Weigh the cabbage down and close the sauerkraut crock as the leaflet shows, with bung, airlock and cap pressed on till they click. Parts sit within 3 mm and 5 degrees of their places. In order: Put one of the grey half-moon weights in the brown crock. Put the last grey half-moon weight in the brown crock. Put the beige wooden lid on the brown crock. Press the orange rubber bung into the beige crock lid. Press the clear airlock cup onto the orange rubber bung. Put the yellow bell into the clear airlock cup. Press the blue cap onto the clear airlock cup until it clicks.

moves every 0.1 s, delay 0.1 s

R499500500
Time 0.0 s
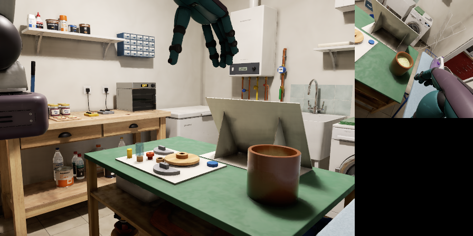C508 R509491382500600500579500562096t515488623i521606624m504606625r487607622l472604602e416395382

Rm500498500
Ri498500500m500481499r500489501l500498501
Ri496500500m500456485r500458494l502476507
Ri495500500m502446462r502437467l506446496
Rm502461457r503452448l507440467
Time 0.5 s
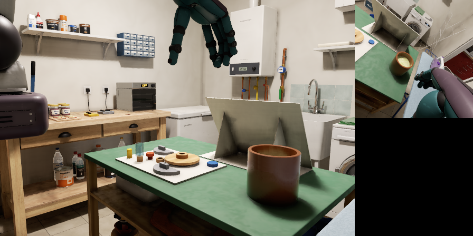C508 R509491382500600500579500562085t515488623i518605624m504570616r487574619l473587608e416395383

Ri498500500m502485471l504464455
Rm501496488l501491467
Rm500499494l500501488
Rt500501500i500499500m500500496r500500495l501501494
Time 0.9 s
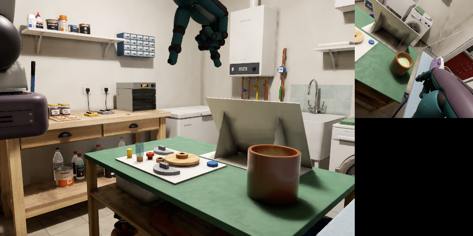C508 R509491382500600500579500562072t515488623i515605624m506543578r490540571l478538564e416395382

R503503508500504500500t500512501i500489501
R508509521500511500500t500515501i500487501
R513516537500518500500t500514501i500485501
R517521547500524500500t500513500i500486500
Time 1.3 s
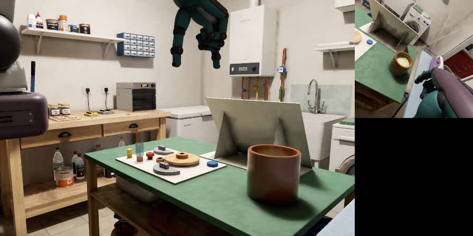C508 R511492386500600500583500556053t515501624i515593625m506544575r490540566l479539560e417395383

R519523549500525500500t500513500i500487500
R518521546500524499500t500513500i500488500
R517519543500522499500t500511500i500493500
R516517541500520499500t500508500i500495500
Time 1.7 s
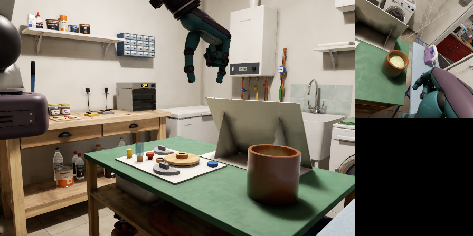C508 R517500401499600500595501531028t515516625i515576625m506544575r490540566l479539559e422395387

R516516540500520499500t500502500i500496500e520506536
R515516539500520499500t500499500i500499500e518508543
R515517541500521499500t501508498i501490498m500500498r500501499l500500499e517512552
R516518544500523499500t500502500i500498500m500500499r500501500l500501500e514517564
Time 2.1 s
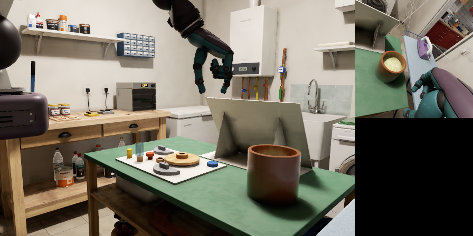C508 R522506415499600500600501508022t515521624i516572625m506544575r490540566l479539559e429398400

R517519548500525499500t501510498i501490498m500500498r500500498l500500499
R518520553500527499500t499497501i499504501m500500501r500500501l500500501
R520521555500528499500r500500501
R521523556500529499500
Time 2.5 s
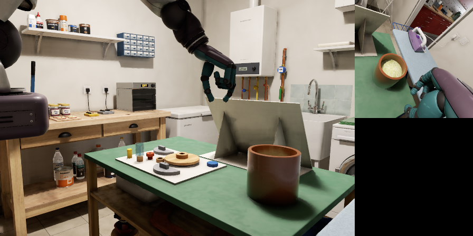C508 R528513431499600500598501479015t515526624i516568625m506543573r490540566l479539559e434407425

R522525555500529499500
R523526556500529499500
R523527556500529499500
R522527555500529499500
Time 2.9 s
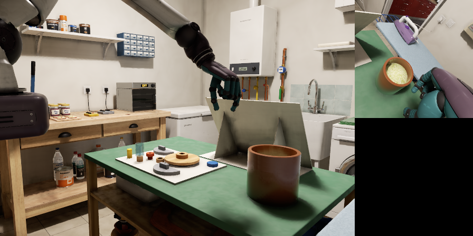C508 R536521450500600500585500448020t515522625i515571625m506544574r490540566l479539560e439425446

R519525551500526500500
R516521543500522500500
R511515531500516500500
R506508517501510500500
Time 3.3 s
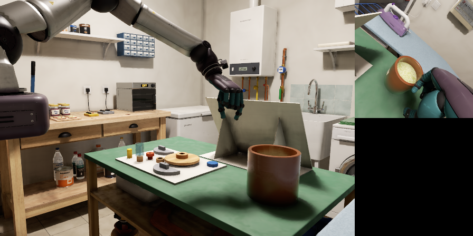C508 R543529467500600500566500425020t515522625i515571625m506544574r490540566l479539560e447445455

R502502506501504500500
hold
R500499499
hold
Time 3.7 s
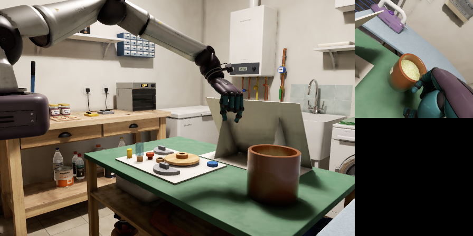C508 R544531470500600500562500421020t515522625i515571625m506544574r490540566l479539560e449447456

R499500500500499500500
R491504510500494500500
R481508523500486500500
R471513537500479500500
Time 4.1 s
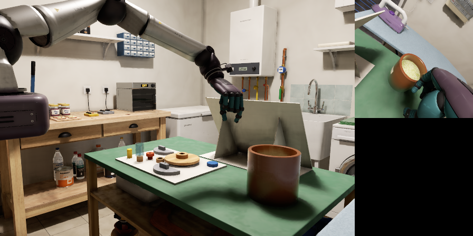C508 R543532472500600500565500424020t515522625i515571625m506544574r490540566l479539560e447447457

R465516545500474500500
R461519550500471500500
R458520552500470500500
R457520553501470500500
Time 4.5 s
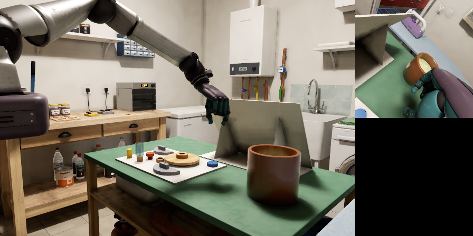C508 R531537488500600500584500446020t515522625i515571625m506544574r490540566l479539560e437445461

R457520552501470500500
R458519550501470500500
R458519550500470500500
R458518551500470500500
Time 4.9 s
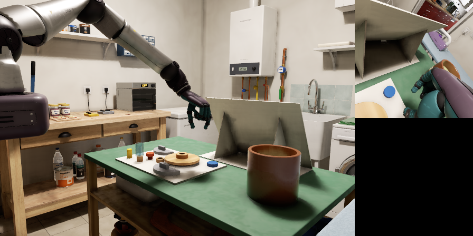C508 R517544506500600500598500479020t515522625i515571625m506544574r490540566l479539560e429445464

R458519551500470500500
R459520551501470500500
R459520550501470500500
R460519551501470500500
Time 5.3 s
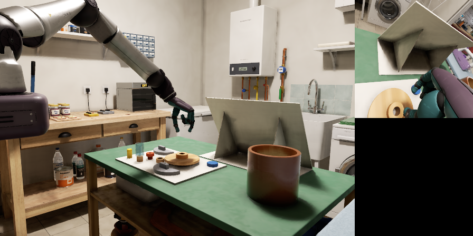C508 R503551524500600499599500514020t515522625i515571625m506544574r490540566l479539560e425448466

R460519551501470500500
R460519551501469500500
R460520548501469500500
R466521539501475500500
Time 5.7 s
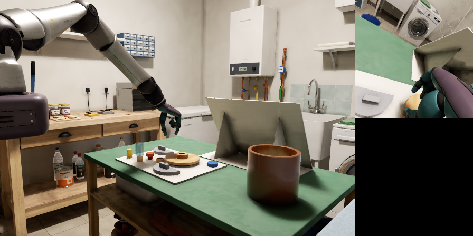C508 R490558541500600499588500548020t515522625i515571625m506544574r490540566l479539560e426453468

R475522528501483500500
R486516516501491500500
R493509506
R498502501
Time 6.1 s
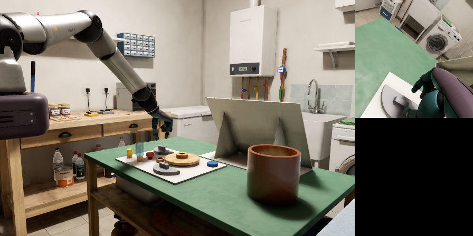C508 R481565551500600500577500564020t515522625i515571625m506544574r490540566l479539560e427459470

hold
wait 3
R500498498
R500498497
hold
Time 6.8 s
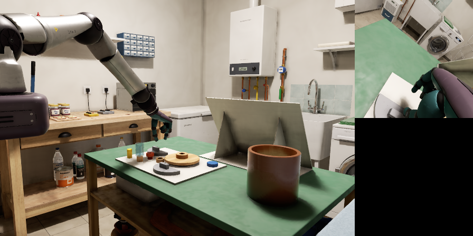C508 R481565552500600500576500564020t515522625i515571625m506544574r490540566l479539560e427459470

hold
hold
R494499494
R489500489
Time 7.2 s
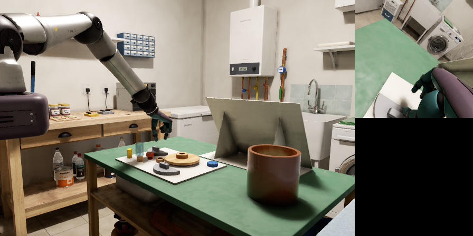C508 R481565551500600500576500564020t515522625i515571625m506544574r490540566l479539560e427459470

R485500487
R485501487499500501500
R489500491
hold
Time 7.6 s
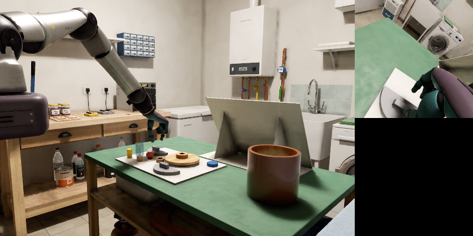C508 R476566547500600500577501564020t515522625i515571625m506544574r490540566l479539560e423456470

R498499498500500500500
hold
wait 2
R500509498
R500519497501500500500t500505500i500495500
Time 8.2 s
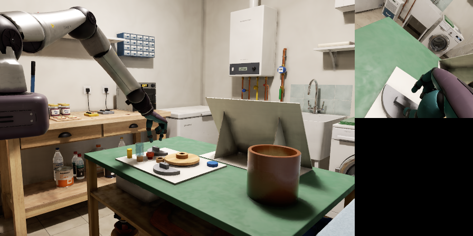C508 R476566547500600500576501564020t515522625i515571625m506544574r490540566l479539560e422456470

R500523497t500506499i500495499r500500499l500500499
R500520499t500504500i500496500l500500499
R500516499t500505499i500495499
R500513499t500499500i500501500
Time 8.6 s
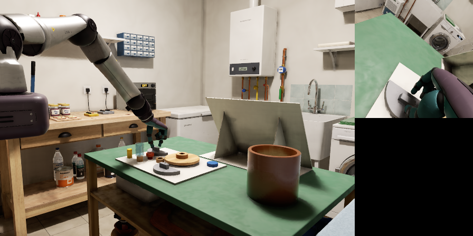C508 R476574547500600500576500564012t515528624i515566625m506544574r490540566l479539559e422462471

R500509498t500499500i500501500r500500501l500500501
hold
hold
Rt500504500i500497500
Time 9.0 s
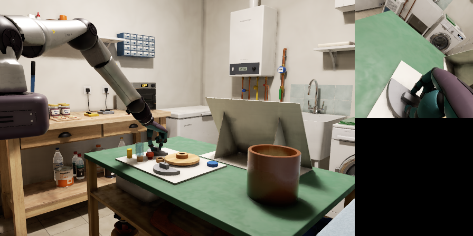C508 R476576547500600500577500564013t515527624i516567625m506544574r490540566l478539560e422464472

hold
Rt500504500i500496500
Rt500504500i500496500
Ri500496500
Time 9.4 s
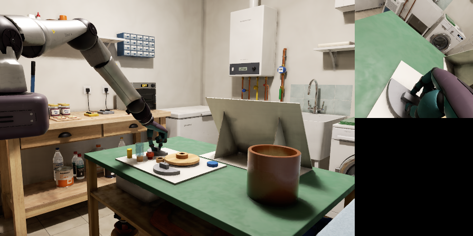C508 R476576547500600500576500564007t515532624i516563625m506544574r490540566l478539560e422464472

Rt500499500i500495500
Ri500495500
Ri501495500
Ri501494500
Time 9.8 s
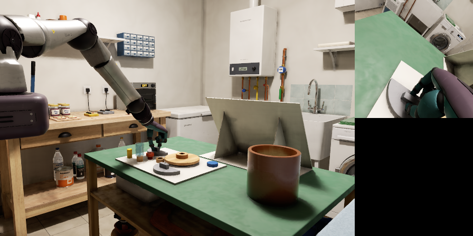C508 R476576547500600500576500564005t515531624i516559626m506544574r490540566l478539560e422464472

R499500498t500503500i500497499
Rt501509498i501492497m500500498r500500498l501500498
R498499498t501514496i502486494m500500497r500500497l501500497
R499499498t501515495i503484494m500500497
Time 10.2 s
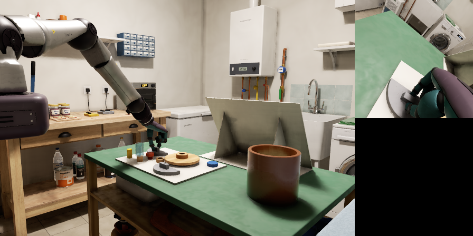C508 R476576547500600500577500564003t515533624i516557625m506544572r490540565l479539558e422464472

Rt501515495i503484494m500500497r500500497l501500497
Rm500500497r500500497
Rm500500497r500500497l500500498
Rm500500497r500500497l500500498
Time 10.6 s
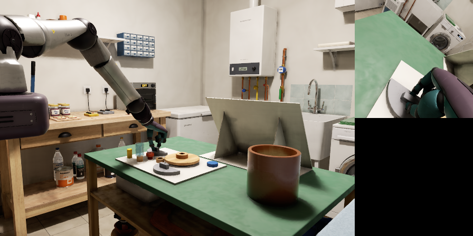C508 R476576547500600500577500564002t515533624i516557626m506544569r491540561l479539555e422463472

hold
Rm500500497r499500497l500501498
R499497498
R500486498m500500497r500501498l500501498
R501474496
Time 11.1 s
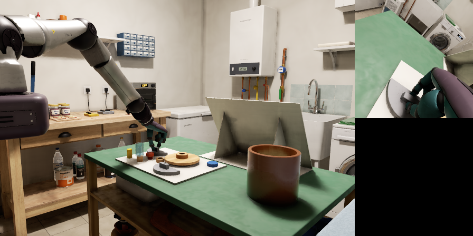C508 R476576547500600500577500564002t515533624i517557626m506544565r490540558l479540552e422463472

R506463492e506469490
R511460485t502515495m500501499r499501499l500501499e510464487
R520463473e515463484
R529469462500501500500e520464481
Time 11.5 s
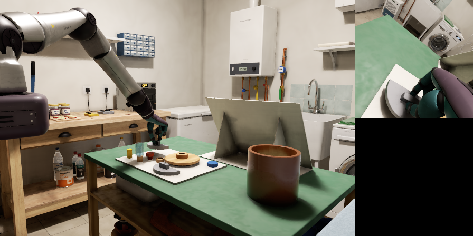C508 R478565544500600500577500564002t515533624i517557626m506545563r490541556l478541551e424451468

R536476453r500502499e525467478
R539480449e529470476
R540483448e532473474
R539484447e533475472
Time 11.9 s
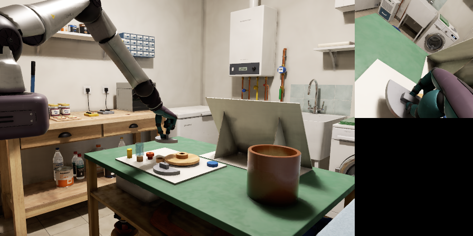C508 R490557529500600501577500564003t515533624i517557626m506545563r490543556l478542551e432440460

R539484447500501500500e535477470
R539483447
R540483447
R541482447
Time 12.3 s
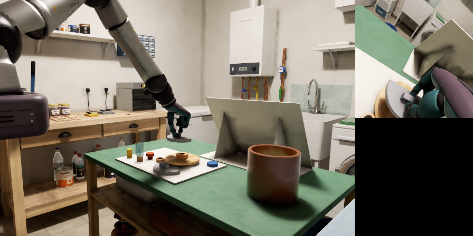C508 R503552512500600500578500563003t515533624i517557626m506545563r490543556l478542551e444432449

R541482447
R542481447500501500500
R541481446
R541481446
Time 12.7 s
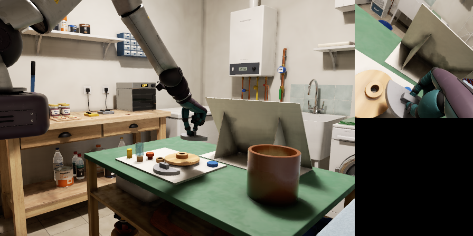C508 R517546494500600500578500562003t515533624i517557626m506545563r490543556l478542551e457427433

R540481446
R540482447
R541483447
R542485447500501500500
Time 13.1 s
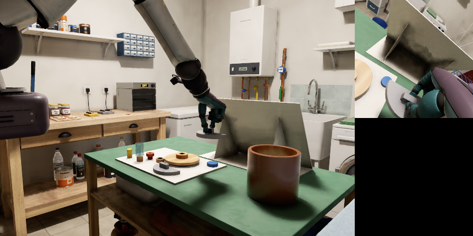C508 R531541476500600500578500562003t515533624i517557626m506545563r490543556l478542551e468425412

R542489446
R542491446
R541495446501501500500
R541498446t503515495
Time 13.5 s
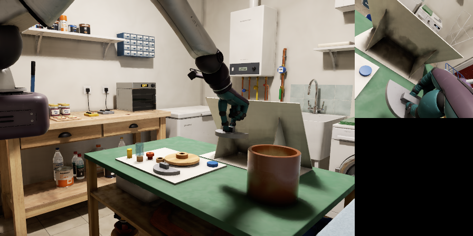C508 R546537459500600500579500561003t515533624i517557626m506545563r490543556l478542551e476429392

R540501447
R539502449e515532451
R532506457500501500500e513530462
R524509468
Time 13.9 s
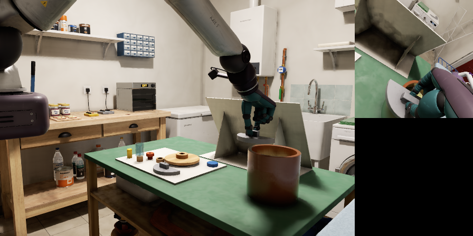C508 R559538441500600501579500561003t515533624i517557626m506545563r490543556l478542551e481439375

R513507482
hold
R500500498
hold
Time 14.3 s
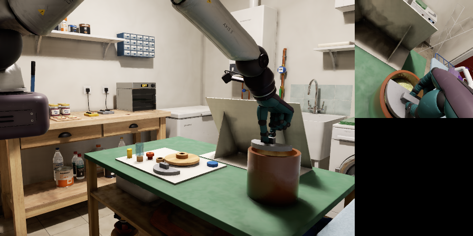C508 R564540435500600501580500560003t515533624i517557626m506545563r490543556l478542551e482443371

hold
hold
hold
R498498502
hold
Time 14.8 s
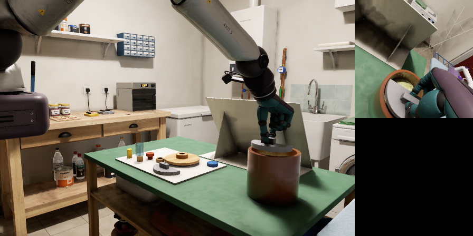C508 R564541435500600501580500560003t515533624i517557626m506545563r490543556l478542551e482443372

hold
hold
hold
R499499499501501500500
R501501498502502500500
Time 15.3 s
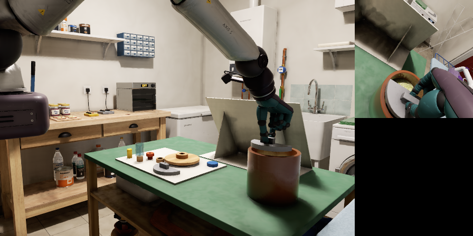C508 R564540435500600501580500560003t515533624i517557626m506545563r490543556l478542551e482443372

R501505498502503499500
R501510498502502499500
R499517499
R498522499
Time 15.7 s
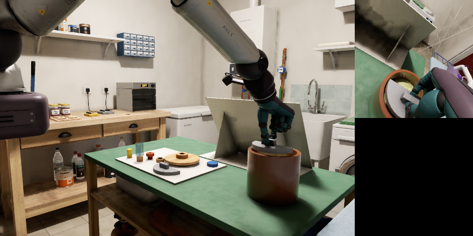C508 R565543435500600503581498558003t515533624i517557626m506545563r490543556l478542551e483444372

R498524499
R498523500
R499518500
R499513500
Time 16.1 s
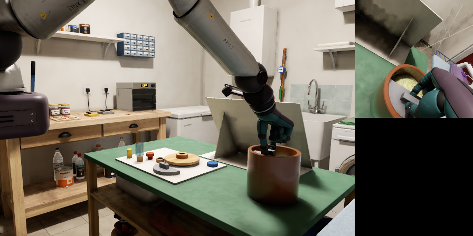C508 R565551434501600503581498558003t516533624i517557626m506545563r490543556l478542551e485449373

R499507500
hold
hold
hold
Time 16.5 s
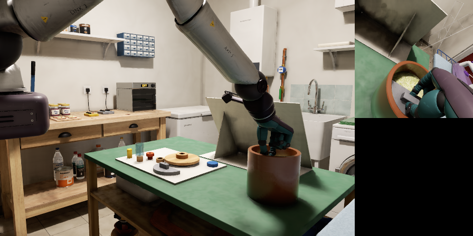C508 R565554434501600503581498558003t516533624i517557626m506545563r490543556l478542551e486450373

Rt502508498i501492498
Rt500499500i500499500
Rt500498500i500502500
Rt500496500i500504500
Rt500495500i499507499m500500502r500499502l500499501
R498500500t500495500i498507499m500501504r500497503l501498505
Rt500496500m500500505r500498506l500499504
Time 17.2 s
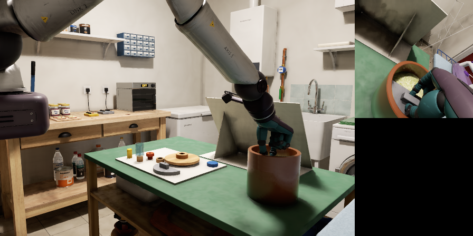C508 R565554435501600503581498558010t515529624i516563625m506545564r490542557l478541551e486450373

Rt500497500i500501500m500498507r500499504l500499503
R498492500i500499500l500499504
R497478501t500496501m500499504r500500502l501499504
R490466506500496500500t500480500i500514500r500500502
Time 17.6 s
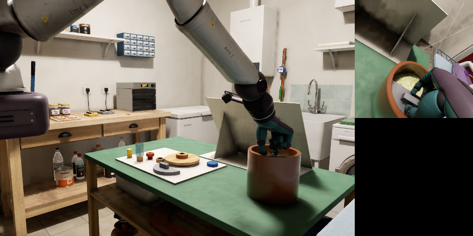C508 R565553435500600503581498558012t515527624i515565625m507543572r490540562l478539557e485449373

R478462514500487500500t500480500i500519500m500500502r500500502
R464471524500477500500t500488500r500500502l500500501
R452484531500469500500i500507500r500500502
R445494536500465500500r500500502
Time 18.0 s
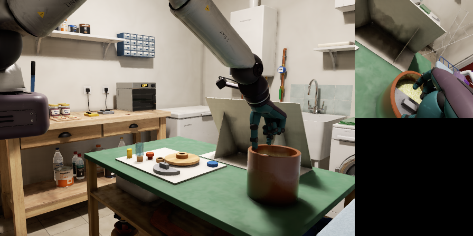C508 R557542440500600503571498571040t515508624i515583625m507543574r490540564l478539559e482445367

R442501539500464500500t500501500e505526481
R441506539500464500500e508530488
R441512538500464500500e510533495
R442517537500464500500e512535502
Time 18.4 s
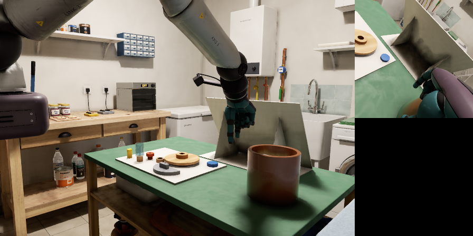C508 R538543453499600502536499593040t515509624i515584625m507543574r490540566l478539560e484454362

R442520538500464500500e513535510
R442522538500464500500e514536517
R443522538500464499500e513534522
R443521537500464499500e513534529
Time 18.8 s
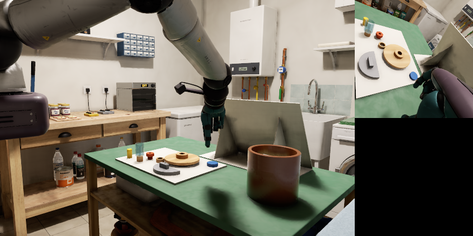C508 R519550466499600501495499600040t515509624i515584625m507543574r490540566l478539560e488465366

R442519537500464500500e511530533
R441520537500463500500e510529540
R442521537500463500500e508529545
R449524532500467500500
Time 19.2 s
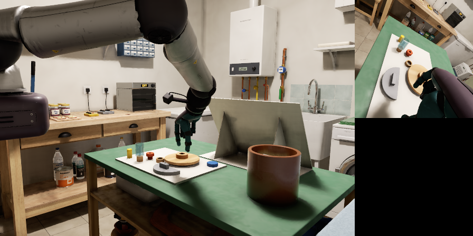C508 R500557478500600501453499589040t515509624i515584625m507543574r490540566l478539560e492475379

R461526524500476500500
R475522514500486500500
R487513506
R494505501500498500500
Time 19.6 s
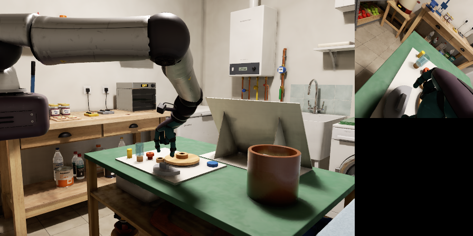C508 R487565487500600500432500573040t515509624i515584625m507543574r490540566l478539560e493482388

hold
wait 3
R500499499
R501499499
hold
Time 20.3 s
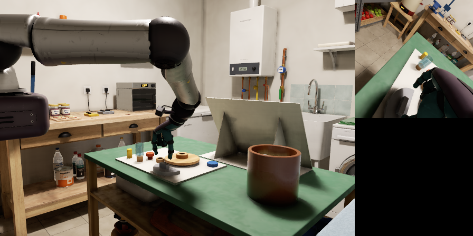C508 R487566487499600500431500572040t515509624i515584625m507543574r490540566l478539560e493482389

hold
hold
R500509498500499499500
R501519497t500504500i500495500
R501523497e499518502
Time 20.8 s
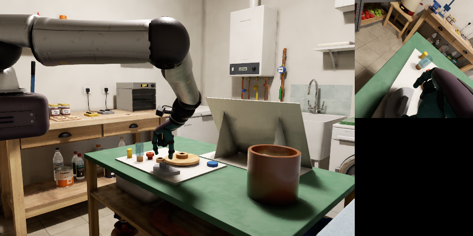C508 R487567486500600500430500572039t515509624i515584625m507543574r490540566l478539560e493483389

R501520498t500499500i500499500
R500516499t500504500i500495500
R500513499t500502500i500499500
R500508500t500505500i500494500r500500499
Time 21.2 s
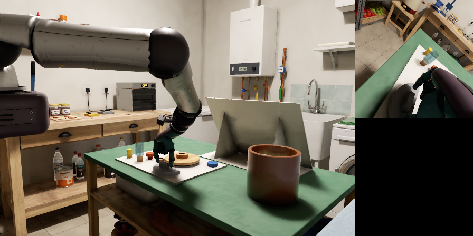C508 R488574486500600500430500572033t515513625i515578625m507543574r490540566l478539560e492488389

Rt500501500i500501500r500500501
Rt500499500i500502500r500500501
Rt500504500i500495500
Ri500495500
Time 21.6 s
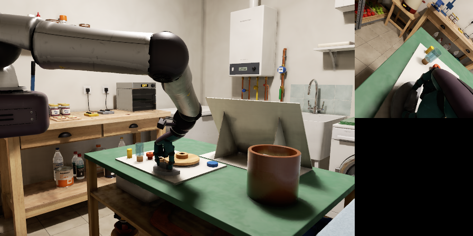C508 R488576486500600500430500572031t515515625i515578625m507543574r490540566l478539560e492489390

Rt500505500i500495500
Rt500505500i500495500
Rt500504500i500499500
Rt500500499i500499500
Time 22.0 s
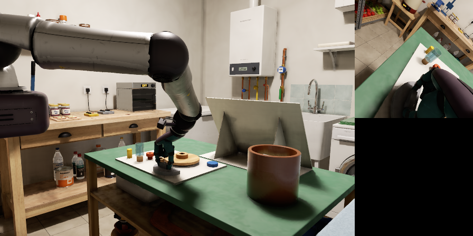C508 R488576486500600500430500572023t515520625i515573626m507543574r490540567l478539560e492489390

Rt500506499i500493499r500500499
R499500499t501512498i502486497m500500497r500500497l501501498
Rt501516497i502483496
Rm500500497r500500497l501501497
Rt501516497i502483496m500500497r500500497
Rm500500497r500500497l500500498
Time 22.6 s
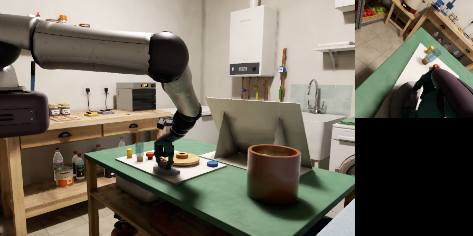C508 R488576486500600500430500572021t515522624i515571625m507543570r490540563l479540557e492489390

Rm500500497r500500497l500500498
hold
Rm500500497r500501497l500501498
R501493498500501500500
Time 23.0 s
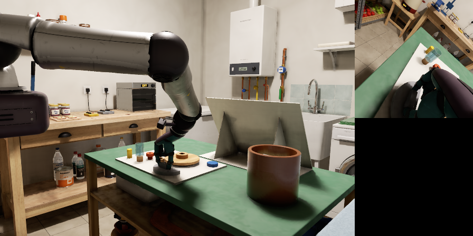C508 R488576486500600500430500572020t515522624i515571625m507543566r490541559l479540554e492488390

R505482497500502500500m500500497r500501497l500501498
R511473494500509500500
R517471491500521500500
R524472488500532500500m500502499r499501499l500501499
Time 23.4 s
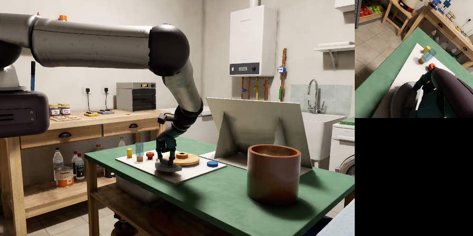C508 R491569485500600500438500578021t515522624i515571625m507543563r490541557l478541552e493483386

R529473485500538500500
R533473483501541500500e494454475
R534473482501542500500e491448482
R534473481501542500500e487441492
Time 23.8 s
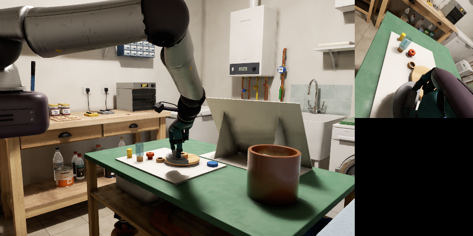C508 R502561479500600500479500598022t515522624i515571625m507545563r490542556l478542551e491468378

R534472481500542500500e483432506
R534473481500542500500e477426522
R535473481500542500500
R537473481500542500500
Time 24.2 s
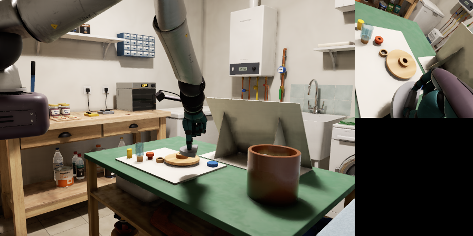C508 R513552473500600500528501596022t515522624i515571625m507545563r490542556l478542551e484444382

R538473481500542499500
R538473481500542499500
R538473482500542499500
R538474482500542499500
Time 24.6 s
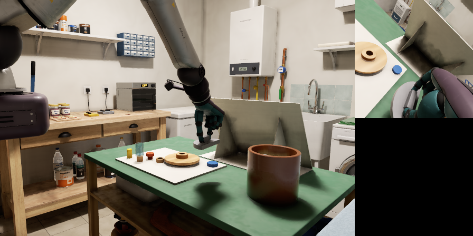C508 R526544467499600500569501572022t515522624i515571625m507545563r490542556l478542551e471425402

R538476482500542499500
R539479481499543499500
R539484480499543499500
R540488480499542499500
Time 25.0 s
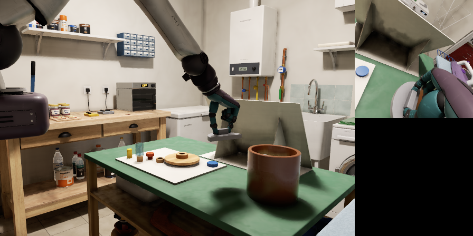C508 R539538460499600501595500530022t515522624i515571625m507545563r490542556l478542551e458422424

R541493480499542499500
R541497479499542499500
R541499479499542500500
R540500478499542500500
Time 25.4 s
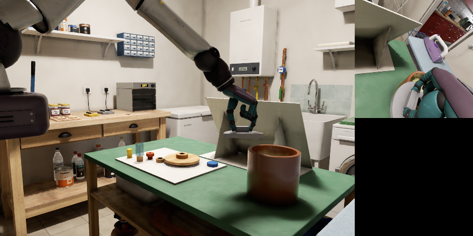C508 R554536453500600501598500481022t515522624i515571625m507545563r490542556l478542551e456432440

R541501477499542500500
R539502478499542500500
R536502480499542500500
R530505483500536500500t502516496r500501500
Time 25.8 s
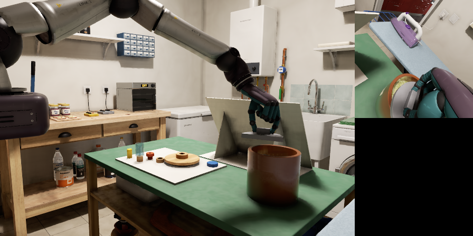C508 R567536446500600500578500437022t515522624i515571625m507545563r490542556l478542551e464450445

R524509486500525500500
R516509489500514500500
R508506493
R503502497
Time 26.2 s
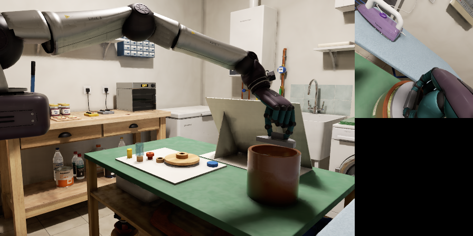C508 R574539443500600500561500421022t515522624i515571625m507545563r490543556l478542551e472462441

hold
hold
hold
R499503498
R499508497
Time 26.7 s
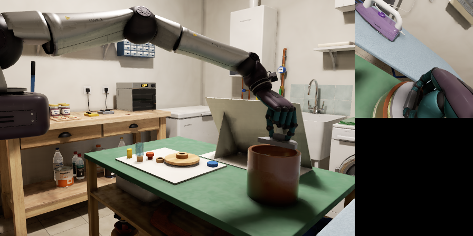C508 R575539443500600500561500421022t515522624i515571625m507545563r490543556l478542551e473463441

R499514497
R499518498
R499522499
R499523500
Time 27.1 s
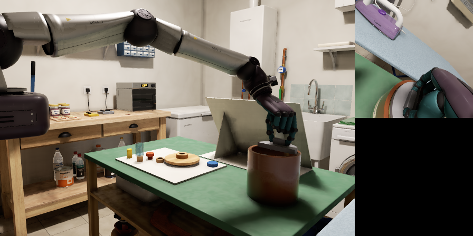C508 R575545442500600500561500421022t515522624i515571625m507545563r490543556l478542551e473466441

R499522499
R499518499
R499514499
R499510499
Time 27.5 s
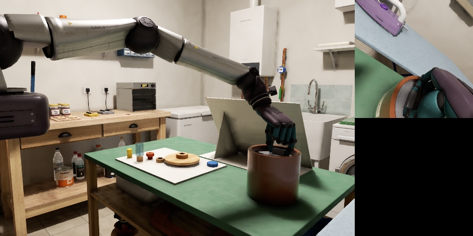C508 R575552442500600500561500421022t515522624i515571625m507545563r490543556l478542551e474471441

R499506499
hold
R499502499
hold
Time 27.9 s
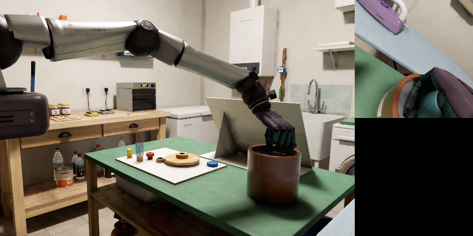C508 R575554442500600500561500421022t515522624i515571625m507545563r490543556l478542551e474472441

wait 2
R498502499t501512498i501488498
Rt500504499i500496499
Rt500499500i500501500
Rt500497500i500503500
Rt500495500i500505500
Rt500494500i500506500m500499505r500499502l501498503
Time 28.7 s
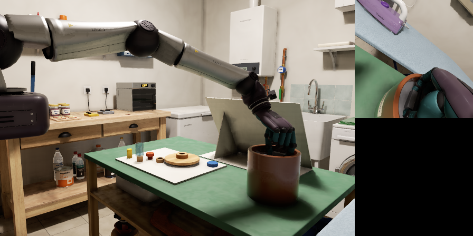C508 R575554442501600500561500421026t515518624i515574625m507545563r490543556l478542551e474472441

Rt500497500i501506500m500498507r500498506l500499503
Ri501506500m500498508r500499504l500499504
R498498499m500500506l500499502
R498486500i500503500r500500502l500500502
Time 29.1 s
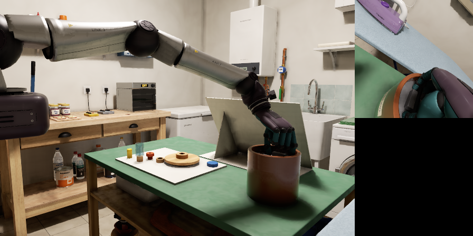C508 R574554442500600500561500421031t515515624i516580625m507543572r490541561l478540555e474472441

R495472503500498501500t500493500i500508500m499501502l500500502
R487464513500490500500t500489500i500509500r500500502
R476466523500481500500i499506500m500500501r500500502l501500502
R465477534500471500500r500500502
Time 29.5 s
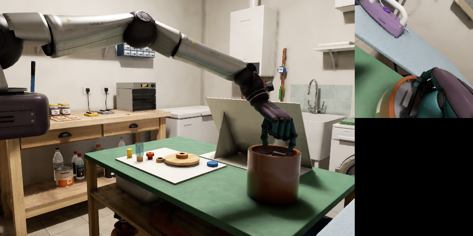C508 R571545446500600500568500427045t515506624i515589625m506544574r490541563l478540558e469461444

R457488542500465500500r500500502
R454497546500462500500l500499501
R453502548500461500500r500499501
R453507547500461500500
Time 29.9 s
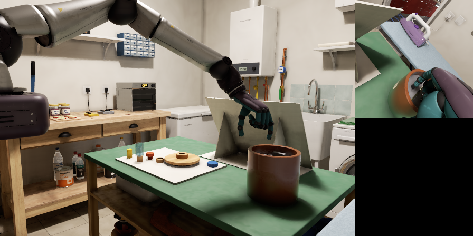C508 R557542461500600500592500461047t515504624i515589625m506544574r490541565l478540559e456445450

R452511547501460500500
R453514547501460500500
R453515547501460500500
R454517548500461500500
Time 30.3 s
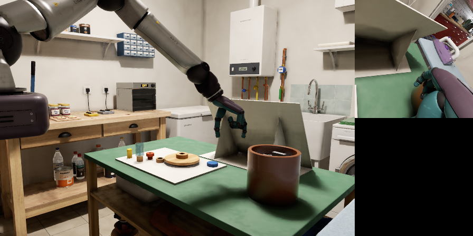C508 R541547477500600500600500507047t515504624i515589625m506544574r490540566l478539559e451437448

R454518549500461500500
R454517549501461501500
R454517547501461501500
R455516546501461501500
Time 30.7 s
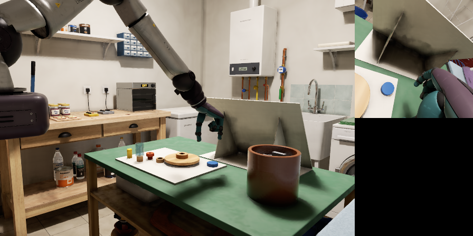C508 R525553494500600499586501551047t515504624i515589625m506544574r490540566l478539559e455435443

R455517547501460500500
R455518546501459501500
R457517544501460501500
R466518533502469501500
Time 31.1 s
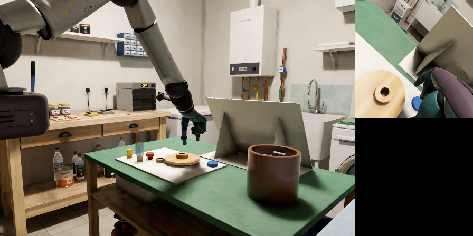C508 R510560510499600499553501585047t515504624i515589625m506544574r490540566l478539559e468442435

R477519522502480500500
R488515511
hold
hold
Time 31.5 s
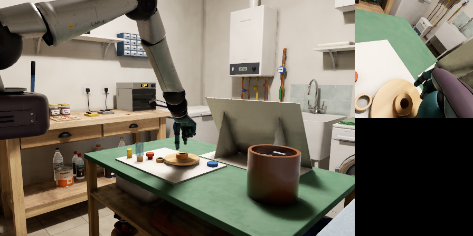C508 R504565517500600500538500593047t515504624i515589625m506544574r490540566l478539559e474450432

hold
hold
hold
hold
R500500498
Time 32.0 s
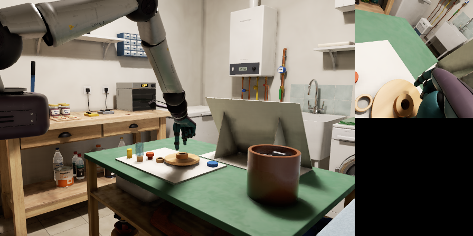C508 R504565517500600500538500593047t515504624i515589625m506544574r490540566l478539559e474450432

hold
hold
R499499498
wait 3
R501509498500499500500
R503518497t500502500i501499500
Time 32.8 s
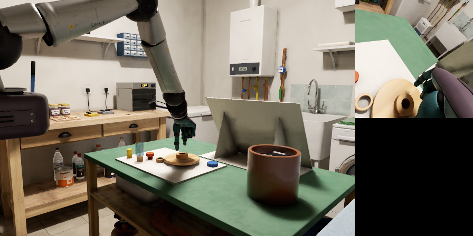C508 R504565516500600500538500593047t515504624i515589625m506544574r490540566l478539559e474450432

R503522496t500507500i501494500l501500500
R502518497t500504500i500496500
R501514498t500507500i500493500m500500499
R500512498t499500500i499500500m500500501
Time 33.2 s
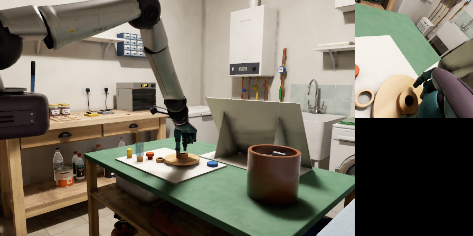C508 R505572516499600500537500593040t515509624i515585625m506544574r490540566l479539559e476456433

Rt500499500i500501500m500500501
R500504498
hold
Rt500505500i500495500
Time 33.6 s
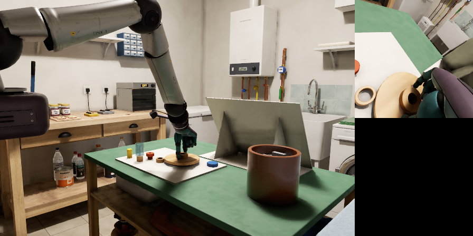C508 R505575516499600500537500593040t515509624i515584625m506544575r490540566l479539559e476457433

hold
Rt500505500i500495500
Rt500504500i500495500
Rt500503500i500495500
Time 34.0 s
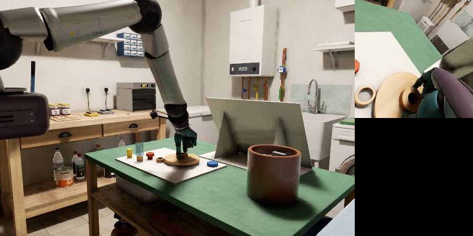C508 R505575515499600500537500593032t515514624i515579625m506544575r490540566l479539559e476457433

Rt500503500i500500501
Rt500499500i500499500
Rt501506499i501493499m500500498r500500499
Rt501513498i502486497m500500497r500500497l500500497
Rt501517498i502483497m500500497
R499499499m500500497r500500497
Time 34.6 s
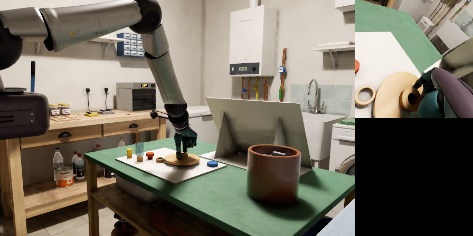C508 R505575515499600500537500593028t515517624i516576625m506544572r490540563l479540557e476457433

Rt500518497i501483497m500500497r500500497l501501498
Ri501482497m500500497l501501498
Rt501517497m500500497r500500497l501501498
R500497499m500500497l500500498
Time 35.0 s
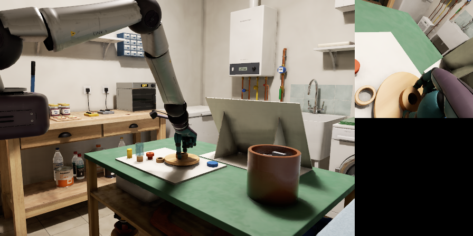C508 R505575516499600500537500593028t515517624i515576625m506544568r490540560l479541554e476457433

R501486497m500500497r500501497l500500498
R504473493
R514462482m500500497r500501498l500501498
R524459469500501500500e514478458
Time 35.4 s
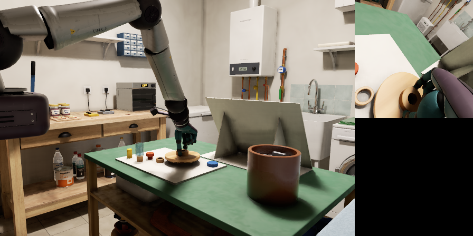C508 R506568514500600500537500593028t515517624i515576625m506544565r490541557l479541552e477453429

R533461459500502500500e518483447
R537464453m500501499r500501499
R538466451500502500500
R538466452
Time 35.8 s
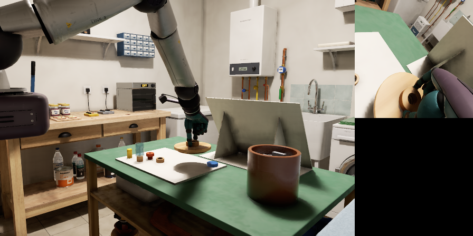C508 R518556499500600500539500592028t515517624i515576625m506545563r490542556l478542551e482447411

R537466453500502500500
R537466454
R538467454500502500500
R539468453
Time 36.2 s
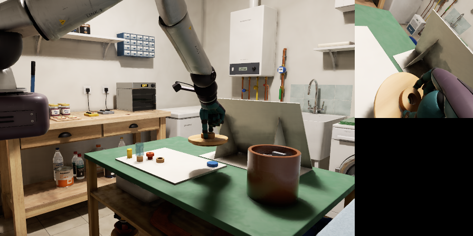C508 R531545484500600500541500591028t515517624i515576625m506545563r490542556l478542551e485445393

R541470452500502500500
R541473451e503511458
R542480450500502500500
R541486449
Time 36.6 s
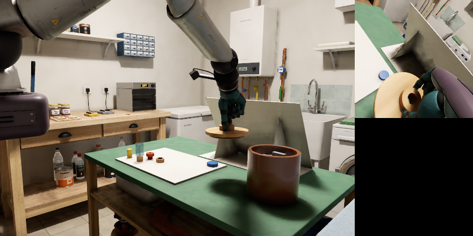C508 R545536468500600500542500591028t515517624i515576625m506545563r490542556l478542551e485447379

R542492448500502500500
R543496449
R543499449500502500500
R540501452500502500500
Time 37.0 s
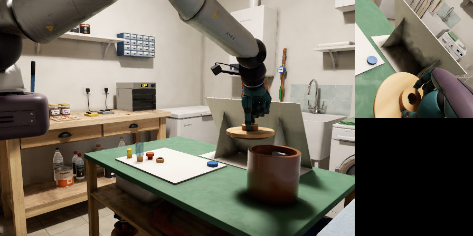C508 R560535450500600500544500590028t515517624i515576625m506545563r490542556l478542551e487454370

R533506459
R523509470
R513508483
hold
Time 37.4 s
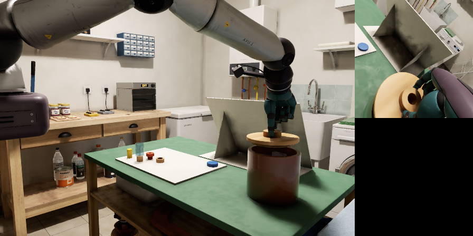C508 R569537439500600500545500589028t515517624i515576625m506545563r490542556l478542551e488461367

R500500498
hold
hold
hold
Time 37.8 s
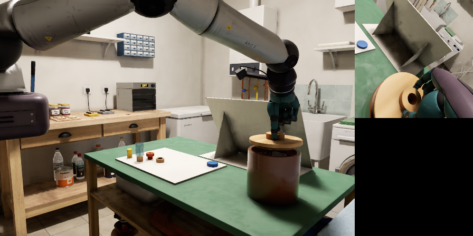C508 R570538438500600500545500589028t515517624i515576625m506545563r490542556l478542551e488462367

hold
R498498502
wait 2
R498498500
R498498500
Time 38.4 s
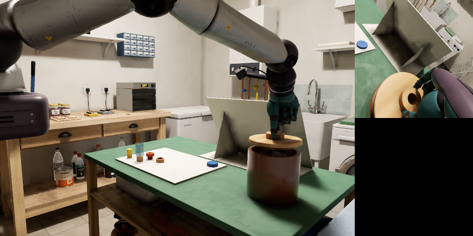C508 R570538439500600500545500589028t515517624i515576625m506545563r490542556l478542551e488461367

hold
hold
R498503500501500501500
R498508500501500502500
R498512499
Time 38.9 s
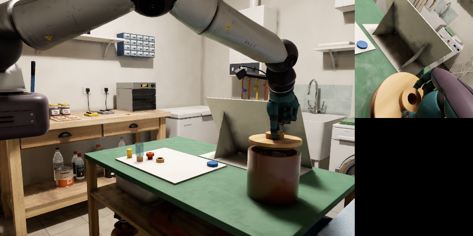C508 R570538439499600500545500589028t515517624i515576625m506545563r490542556l478542551e488462367

R499511500
R499511500500500501500e503512502
R499509500e503512501
R499506500
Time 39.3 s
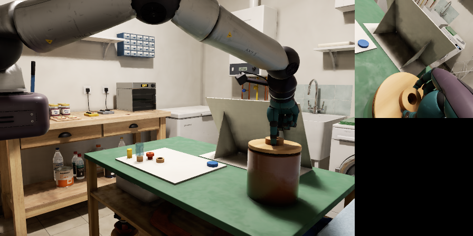C508 R570543439498600501545500589028t515517624i515576625m506545563r490542556l478542551e489466368

hold
hold
hold
R499501500t500509499i501491499
Rt500501500i500500501
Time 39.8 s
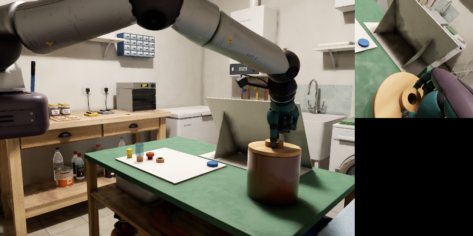C508 R570544439497600501546500589030t515516625i515577626m506545563r490542556l478542551e489467368

Rt500498500i500502500
Rt500496500i500504500
Rt500490500i500510500m500499503r500499502l500499501
Ri500512500m500499507r500499506l501497503
Rt500495500i500512499m500498507r500499505l500498505
Ri500508499m500500506l500499504
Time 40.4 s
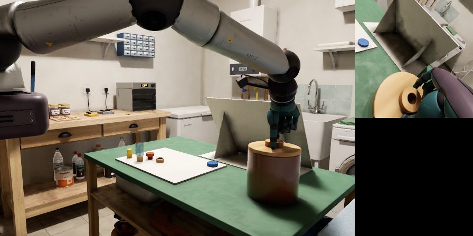C508 R570544439498600501546500589043t515507625i515586626m506544568r490541560l479539553e489467368

R496493502t500506500i500497500m500500505r500500505l500500505
R491481505t500505500i500494501
R481474514500497500500t500504500i500494500
R468477526500492499500t500499500i501500500
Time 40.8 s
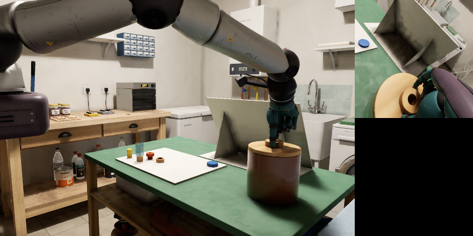C508 R569541440497600501545501589038t515511625i515585626m506543574r490541565l478539559e488463367

R456486537500487499500t501506500i501494500
R450495542500485500500t500501500i500497500
R448503543500485500500t500505500i500493500
R448509543500486500500t500499500i500501500
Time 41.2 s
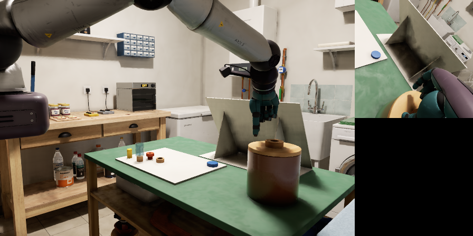C508 R555537451498600500533500595033t515514625i515580625m506543574r490541566l478539559e487457368

R448514543500486500500i500502500e503501513
R447516544500486500500t500498500e504504516
R447516546500486500500e505507519
R446515546500486500500e505505524
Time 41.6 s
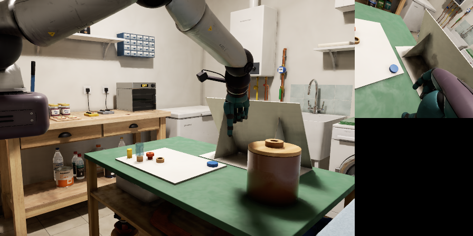C508 R538541466498600500517501599034t515513625i515581625m506543574r490541566l478539559e488457374

R447513547501486500500
R447513547501486500500
R448514546501486499500
R449516544500486499500
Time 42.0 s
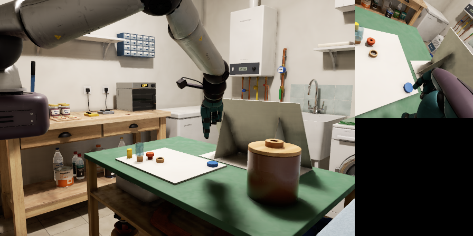C508 R520546482498600500500500600034t515513625i515581625m506543574r490541566l478539559e490459383

R450516543500486499500
R450516543500486500500
R449515543500486500500
R448515544501486500500e499517540
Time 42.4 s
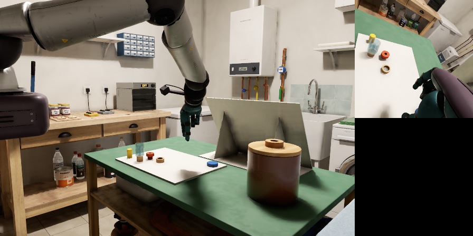C508 R504552497499600499484500599034t515513625i515581625m506543574r490541566l478539559e490462396

R448514544501486499500e497518542
R448514545501486499500
R449514544500485499500
R449515543500485500500
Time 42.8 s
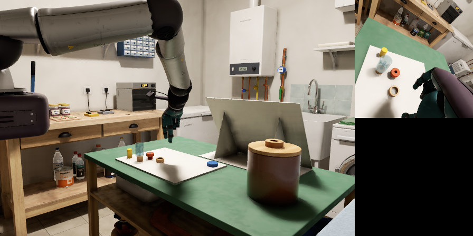C508 R486557513500600500468500595034t515513625i515581625m506543574r490541566l478539559e489467411

R454518538500487500500
R464521529501490500500
R477519518
R488512508
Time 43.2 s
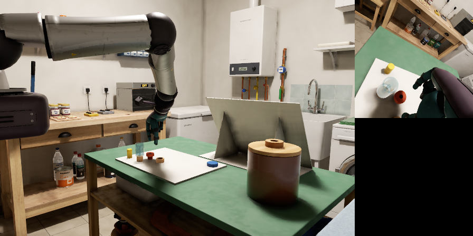C508 R472564525500600499454501589034t515513625i515581625m506543574r490541566l478539559e485474423

hold
hold
R500500499500500500500
hold
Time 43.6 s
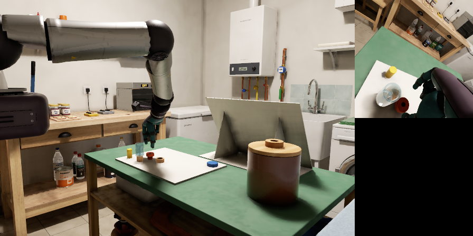C508 R470566527500600500453500588034t515513625i515581625m506543574r490541566l478539559e485475424

R500499499
R500500498
R501508498
R502517498500499500500t500504500i500496500
R502521498t500505500i500495500
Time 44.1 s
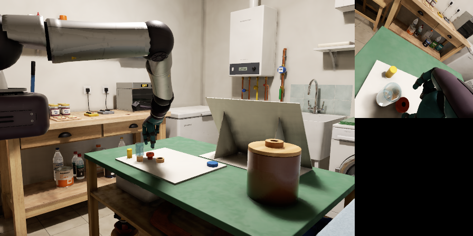C508 R470567527500600500453500588034t515513625i515581625m506543574r490541566l478539559e484477425

R501520498t500503500
R500516498t500506499i500495499
R499513497t500500499i499500500
Rt500499500i500501500
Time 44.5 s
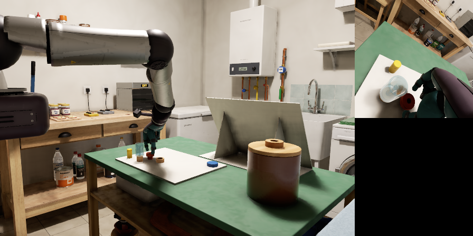C508 R471574526500600500452500588025t515519624i515575625m506543574r490541566l478539559e484482426

R499503498
hold
Rt500505500i500495500
hold
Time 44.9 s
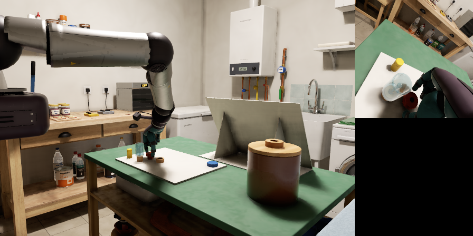C508 R471576526500600500452500588028t515517624i515576625m506543574r490541566l478539559e484482426

Rt500505500i500496500
Rt500504500i500495500
Rt500504500
Rt500504500i500495500
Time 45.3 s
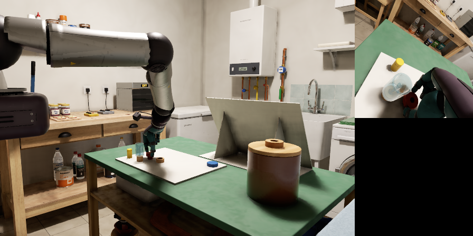C508 R471576526500600500452500588019t515523624i515570625m506543574r490541566l478539559e484482426

Rt500502500i500498500
Rt501508498i501491498m500500499r500500499l501500499
Rt501515496i502485496m500500497r500500497l501500497
Rt501517495i502483495m500500497
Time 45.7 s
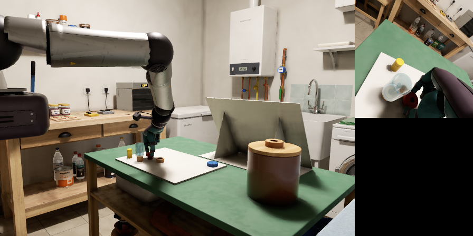C508 R471576526500600500452500588016t515525624i515568625m507543572r490541564l479539558e484482426

Rt501517496i502482495m500500497r500500497l501500497
Rm500500497r499500497
Rm500500497l500500498
Rm500500497r500500497l500500498
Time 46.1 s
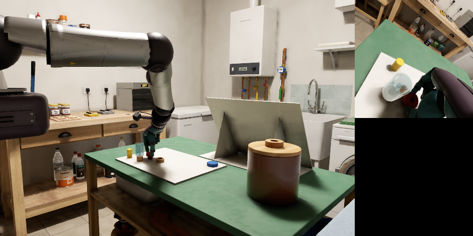C508 R471576526500600500452500588015t515525624i515567625m507543568r490540561l479539555e484482426

hold
R501499498i503483495m500500497r500501497l500501498
hold
hold
R500499498m500501498r500501499l500501499
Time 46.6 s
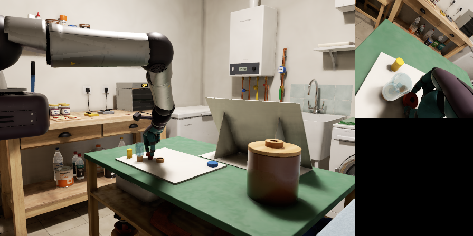C508 R471576526500600500452500588015t515525624i515567625m507543565r490541557l479540552e484482425

hold
hold
R501487498m500501499r499501499l500501499
R504475496e503486492
R510466491500504500500e506479485
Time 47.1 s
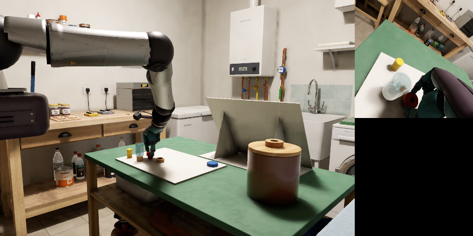C508 R471573526500600500452500588016t515525624i515567625m507545562r490543556l478542551e485480424

R516465485500508500500e507473480
R527468476500514500500
R536474468500518500500
R543479461500521500500
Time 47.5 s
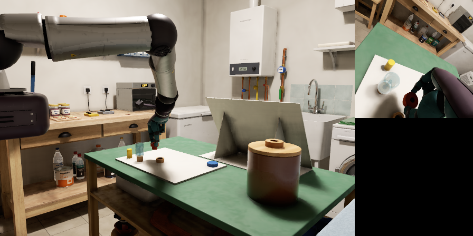C508 R479562519500600500465500594016t515525624i515567625m507545562r489543556l478542551e487470416

R545481458500522500500
R546482458500522500500
R546482458500523500500
R546481458500523500500
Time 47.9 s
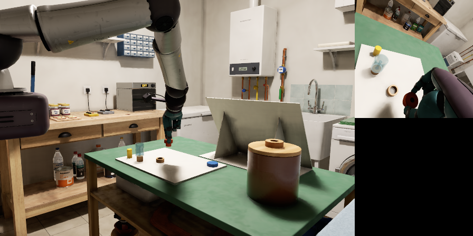C508 R495556506500600500490500599016t515525624i515567625m507545562r489543556l478542551e488458404

R545479458500523500500
R544479458500522500500
R543480458500522500500
R544482458500522500500
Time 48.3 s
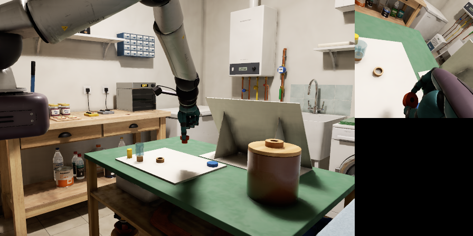C508 R510549491500600500516500599016t515525624i515567625m507545562r489543556l478542551e485447395

R545483458500523500500
R546483459500523500500
R546482459500523500500
R545481459499522499500
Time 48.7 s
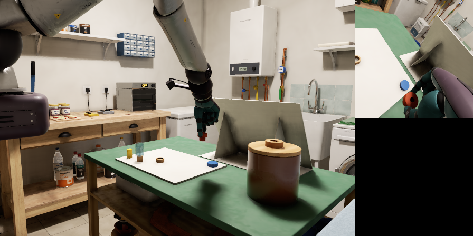C508 R526544478499600500542500591016t515525624i515567625m507545562r489543556l478542551e482439390

R545480458499522499500e490482492
R545480458499522499500
R545481458500523500500
R544481459500522500500
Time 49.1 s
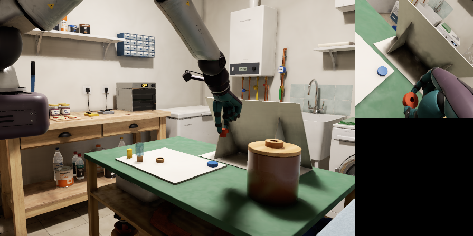C508 R541538464500600500564500577016t515525624i515567625m507545562r489543556l478542551e478433387

R544482460500522500500
R544483460500522499500
R544485460500522499500
R543490461500522500500
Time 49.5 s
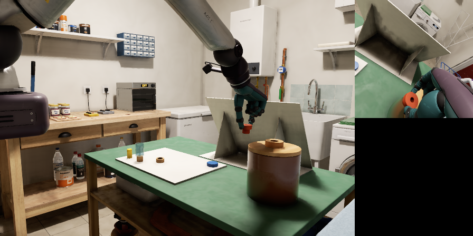C508 R556532450500600500582500558016t515525624i515567625m507545562r489543556l478542551e477430388

R539496463500521500500
R531504470499516500500
R522509478499511499500
R512508488
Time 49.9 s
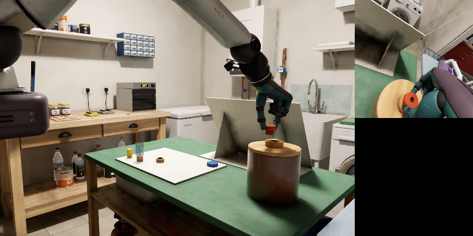C508 R568533439499600500592501540016t515525624i515567625m507545562r489543556l478542551e478433391

hold
Rt500517495
hold
hold
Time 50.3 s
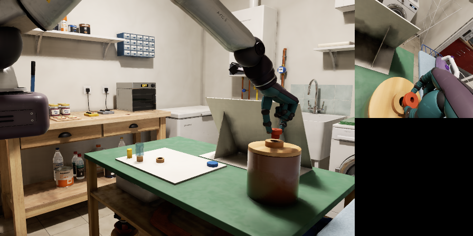C508 R570534438500600500592500538016t515525624i515567625m507545562r489543556l478542551e479434391

hold
hold
R498500500
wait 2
R499499500
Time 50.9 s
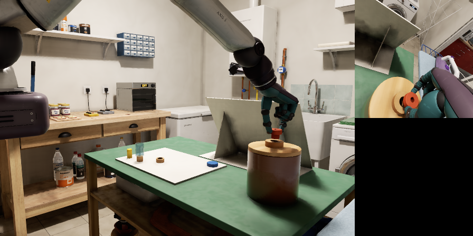C508 R569534438500600500592500538016t514525624i515567625m507545562r489543556l478542551e479434392

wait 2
R499503502501501500500
R498507503
R498510502
R499511501
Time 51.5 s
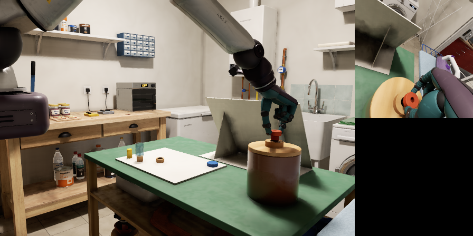C508 R569536439500600500593500538016t514525624i515567625m507545562r489543556l478542551e479435393

R499508500
hold
Rt502517496
hold
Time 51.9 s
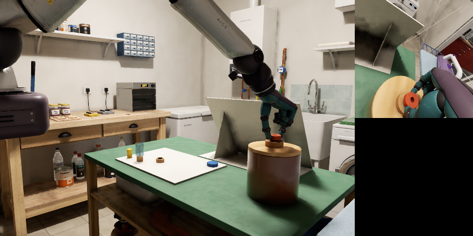C508 R569538439500600500593500538016t514525624i515567625m507545562r489543556l478542551e480436393

hold
R499503500
R499506500
R499506500500504500500
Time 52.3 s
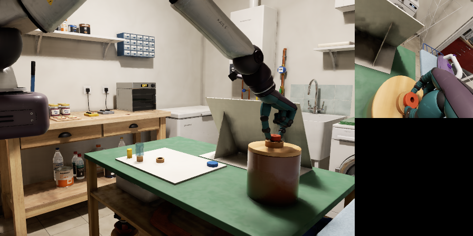C508 R569539439500600500593500538016t515525624i515567625m507545562r489543556l478542551e480436393

R500503500500509500500
R499503500500514500500
R499503500500518500500
R499503499500521500500
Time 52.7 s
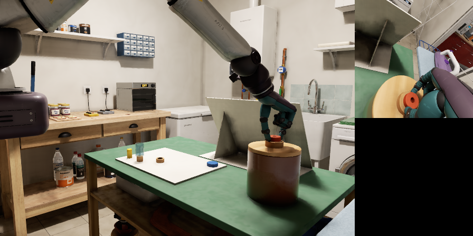C508 R570540439500600501597499525017t513524624i516567625m507545562r489543556l478542551e478435402

R499503499500522501500
R499503499499522501500t505518496i502484496
R499503498499522500500
R499503498499519500500
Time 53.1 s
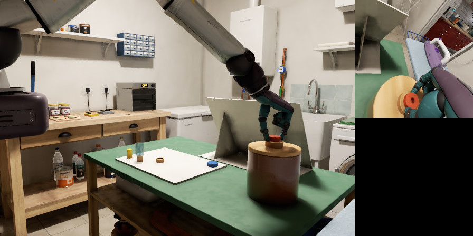C508 R570540439500600501600500501017t514524624i516566625m507545562r489543556l478542551e474435416

R499503499500515500500
R499503499500510501500
hold
hold
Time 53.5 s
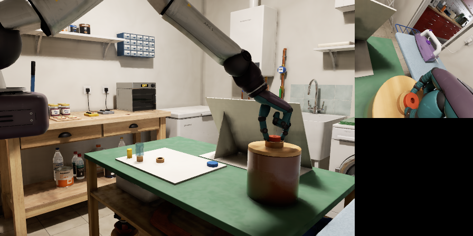C508 R570540439500600501599500487017t513524625i516566625m507545562r489543556l478542551e472436422

Rt506519495i501486495
hold
hold
R498501499
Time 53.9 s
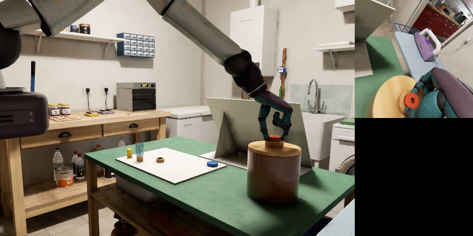C508 R570540439500600501599500487017t514524624i515566624m507545562r489543556l478542551e472436423

R499500499t504514497i502489498
Rt501505499i500496499
R499500500t500499500i500501500
Rt500497500i500503500
Rt500495500i500505500
R499499499t501493500i500508500m500499505r500500503l501498504
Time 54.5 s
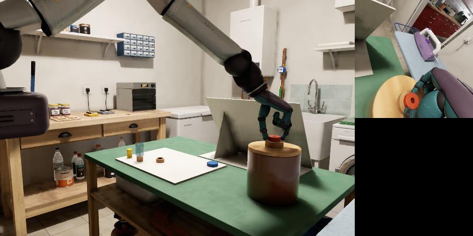C508 R570540439500600500599500487021t514522624i515569625m507545562r489543556l478542551e472436423

Rt500496500i500506501m500498507r500499504l500499503
Rm500498507r501497505l501498506
R498497500t500496500i500505500m500500506r500498505l500499503
R493487504500499499500t500495500i500506500m500500505r500499505l500500503e495491498
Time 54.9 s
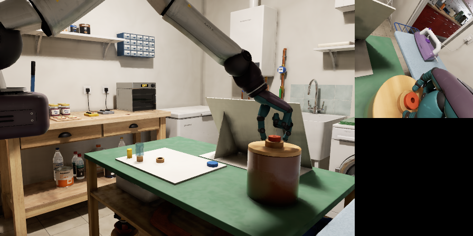C508 R570540439500600500599500486028t515517624i515576626m507543570r490540561l478539556e472436423

R485477509500498499500r500501503l500500502
R470477519500496500500r500500502
R456484529500493500500l501500501
R447496537500491500500r500500501l501500501
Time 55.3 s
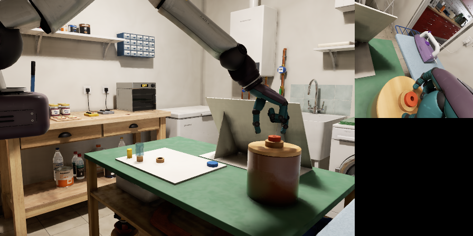C508 R564534443500600500599500489036t514512624i515582626m507543574r490540565l478539558e465429424

R444504541500491500500
R444509540500491500500
R444511540500491501500
R444511539500491501500
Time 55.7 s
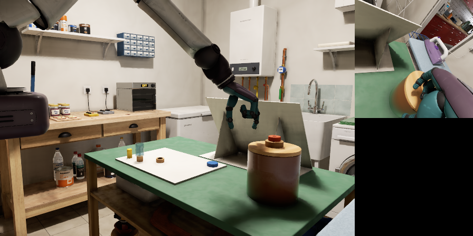C508 R545535457501600501600499500036t515512624i515582626m507543574r490540566l479539559e453424433

R444512538500491501500
R445512537500491500500
R445512537500491500500
R445512538500491500500
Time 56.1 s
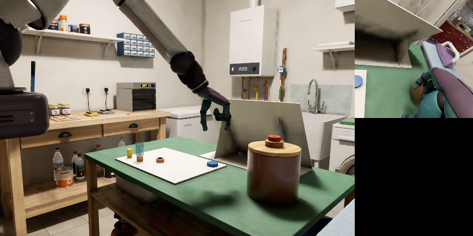C508 R527539470500600500599500511036t515512624i515582626m507543574r490540566l479539559e441423443

R445512539500491500500
R445512540500491500500
R445513540500491500500
R445512540500491500500
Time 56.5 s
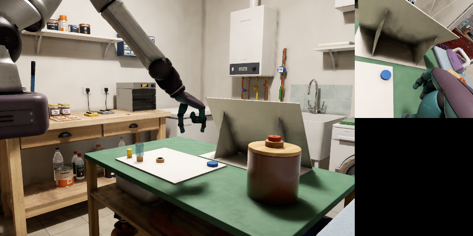C508 R508543484500600500598500521036t515512624i515582626m507543574r490540566l479539559e427426452

R445511540500491500500
R445512540500491500500
R444512539500491500500
R444512538500491501500
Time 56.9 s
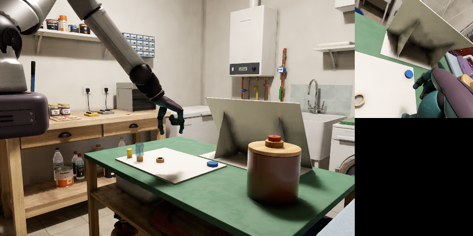C508 R490548498500600500595500531036t515512624i515582626m507543574r490540566l479539559e413429458

R444511537501491501500e467510508
R445512537501491500500e470512508
R448514536500491500500e471514508
R456517531500492500500
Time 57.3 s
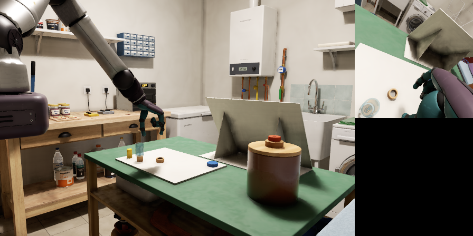C508 R471552511500600500591500541036t515512624i515582626m507543574r490540566l479539559e402433461

R467519522
R481514512501497500500
hold
hold
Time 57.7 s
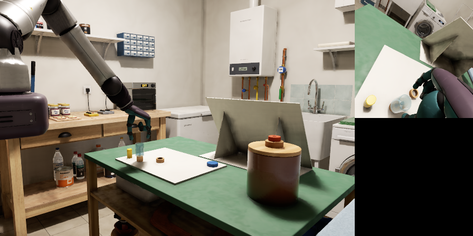C508 R461558519500600500589500546036t515512624i515582626m507543574r490540566l479539559e396439464

R500500499
hold
hold
hold
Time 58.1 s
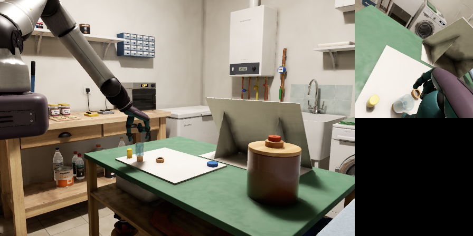C508 R461558519500600501588500547036t515512624i515582626m507543574r490540566l479539559e396439464

hold
R501499497
hold
hold
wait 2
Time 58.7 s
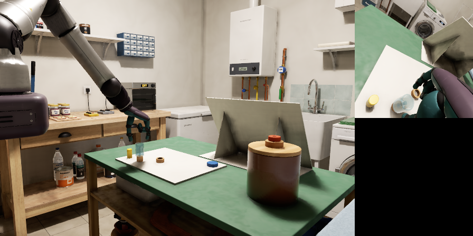C508 R461558519500600501588500547036t515512624i515582626m507543574r490540566l479539559e396439464

R501508498499500500500
R502517497499499500500t500504500i500496500
R502521496t501505500i501495500
R502519496t500503500i500497500
R501514498t501507499i501493499r500500499
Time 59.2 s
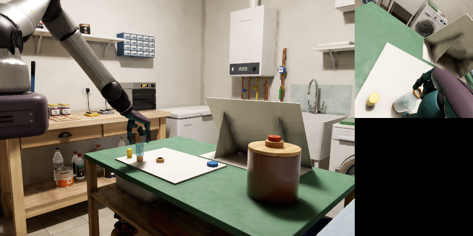C508 R461563518500600500588500547030t515515624i515578626m507543574r490540566l479539559e396443466

R500512498t500501500i499500500r500499500
R500508499t500499500i500501500r500500501
Rr500500501
Ri500501500
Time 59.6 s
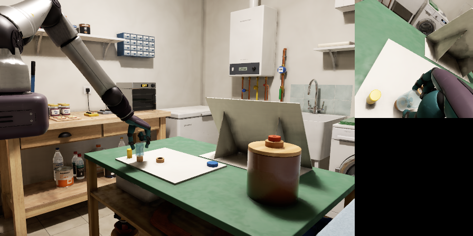C508 R462567518500600500588500547028t515517624i515577625m507543574r490540566l479539559e396447468

Rt500505500i500495500
hold
Rt500505500i500495500
Rt500504500i500495500
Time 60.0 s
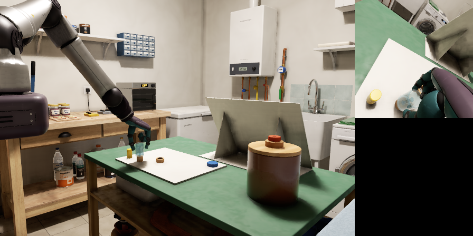C508 R462567518500600500588500547022t515520624i515573625m507543574r490540567l479539559e396447468

Rt500504500i500495500
Rt500504500i500495500
Rt500504499i500496499r500500499
Rt501511497i502489497m500500498r500500497l500500498
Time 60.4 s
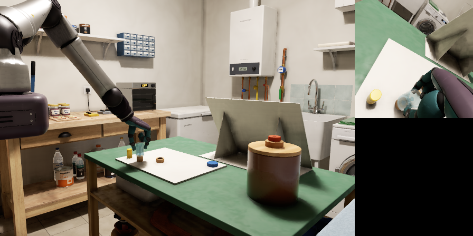C508 R462567518500600500588500547018t515523625i515569626m507543574r490540566l479539559e396447468

Rt502518495i503482494m500500497
Rt501519495i502481494m500500497r500500497l501500497
Rt501520495m500500497r500500497
Rm500500497r500500497l501501498
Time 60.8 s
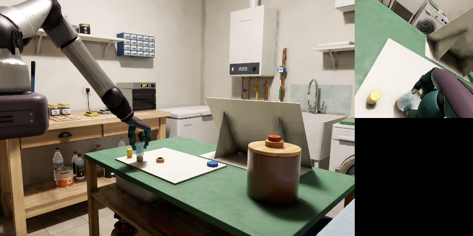C508 R462568518500600500588500547017t515524624i515568625m507543570r490540562l479539556e396447468

Rt502520495i503482495m500500497r500500497l500500498
Rm500500497r500500497l500500498
hold
Rm500500497r500501497l500501498
hold
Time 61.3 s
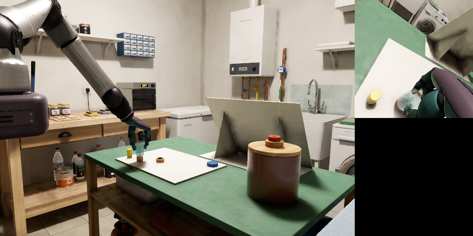C508 R462568518500600500588500547017t515524624i515568625m507543566r490540559l479540553e396447468

R501492498
R503480496m500501498r499501499l500501499
R510469492
R519465485500499500500
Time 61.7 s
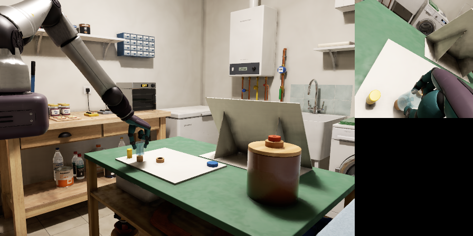C508 R462564518500600500588500547017t515524624i515568625m507544563r490541557l478541552e397442466

R531466477m500501499r500502499
R541471469500498500500
R547474464500498500500
R550478461500497500500
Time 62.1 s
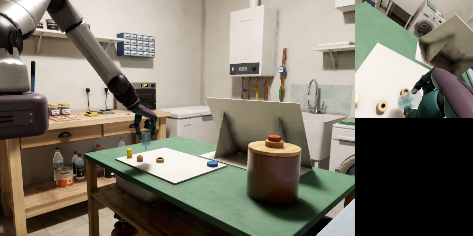C508 R473553510500600500587500549017t515524624i515568625m507545562r490543556l478542551e408432460

R550479461
R551479460500498500500
R552479460500498500500
R553478460500497500500
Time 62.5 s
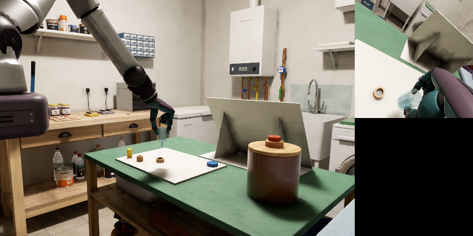C508 R490547498500600499586500551017t515524624i515568625m507545562r490543556l478542551e424424451

R553479460
R554479459500497500500
R553480459
R554479459501498500500
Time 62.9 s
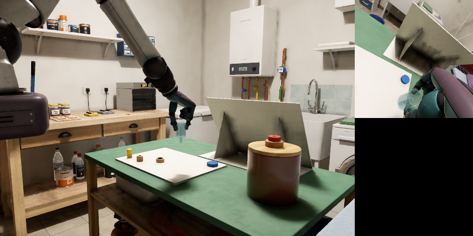C508 R508540485500600499584501554017t515524624i515568625m507545562r490543556l478542551e444418434

R553478459501498500500
R555476460501497500500e554503419
R555476460e549509418
R554476459501498500500e542515422
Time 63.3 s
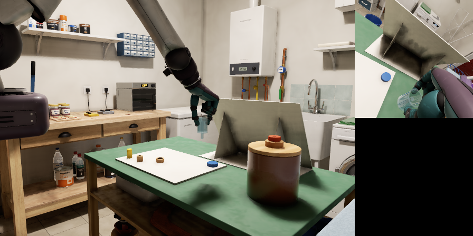C508 R526533472500600499583501556017t515524624i515568625m507545562r490543556l478542551e462418409

R553477459501498500500
R552479459500498500500
R552479459500497500500
R552479459
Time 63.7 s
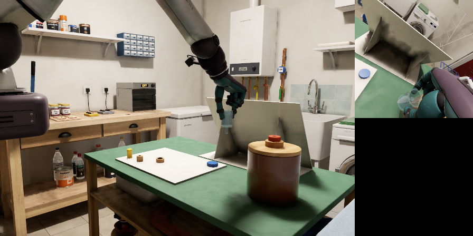C508 R544526458500600499581501558017t515524624i515568625m507545562r490543556l478542551e472424387

R552481459501497500500
R552486459
R547495463501498500500
R536505471
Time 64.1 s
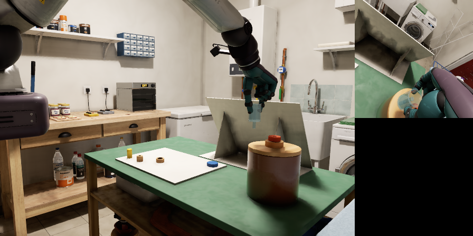C508 R562520445499600500579501561017t515524624i515568625m507545562r490543556l478542551e478435375

R523510481
R511507490500499499500
hold
R499500499
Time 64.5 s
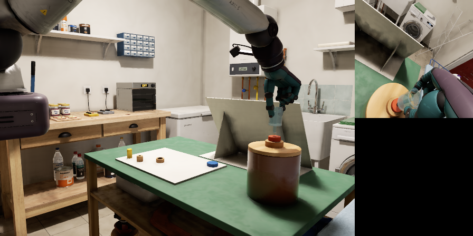C508 R570523438499600500579500562017t515524624i515568625m507545562r490543556l478542551e481441372

hold
hold
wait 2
R498499502e501502500
Rt501519495e501502500
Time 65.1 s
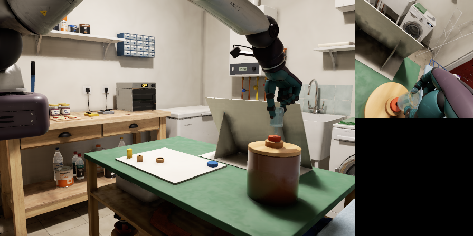C508 R570523438500600500578500562017t515524624i515568625m507545562r490543556l478542551e481441372

hold
R498499500
hold
hold
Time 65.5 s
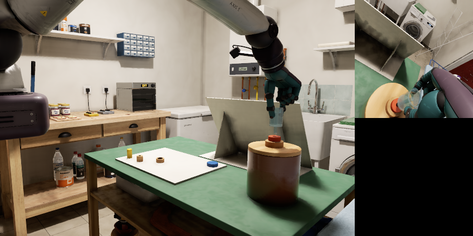C508 R570523439500600500578500562017t515524624i515568625m507545562r490543556l478542551e481441372

R498504500
R497509500500500501500
R497514500
R498515500
R498514500
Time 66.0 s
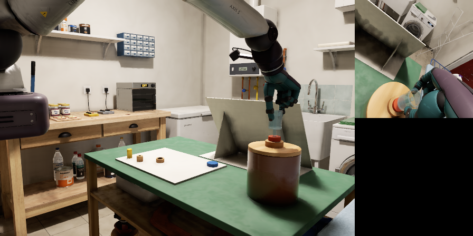C508 R570526439499600500578501562017t515524624i515568625m507545562r490543556l478542551e482443372

R498512500
R498510500
R498508500
R498506500
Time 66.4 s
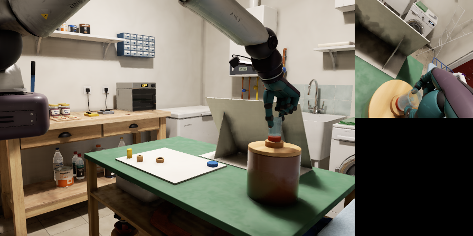C508 R570530439499600500578501562017t515524624i515568625m507545562r490543556l478542551e483444372

hold
R498504500
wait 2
R498501500
R498498500t501515496i502486496
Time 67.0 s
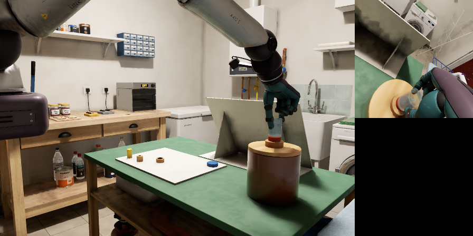C508 R570531439499600500579500562017t514524624i515568625m507545562r490543556l478542551e483444373

Rt501505499i501495499
Rt500499500i500501500
Rt500497500i500503500
Rt500495500i500505500
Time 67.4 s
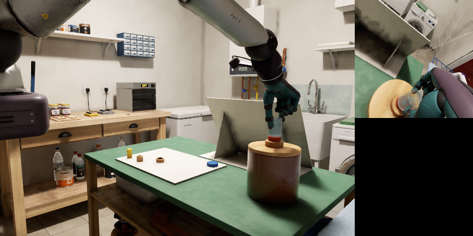C508 R569530439499600500578501562021t514522624i515570625m507545562r490543556l478542551e483444372

Rt501492500i501508500m500499505r500498504l500499502
Rt501494500m500498507r500499503l501498506
Ri500504500m499499508r500498507l500499504
R498496500m499500506
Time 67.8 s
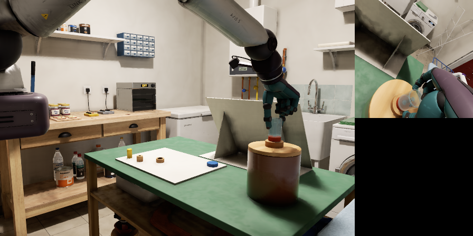C508 R569530439499600500578501562031t515515624i515578625m507543569r490541560l478540556e483444372

R496484501m500500504r500500504l500500502
R492471505t500501500m500500503r500500503l501499504
R480467514t500507500i500495500m500500501l501499503e487475503
R466472524t500503500i500497500m500500501e483469509
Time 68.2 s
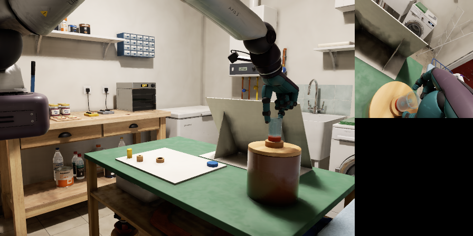C508 R567523440499600500579501562029t515517624i515577625m506543574r490540566l479539559e480439373

R454486534t501507499i501493499m500500499e482467517
R448497540t500499500i500500501m500500501e481467526
R445508542i500501501e482469533
R444514541m500500501e481472539
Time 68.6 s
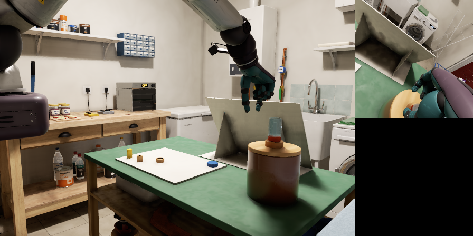C508 R551521453499600500579501562025t515519624i515575626m506543574r490540566l479539559e474428380

R444517540e480475545
R445518541e478478551
R445519541e476481557
R445520540e472484562
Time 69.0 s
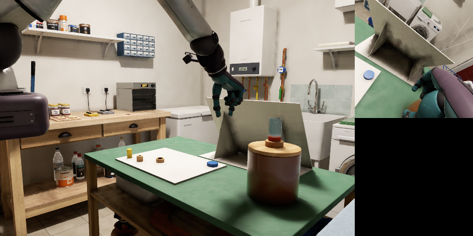C508 R533527467499600500578501562026t515518624i515575626m506543574r490540566l479539559e467420396

R445521539e466487567
R446520539e461491570
R446520538e454496572
R446519538e449501571
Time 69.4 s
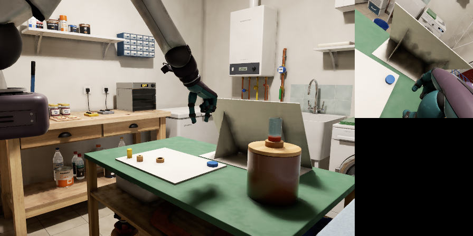C508 R515535480499600500578501562026t515518624i515575626m506543574r490540566l479539559e455416419

R446518538e445506567
R446517539500500499500
R446517540
R446518541
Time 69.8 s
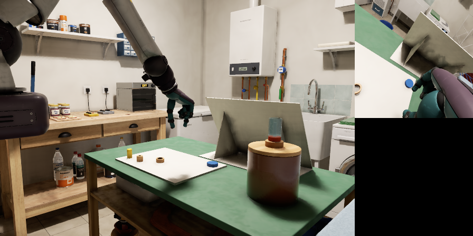C508 R497541494499600500579501562026t515518624i515575626m506543574r490540566l479539559e436419440

R444519541
R444519541
R444519541
R445519541e449526529
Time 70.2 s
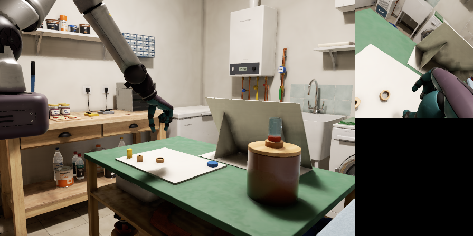C508 R478548508499600500579500562026t515518624i515575626m506543574r490540566l479539559e418426454

R445520540e454526524
R446520540500500499500
R446520539
R447521538
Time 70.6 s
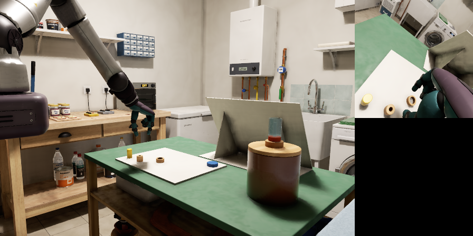C508 R460555522500600500579500562026t515518624i515575626m506543574r490540566l479539559e402434462

R456523531
R468523522
R483517512
hold
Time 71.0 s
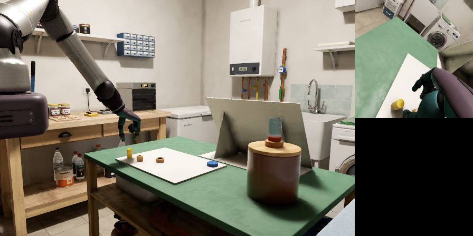C508 R448562532500600500579500562026t515518624i515575626m506543574r490540566l479539559e394443466

hold
hold
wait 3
R501499497
hold
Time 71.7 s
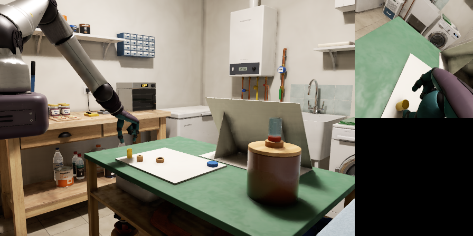C508 R447563532500600500579500562026t515518624i515575626m506543574r490540566l479539559e393444466

hold
hold
hold
R501509497
R503517496t500505500i500496499
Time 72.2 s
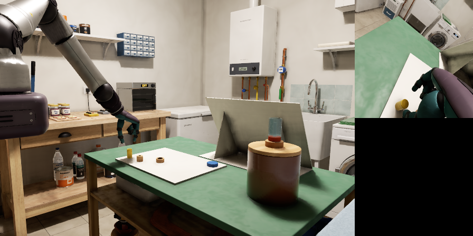C508 R448563532500600500579500562026t515518624i515575626m506543574r490540566l479539559e393444466

R503522495i500494499m500500499
R502519495i500497500m500501500
R501515496t500503500i500497500
R500512497t500499500i500501500m500500501
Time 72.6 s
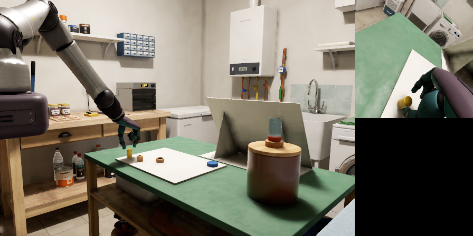C508 R449570531500600500579500562019t515523624i515571625m506544574r490540566l479539559e392450469

R500508499t500499500i499500500
R500504499t500499500
hold
Rt500504500i500495500
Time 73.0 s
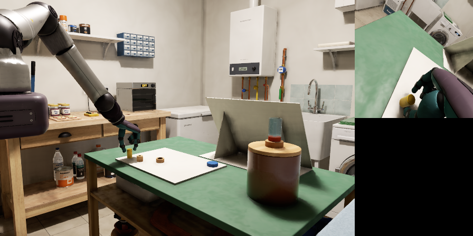C508 R449573531500600500579500562020t515522624i515571625m506543575r490540566l479539559e392452469

hold
Rt500504500i500494500
Rt500504500i501495500
Ri501494500
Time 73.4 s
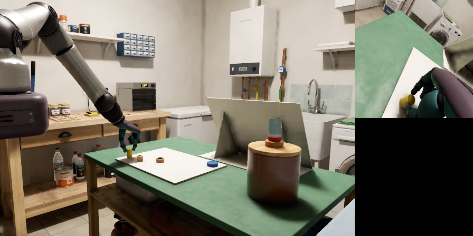C508 R449573531500600500579500562012t515527624i515565626m506543575r490540566l479539559e392452469

Rt500504500i501494500
Rt499500500i500498500
Rt500505499i500495498m500500499r500500499
Rt501509498i501491497m500500497r500500497l500500498
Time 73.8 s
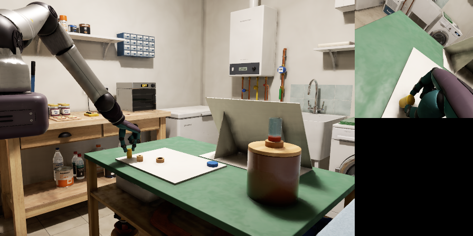C508 R449573531500600500579500562010t515528624i516562626m506543574r490540566l479539559e392452469

Rt501512497i501490497l501500497
Rm500500497r500500497
Rt501512497i502489497m500500497r500500497l501501497
Rm500500497r500500497
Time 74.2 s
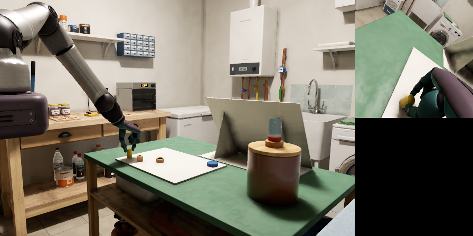C508 R449573531500600500579500562008t515529624i515561626m506544571r490540562l479539556e392452469

R501492498m500500497r500500497l500500498
R504479495m500500497r500501497l500500498
R514467488
R527461478m500500497r500501498l500501498
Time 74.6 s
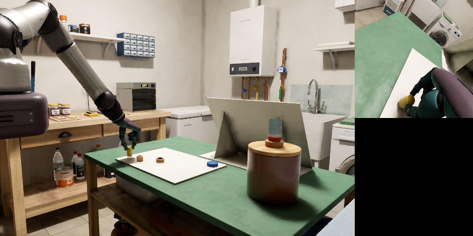C508 R450568529500600500579500562008t515529624i516561626m507544567r490541558l479540553e393447468

R539463470
R547467463m500500497r499501498
R551471460
R553473458m500501498r500501499l500501499
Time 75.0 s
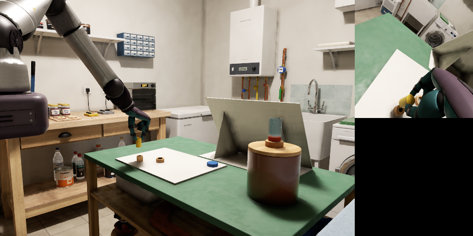C508 R465556519500600500579500562008t515529624i516561626m507544564r490542556l478541552e404435462

R553475459
R553475459
R552475459
R551474458
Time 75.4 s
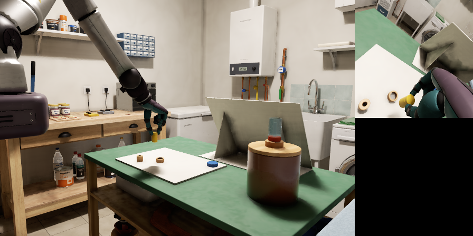C508 R483548505500600500579500562009t515529624i516561626m507545563r490542556l478542551e420426454

R551473457
R551473457
R552474457
R552475457
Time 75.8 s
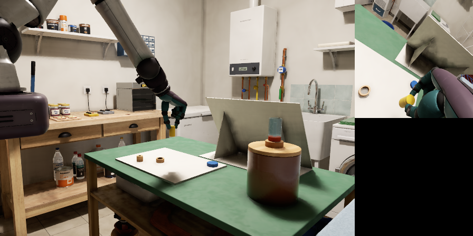C508 R500539491500600500579500562009t515529624i516561626m507545563r490542556l478542551e438418438

R552475457e558490428
R552474458e554495424
R553473458
R554472458t502508498i501492498r499501500
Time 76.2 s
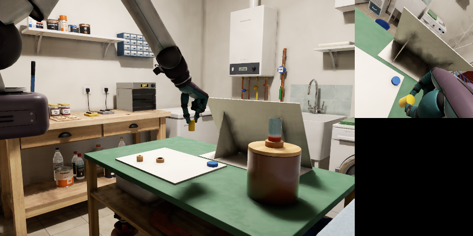C508 R517531478500600499578500562009t515529624i516561626m507545563r490542556l478542551e456415414

R554473457t501505499i500495499m500500501l500500501
R554474457m500499502r500500502l501499502
R553475457m500499503
R553474459i501494498r500499502
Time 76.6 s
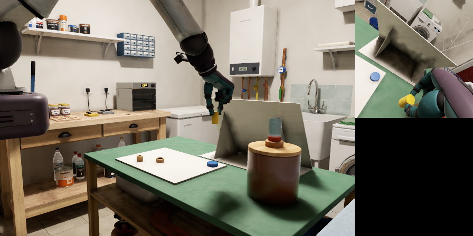C508 R536523464500600500579500562009t516529624i515562626m507544565r490542558l479541553e467419391

R553474459
R552474459
R553477457e518528464
R555482457e519532470
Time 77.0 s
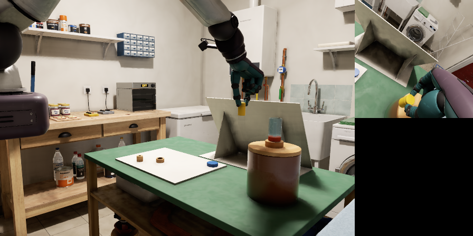C508 R554514450500600500579500562009t516529624i515562626m507544566r490542559l479541553e473427377

R550491461e520534478
R540503469
R525508479t500507498i501493498m500500501l500500501
R512507489t500508498i501492498m500501500l500501500
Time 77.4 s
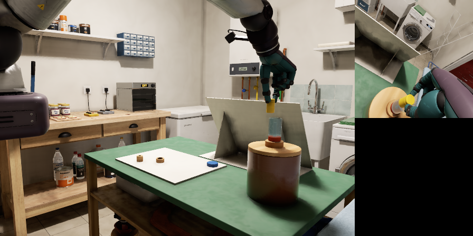C508 R569514439499600500579500562009t516529624i515562626m507544566r490542559l479541553e479437371

Rt500506499i501495499
Rl501500500
Ri501494498m500500501
Rt501505499
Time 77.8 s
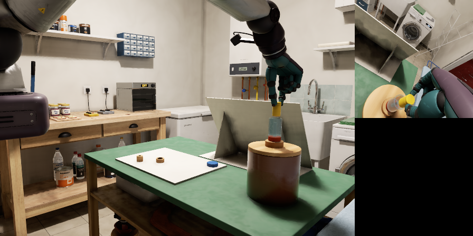C508 R570514438500600500579500562009t515529624i516562626m507545566r490542559l479541553e479438370

hold
hold
R498499500
R497499501
hold
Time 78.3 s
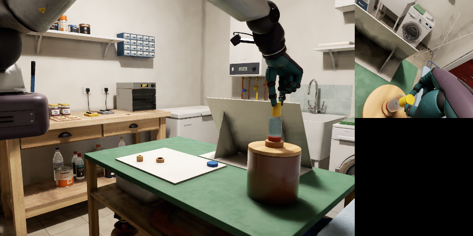C508 R570514438500600500579500562009t516529625i516562625m507544566r490542559l479541553e479438371

hold
hold
hold
R500501501499500501500
R501505503499500502500
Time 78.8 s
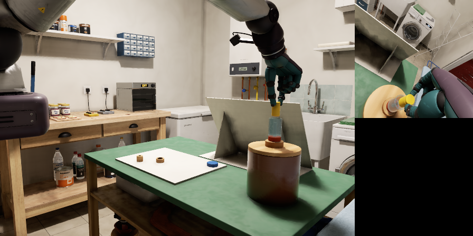C508 R570514438500600500579500562009t516529625i516562625m507544566r490542559l479541553e479438371

R501512503
R500519503499500501500
R499520502
R499519501
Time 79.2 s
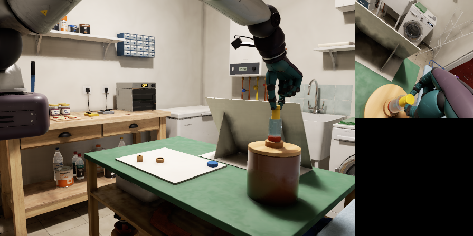C508 R570519439498600499579502562009t516529625i516562625m507544566r490542559l479541553e481441373

R498512500
hold
hold
hold
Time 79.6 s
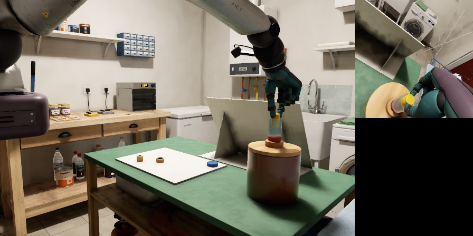C508 R570523439498600498579503562009t516529625i516562625m507544566r490542559l479541553e482442373

hold
R499500499
R499500498t499504499i500496499
Rt500501500i500499500
R498499498t500499500i500501500
Rt501497500i500503500
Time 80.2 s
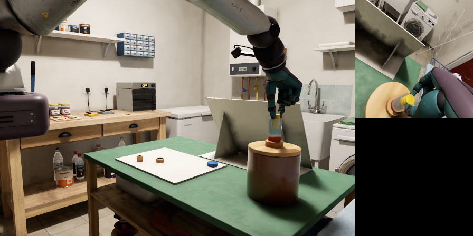C508 R570523439498600498579503562010t515528625i515562626m507544566r490542559l479541553e482442373

Rt500495500i500505500
Rt500494500i500508500m500500502r500499503l500499502
Rt500497500i500506500m500501503r500499505l500499504
R499499500m499501504l500499504
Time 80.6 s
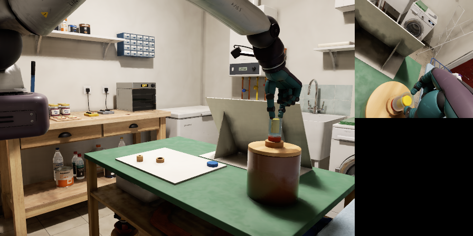C508 R570523438498600498579503562019t515523625i516569626m507545568r490541561l479540555e482442372

R499498500m499499505r500499503l500499504
R499493500t500501500i500499500m500500502r500500502l500500502
R498489500m500500502r500500502
R498489500m500500502l501500501
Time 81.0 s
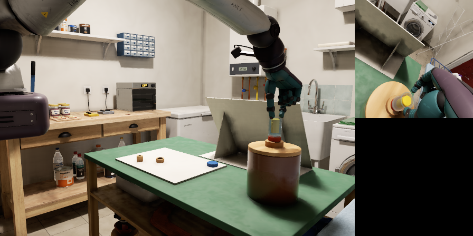C508 R570523438498600498579503562020t515523625i516571626m506545572r490540565l478539559e482441372

Rm500499501
Rm500499501
hold
hold
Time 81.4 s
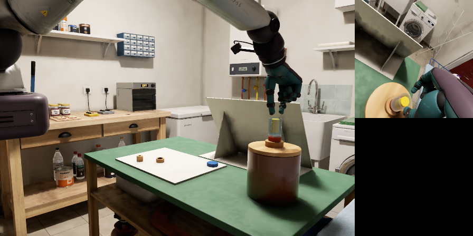C508 R570520438498600498579503562018t516523625i516570626m506543574r490540566l479539560e481441372

R492494512500498500500t499489500i499511500
R485490525500497500500t499484500i499516500
R476491541500494500500
R471496550500493499500e500494520
R467502555501492499500e501497522
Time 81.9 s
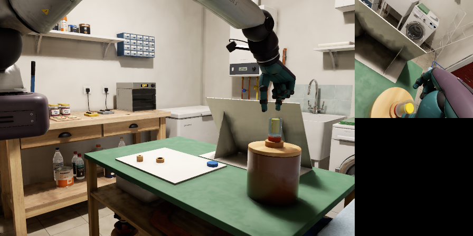C508 R565518447498600498576503565040t514509625i515585626m506543574r490540566l479539560e480438377

R466508557501491500500
R466512557501491500500
R466516557501491500500
R466519556501491499500
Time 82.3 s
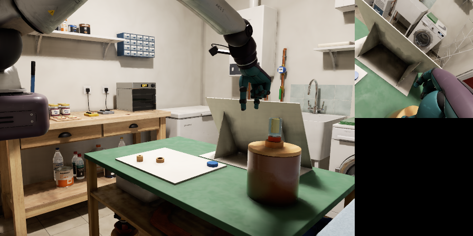C508 R555521466499600499569502572042t515507625i515586626m506543574r490540566l479539560e481438386

R465520556501491499500
R466519556500491499500
R467519557500491500500e503513537
R469521555501491499500e504518537
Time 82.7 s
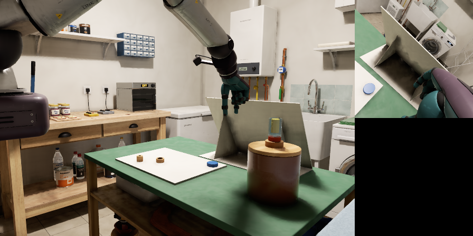C508 R543528486499600499561501579042t515507625i515586626m506543574r490540566l479539560e482440398

R472525551501492499500e504521535
R477534540501494499500
R484543527
R491551514
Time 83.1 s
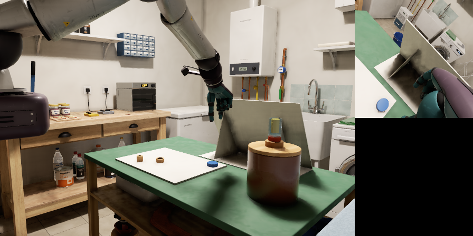C508 R535537502500600500554500584042t515507625i515586626m506543574r490540566l479539560e483448409

R497553505
R499554500
R499554498
R498549498
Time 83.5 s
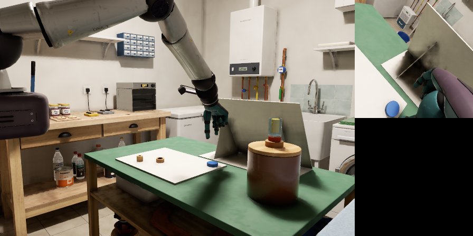C508 R534556505500600500553500585042t515507625i515586626m506543574r490540566l479539560e485458415

R498541498
R499526498500500500500
R499513499
hold
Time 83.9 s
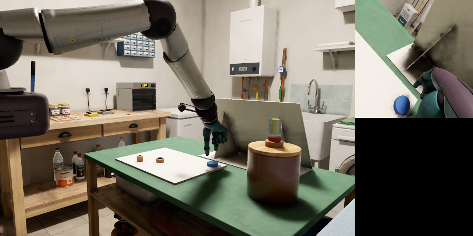C508 R533569504500600500553500585042t515507625i515586626m506543574r490540566l479539560e486465417

hold
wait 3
R500499498
hold
hold
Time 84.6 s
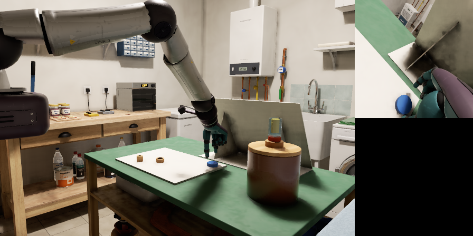C508 R533569504500600500553500585042t515507625i515586626m506543574r490540566l479539560e486465417

hold
R501509498
R502519497500499500500t500504500i500496500
R502524497
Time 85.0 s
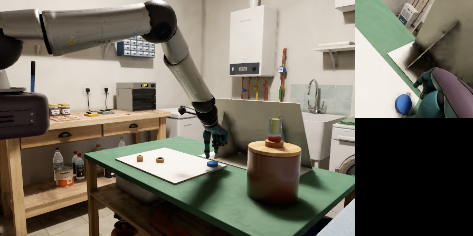C508 R534572504500600500553500585041t515508625i515585626m506543574r490540566l479539560e487467417

R501521498
R500516499t501503500i501496500l500500499
R499513499t500501500i500499500l500500499
Rt501505499i501494499r500500499
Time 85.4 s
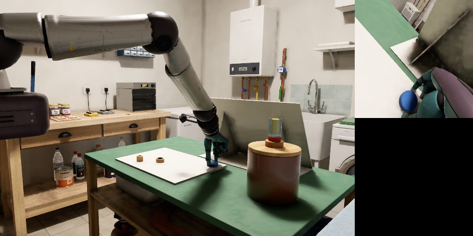C508 R534579504499600500552501585035t515512625i515580626m506543574r490540566l479539559e487473418

Rt500499500i500501500r500500501l500500501
Ri500503500r500500501
R499500499t500504500i500496500
Rt500505500i500495500
Rt500505500
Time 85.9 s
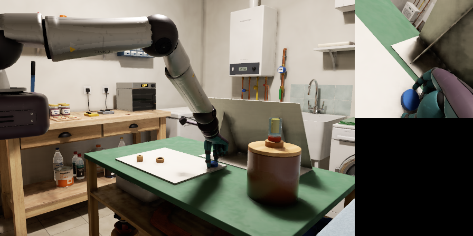C508 R534579504500600500552500585031t515515624i515578625m506543574r490540567l479539560e487474418

Rt500505500i500495500
Ri500495500
Rt500504500i500495500
Ri500496499r500500499l500500499
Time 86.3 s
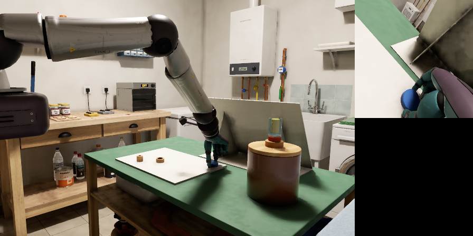C508 R534579504500600500552500585025t515519625i515575626m506543574r490540567l479539560e487474418

R499501499500500500500t500509498i501490498m500500498r500500497l500500498
Rt501515497i502484497m500500497l501500497
Rt501517496i502484497m500500497r500500497
R499500499t501518496i502483496m500500497r500500497l501501497
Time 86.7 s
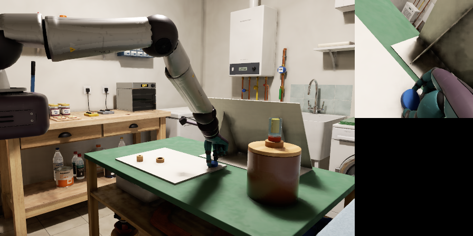C508 R534580504500600500552500585023t515521624i515573625m506544571r490540563l479539557e487474418

Rm500500497r500500497
Rm500500497r500500497l500500498
Rm500500497r500500497l500500498
hold
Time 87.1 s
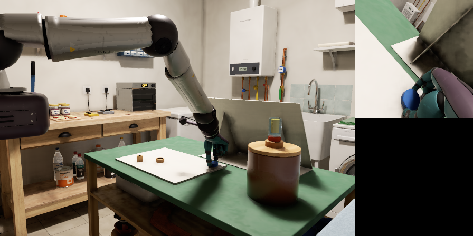C508 R534580504500600500552500585022t515521624i515573625m506544567r490540559l479540554e487474418

Rm500500497r500501497l500501498
hold
R499493499
R500481499m500501498r500501499l500501499e501490494
R502465498e500478491
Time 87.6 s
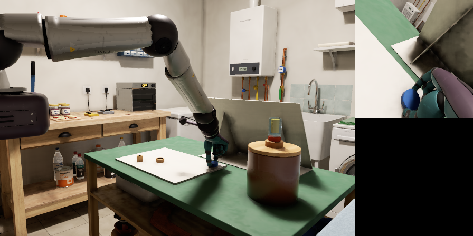C508 R534579504500600500552500585022t515521624i515573625m506544564r490541557l478541552e487472417

R503450496500502500500e498466488
R502440493t502517496r499501499l500500499
R502433493500503500500
R502431492500503500500
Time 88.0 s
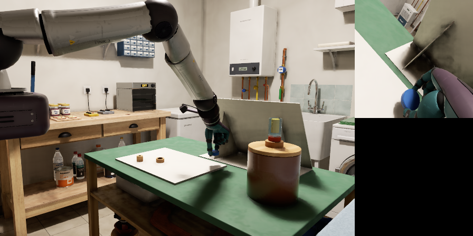C508 R535563502500600500554500584023t515521624i515573625m506545563r490542556l478542551e486459413

R503431491500503500500
R507435483500503500500
R514442473500503500500
R521452460500504500500e499480462
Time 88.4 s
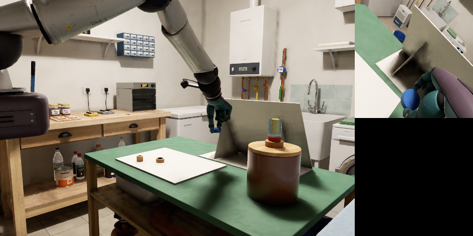C508 R537540499500600500557500582023t515521624i515573625m506545563r490542556l478542551e483445406

R527464450e502489457
R530473445500503501500e503495455
R531478443500503501500e503499457
R531480442500503500500e502501459
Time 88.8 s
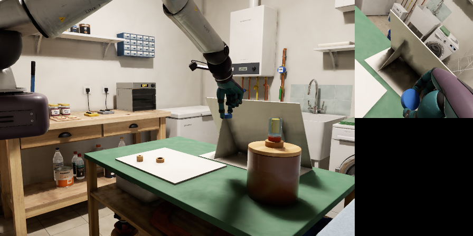C508 R546528483500600500560500580023t515521624i515573625m506545563r490542556l478542551e483441391

R531480442500503500500e500503460
R530482442500503500500e500505462
R530483442500503500500
R530487441500503500500
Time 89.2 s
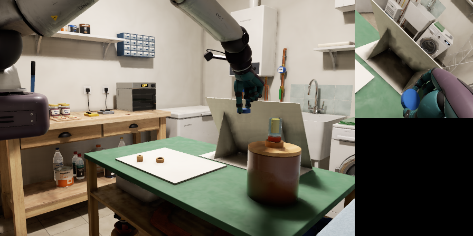C508 R557522463500600500563500578023t515521624i515573625m506545563r490542556l478542551e483442378

R530490440500503500500
R527497445500503500500
R521506456
R513509471500502500500
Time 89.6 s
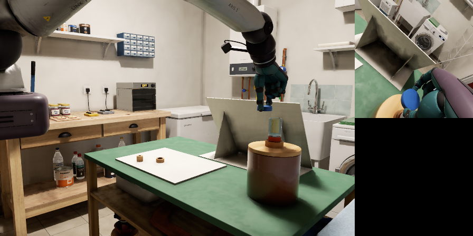C508 R567519444500600500566500576023t515521624i515573625m506545563r490542556l478542551e483445369

hold
R501502495
R499500499
hold
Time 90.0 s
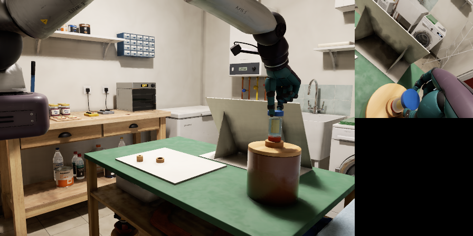C508 R569522439500600501567500575023t515521624i515573625m506545563r490542556l478542551e483447367

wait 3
R498499501
hold
hold
R498499500
hold
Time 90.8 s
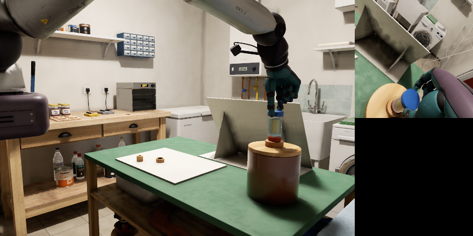C508 R569522439500600500567500575023t515521624i515573625m506545563r490542556l478542551e483447367

hold
R499502499500500501500
R499505498
R499508499
R499509500500500501500
R499507500
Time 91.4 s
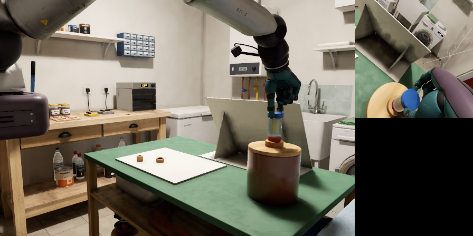C508 R569524439499600500567501575023t515521624i515573625m506545563r490542556l478542551e484448367

hold
hold
hold
Rt501509499i501491499
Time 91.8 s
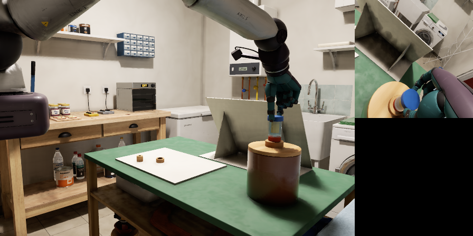C508 R569525439498600500567501575023t515521624i515573625m506545563r490542556l478542551e484449367

Rt500499500i500499500
Rt500498500i500502500
Rt500496500i500504500
Rt500493500i500507500m500499503r500499502l500499501
Rm500499506r501497503l501497503
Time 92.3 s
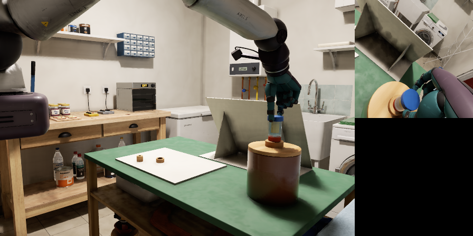C508 R569525439498600500567501575030t515516624i515578625m506544564r490542556l478541551e484449367

Rm500500506r500499506l501498505
Rt500499500m500500506r500499504
R498495500500500499500m500500505
R498488500m500500504r500500502l500500502
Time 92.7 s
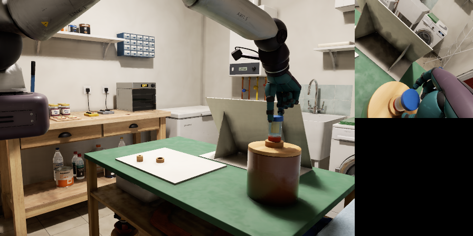C508 R569525439498600500567501575035t515512624i515581625m506544572r490540562l478539556e484449367

R498484500500500498500r500500502
R498485500r500500502
R498490500r500500502l501500502
Rr500500502
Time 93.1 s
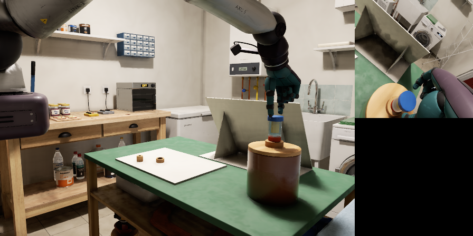C508 R569521439500600500567500575035t515512624i515581625m506544574r490540564l478539558e483446367

Rr500500502
Rl500500501
Rt500512500i500488500
hold
Rt500511500i500488500
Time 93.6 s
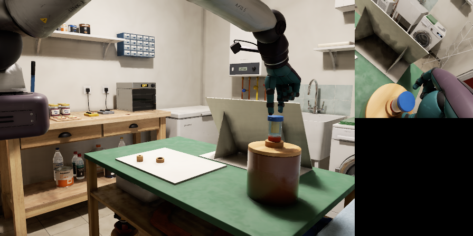C508 R569520439500600500567500575026t515518625i515575625m506544574r490540566l479539559e483446367

Rt500510500i500493500
Rt500505500i500495500
Rt500504500i500495500
Rt500502499i500497499
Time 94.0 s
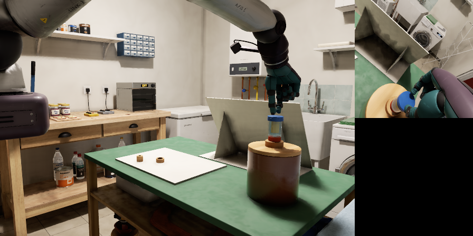C508 R569520439500600500567500575011t515529625i515565625m506544574r490540566l479539560e483446367

Rt500508498i501492498m500500499r500500498l500500499
R499499500t500502499i500497499m500500501r500501500l501500500
Rt500507498i501493498m500500499r500500499l501500499e502504499
Rt501511497i502489497m500500497r500500497l501500497
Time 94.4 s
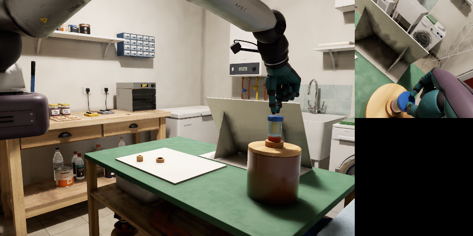C508 R569520439500600500567500575003t515534623i516559624m506544574r490540565l479539559e483446367

Rt501512496i502488496r500500497
R499501500t499492503i498508503m500500502r500500502l500500502
R498505500t499491503m500500502r500500502l500500502
R498509500m500500502r500500502l500500502
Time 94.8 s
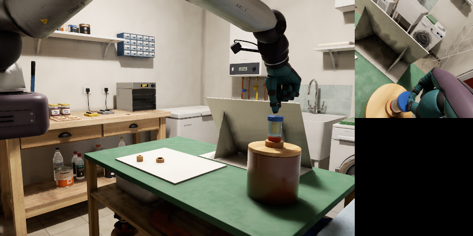C508 R569520439500600500567500575000t515536623i516556624m506544573r490540565l479539558e483447367

R498511499m500500501r500500501l500500501
R499509499i500502500
Rt500499500
R499508499
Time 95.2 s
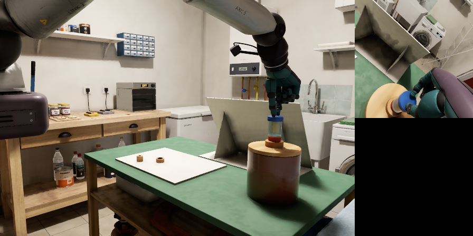C508 R569522439500600501567499575005t515532624i516561625m506544574r490540566l479539560e483448367

Ri499503500
R498508499t500499501
Ri499503501
R498506499t500502500i500499500
R498497498t501507498i501493498m500500498r500500498l500501498
R496485496t501509498i502491498l501500498
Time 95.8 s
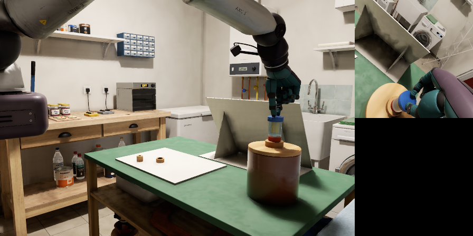C508 R569522438500600500567500575003t515534624i516560624m507544574r490540565l479539559e483448367

R491473491t500496502i500505502
R484463484t499469504i498530504m500500501r500500501l500500501
R476464476t499452500i498547500r500500502
R472469471t500461497i500537497m500500502
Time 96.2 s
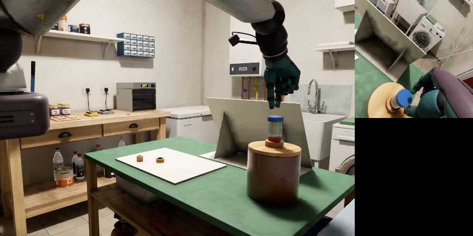C508 R565512434500600500567500575041t515509627i515586628m507544573r490540565l479539559e478440362

R474476473i501519496l500500501e477480474
R479482478
R487489487
hold
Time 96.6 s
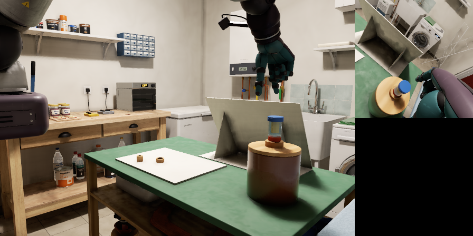C508 R558506426500600500567499575071t515488623i515604624m507544575r490540566l479539560e471434354

hold
hold
hold
hold
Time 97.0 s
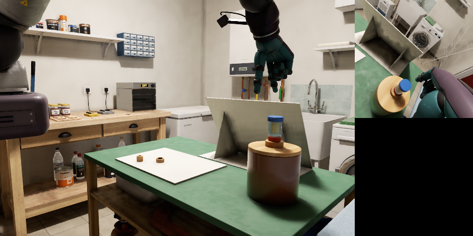C508 R558506426500600500567500575071t515488623i515604624m507544575r490540566l479539560e471434354

hold
hold
hold
hold
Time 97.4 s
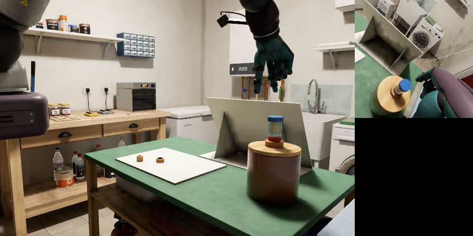C508 R558505426500600500567500575071t515488623i515604624m507544575r490540566l479539560e471434354

hold
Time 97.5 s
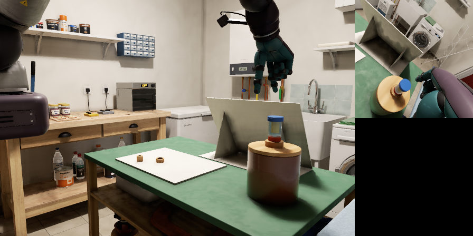C508 R558506426500600500567500575071t515488623i515604624m507544575r490540566l479539560e471434354

hold
hold
hold
hold
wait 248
done
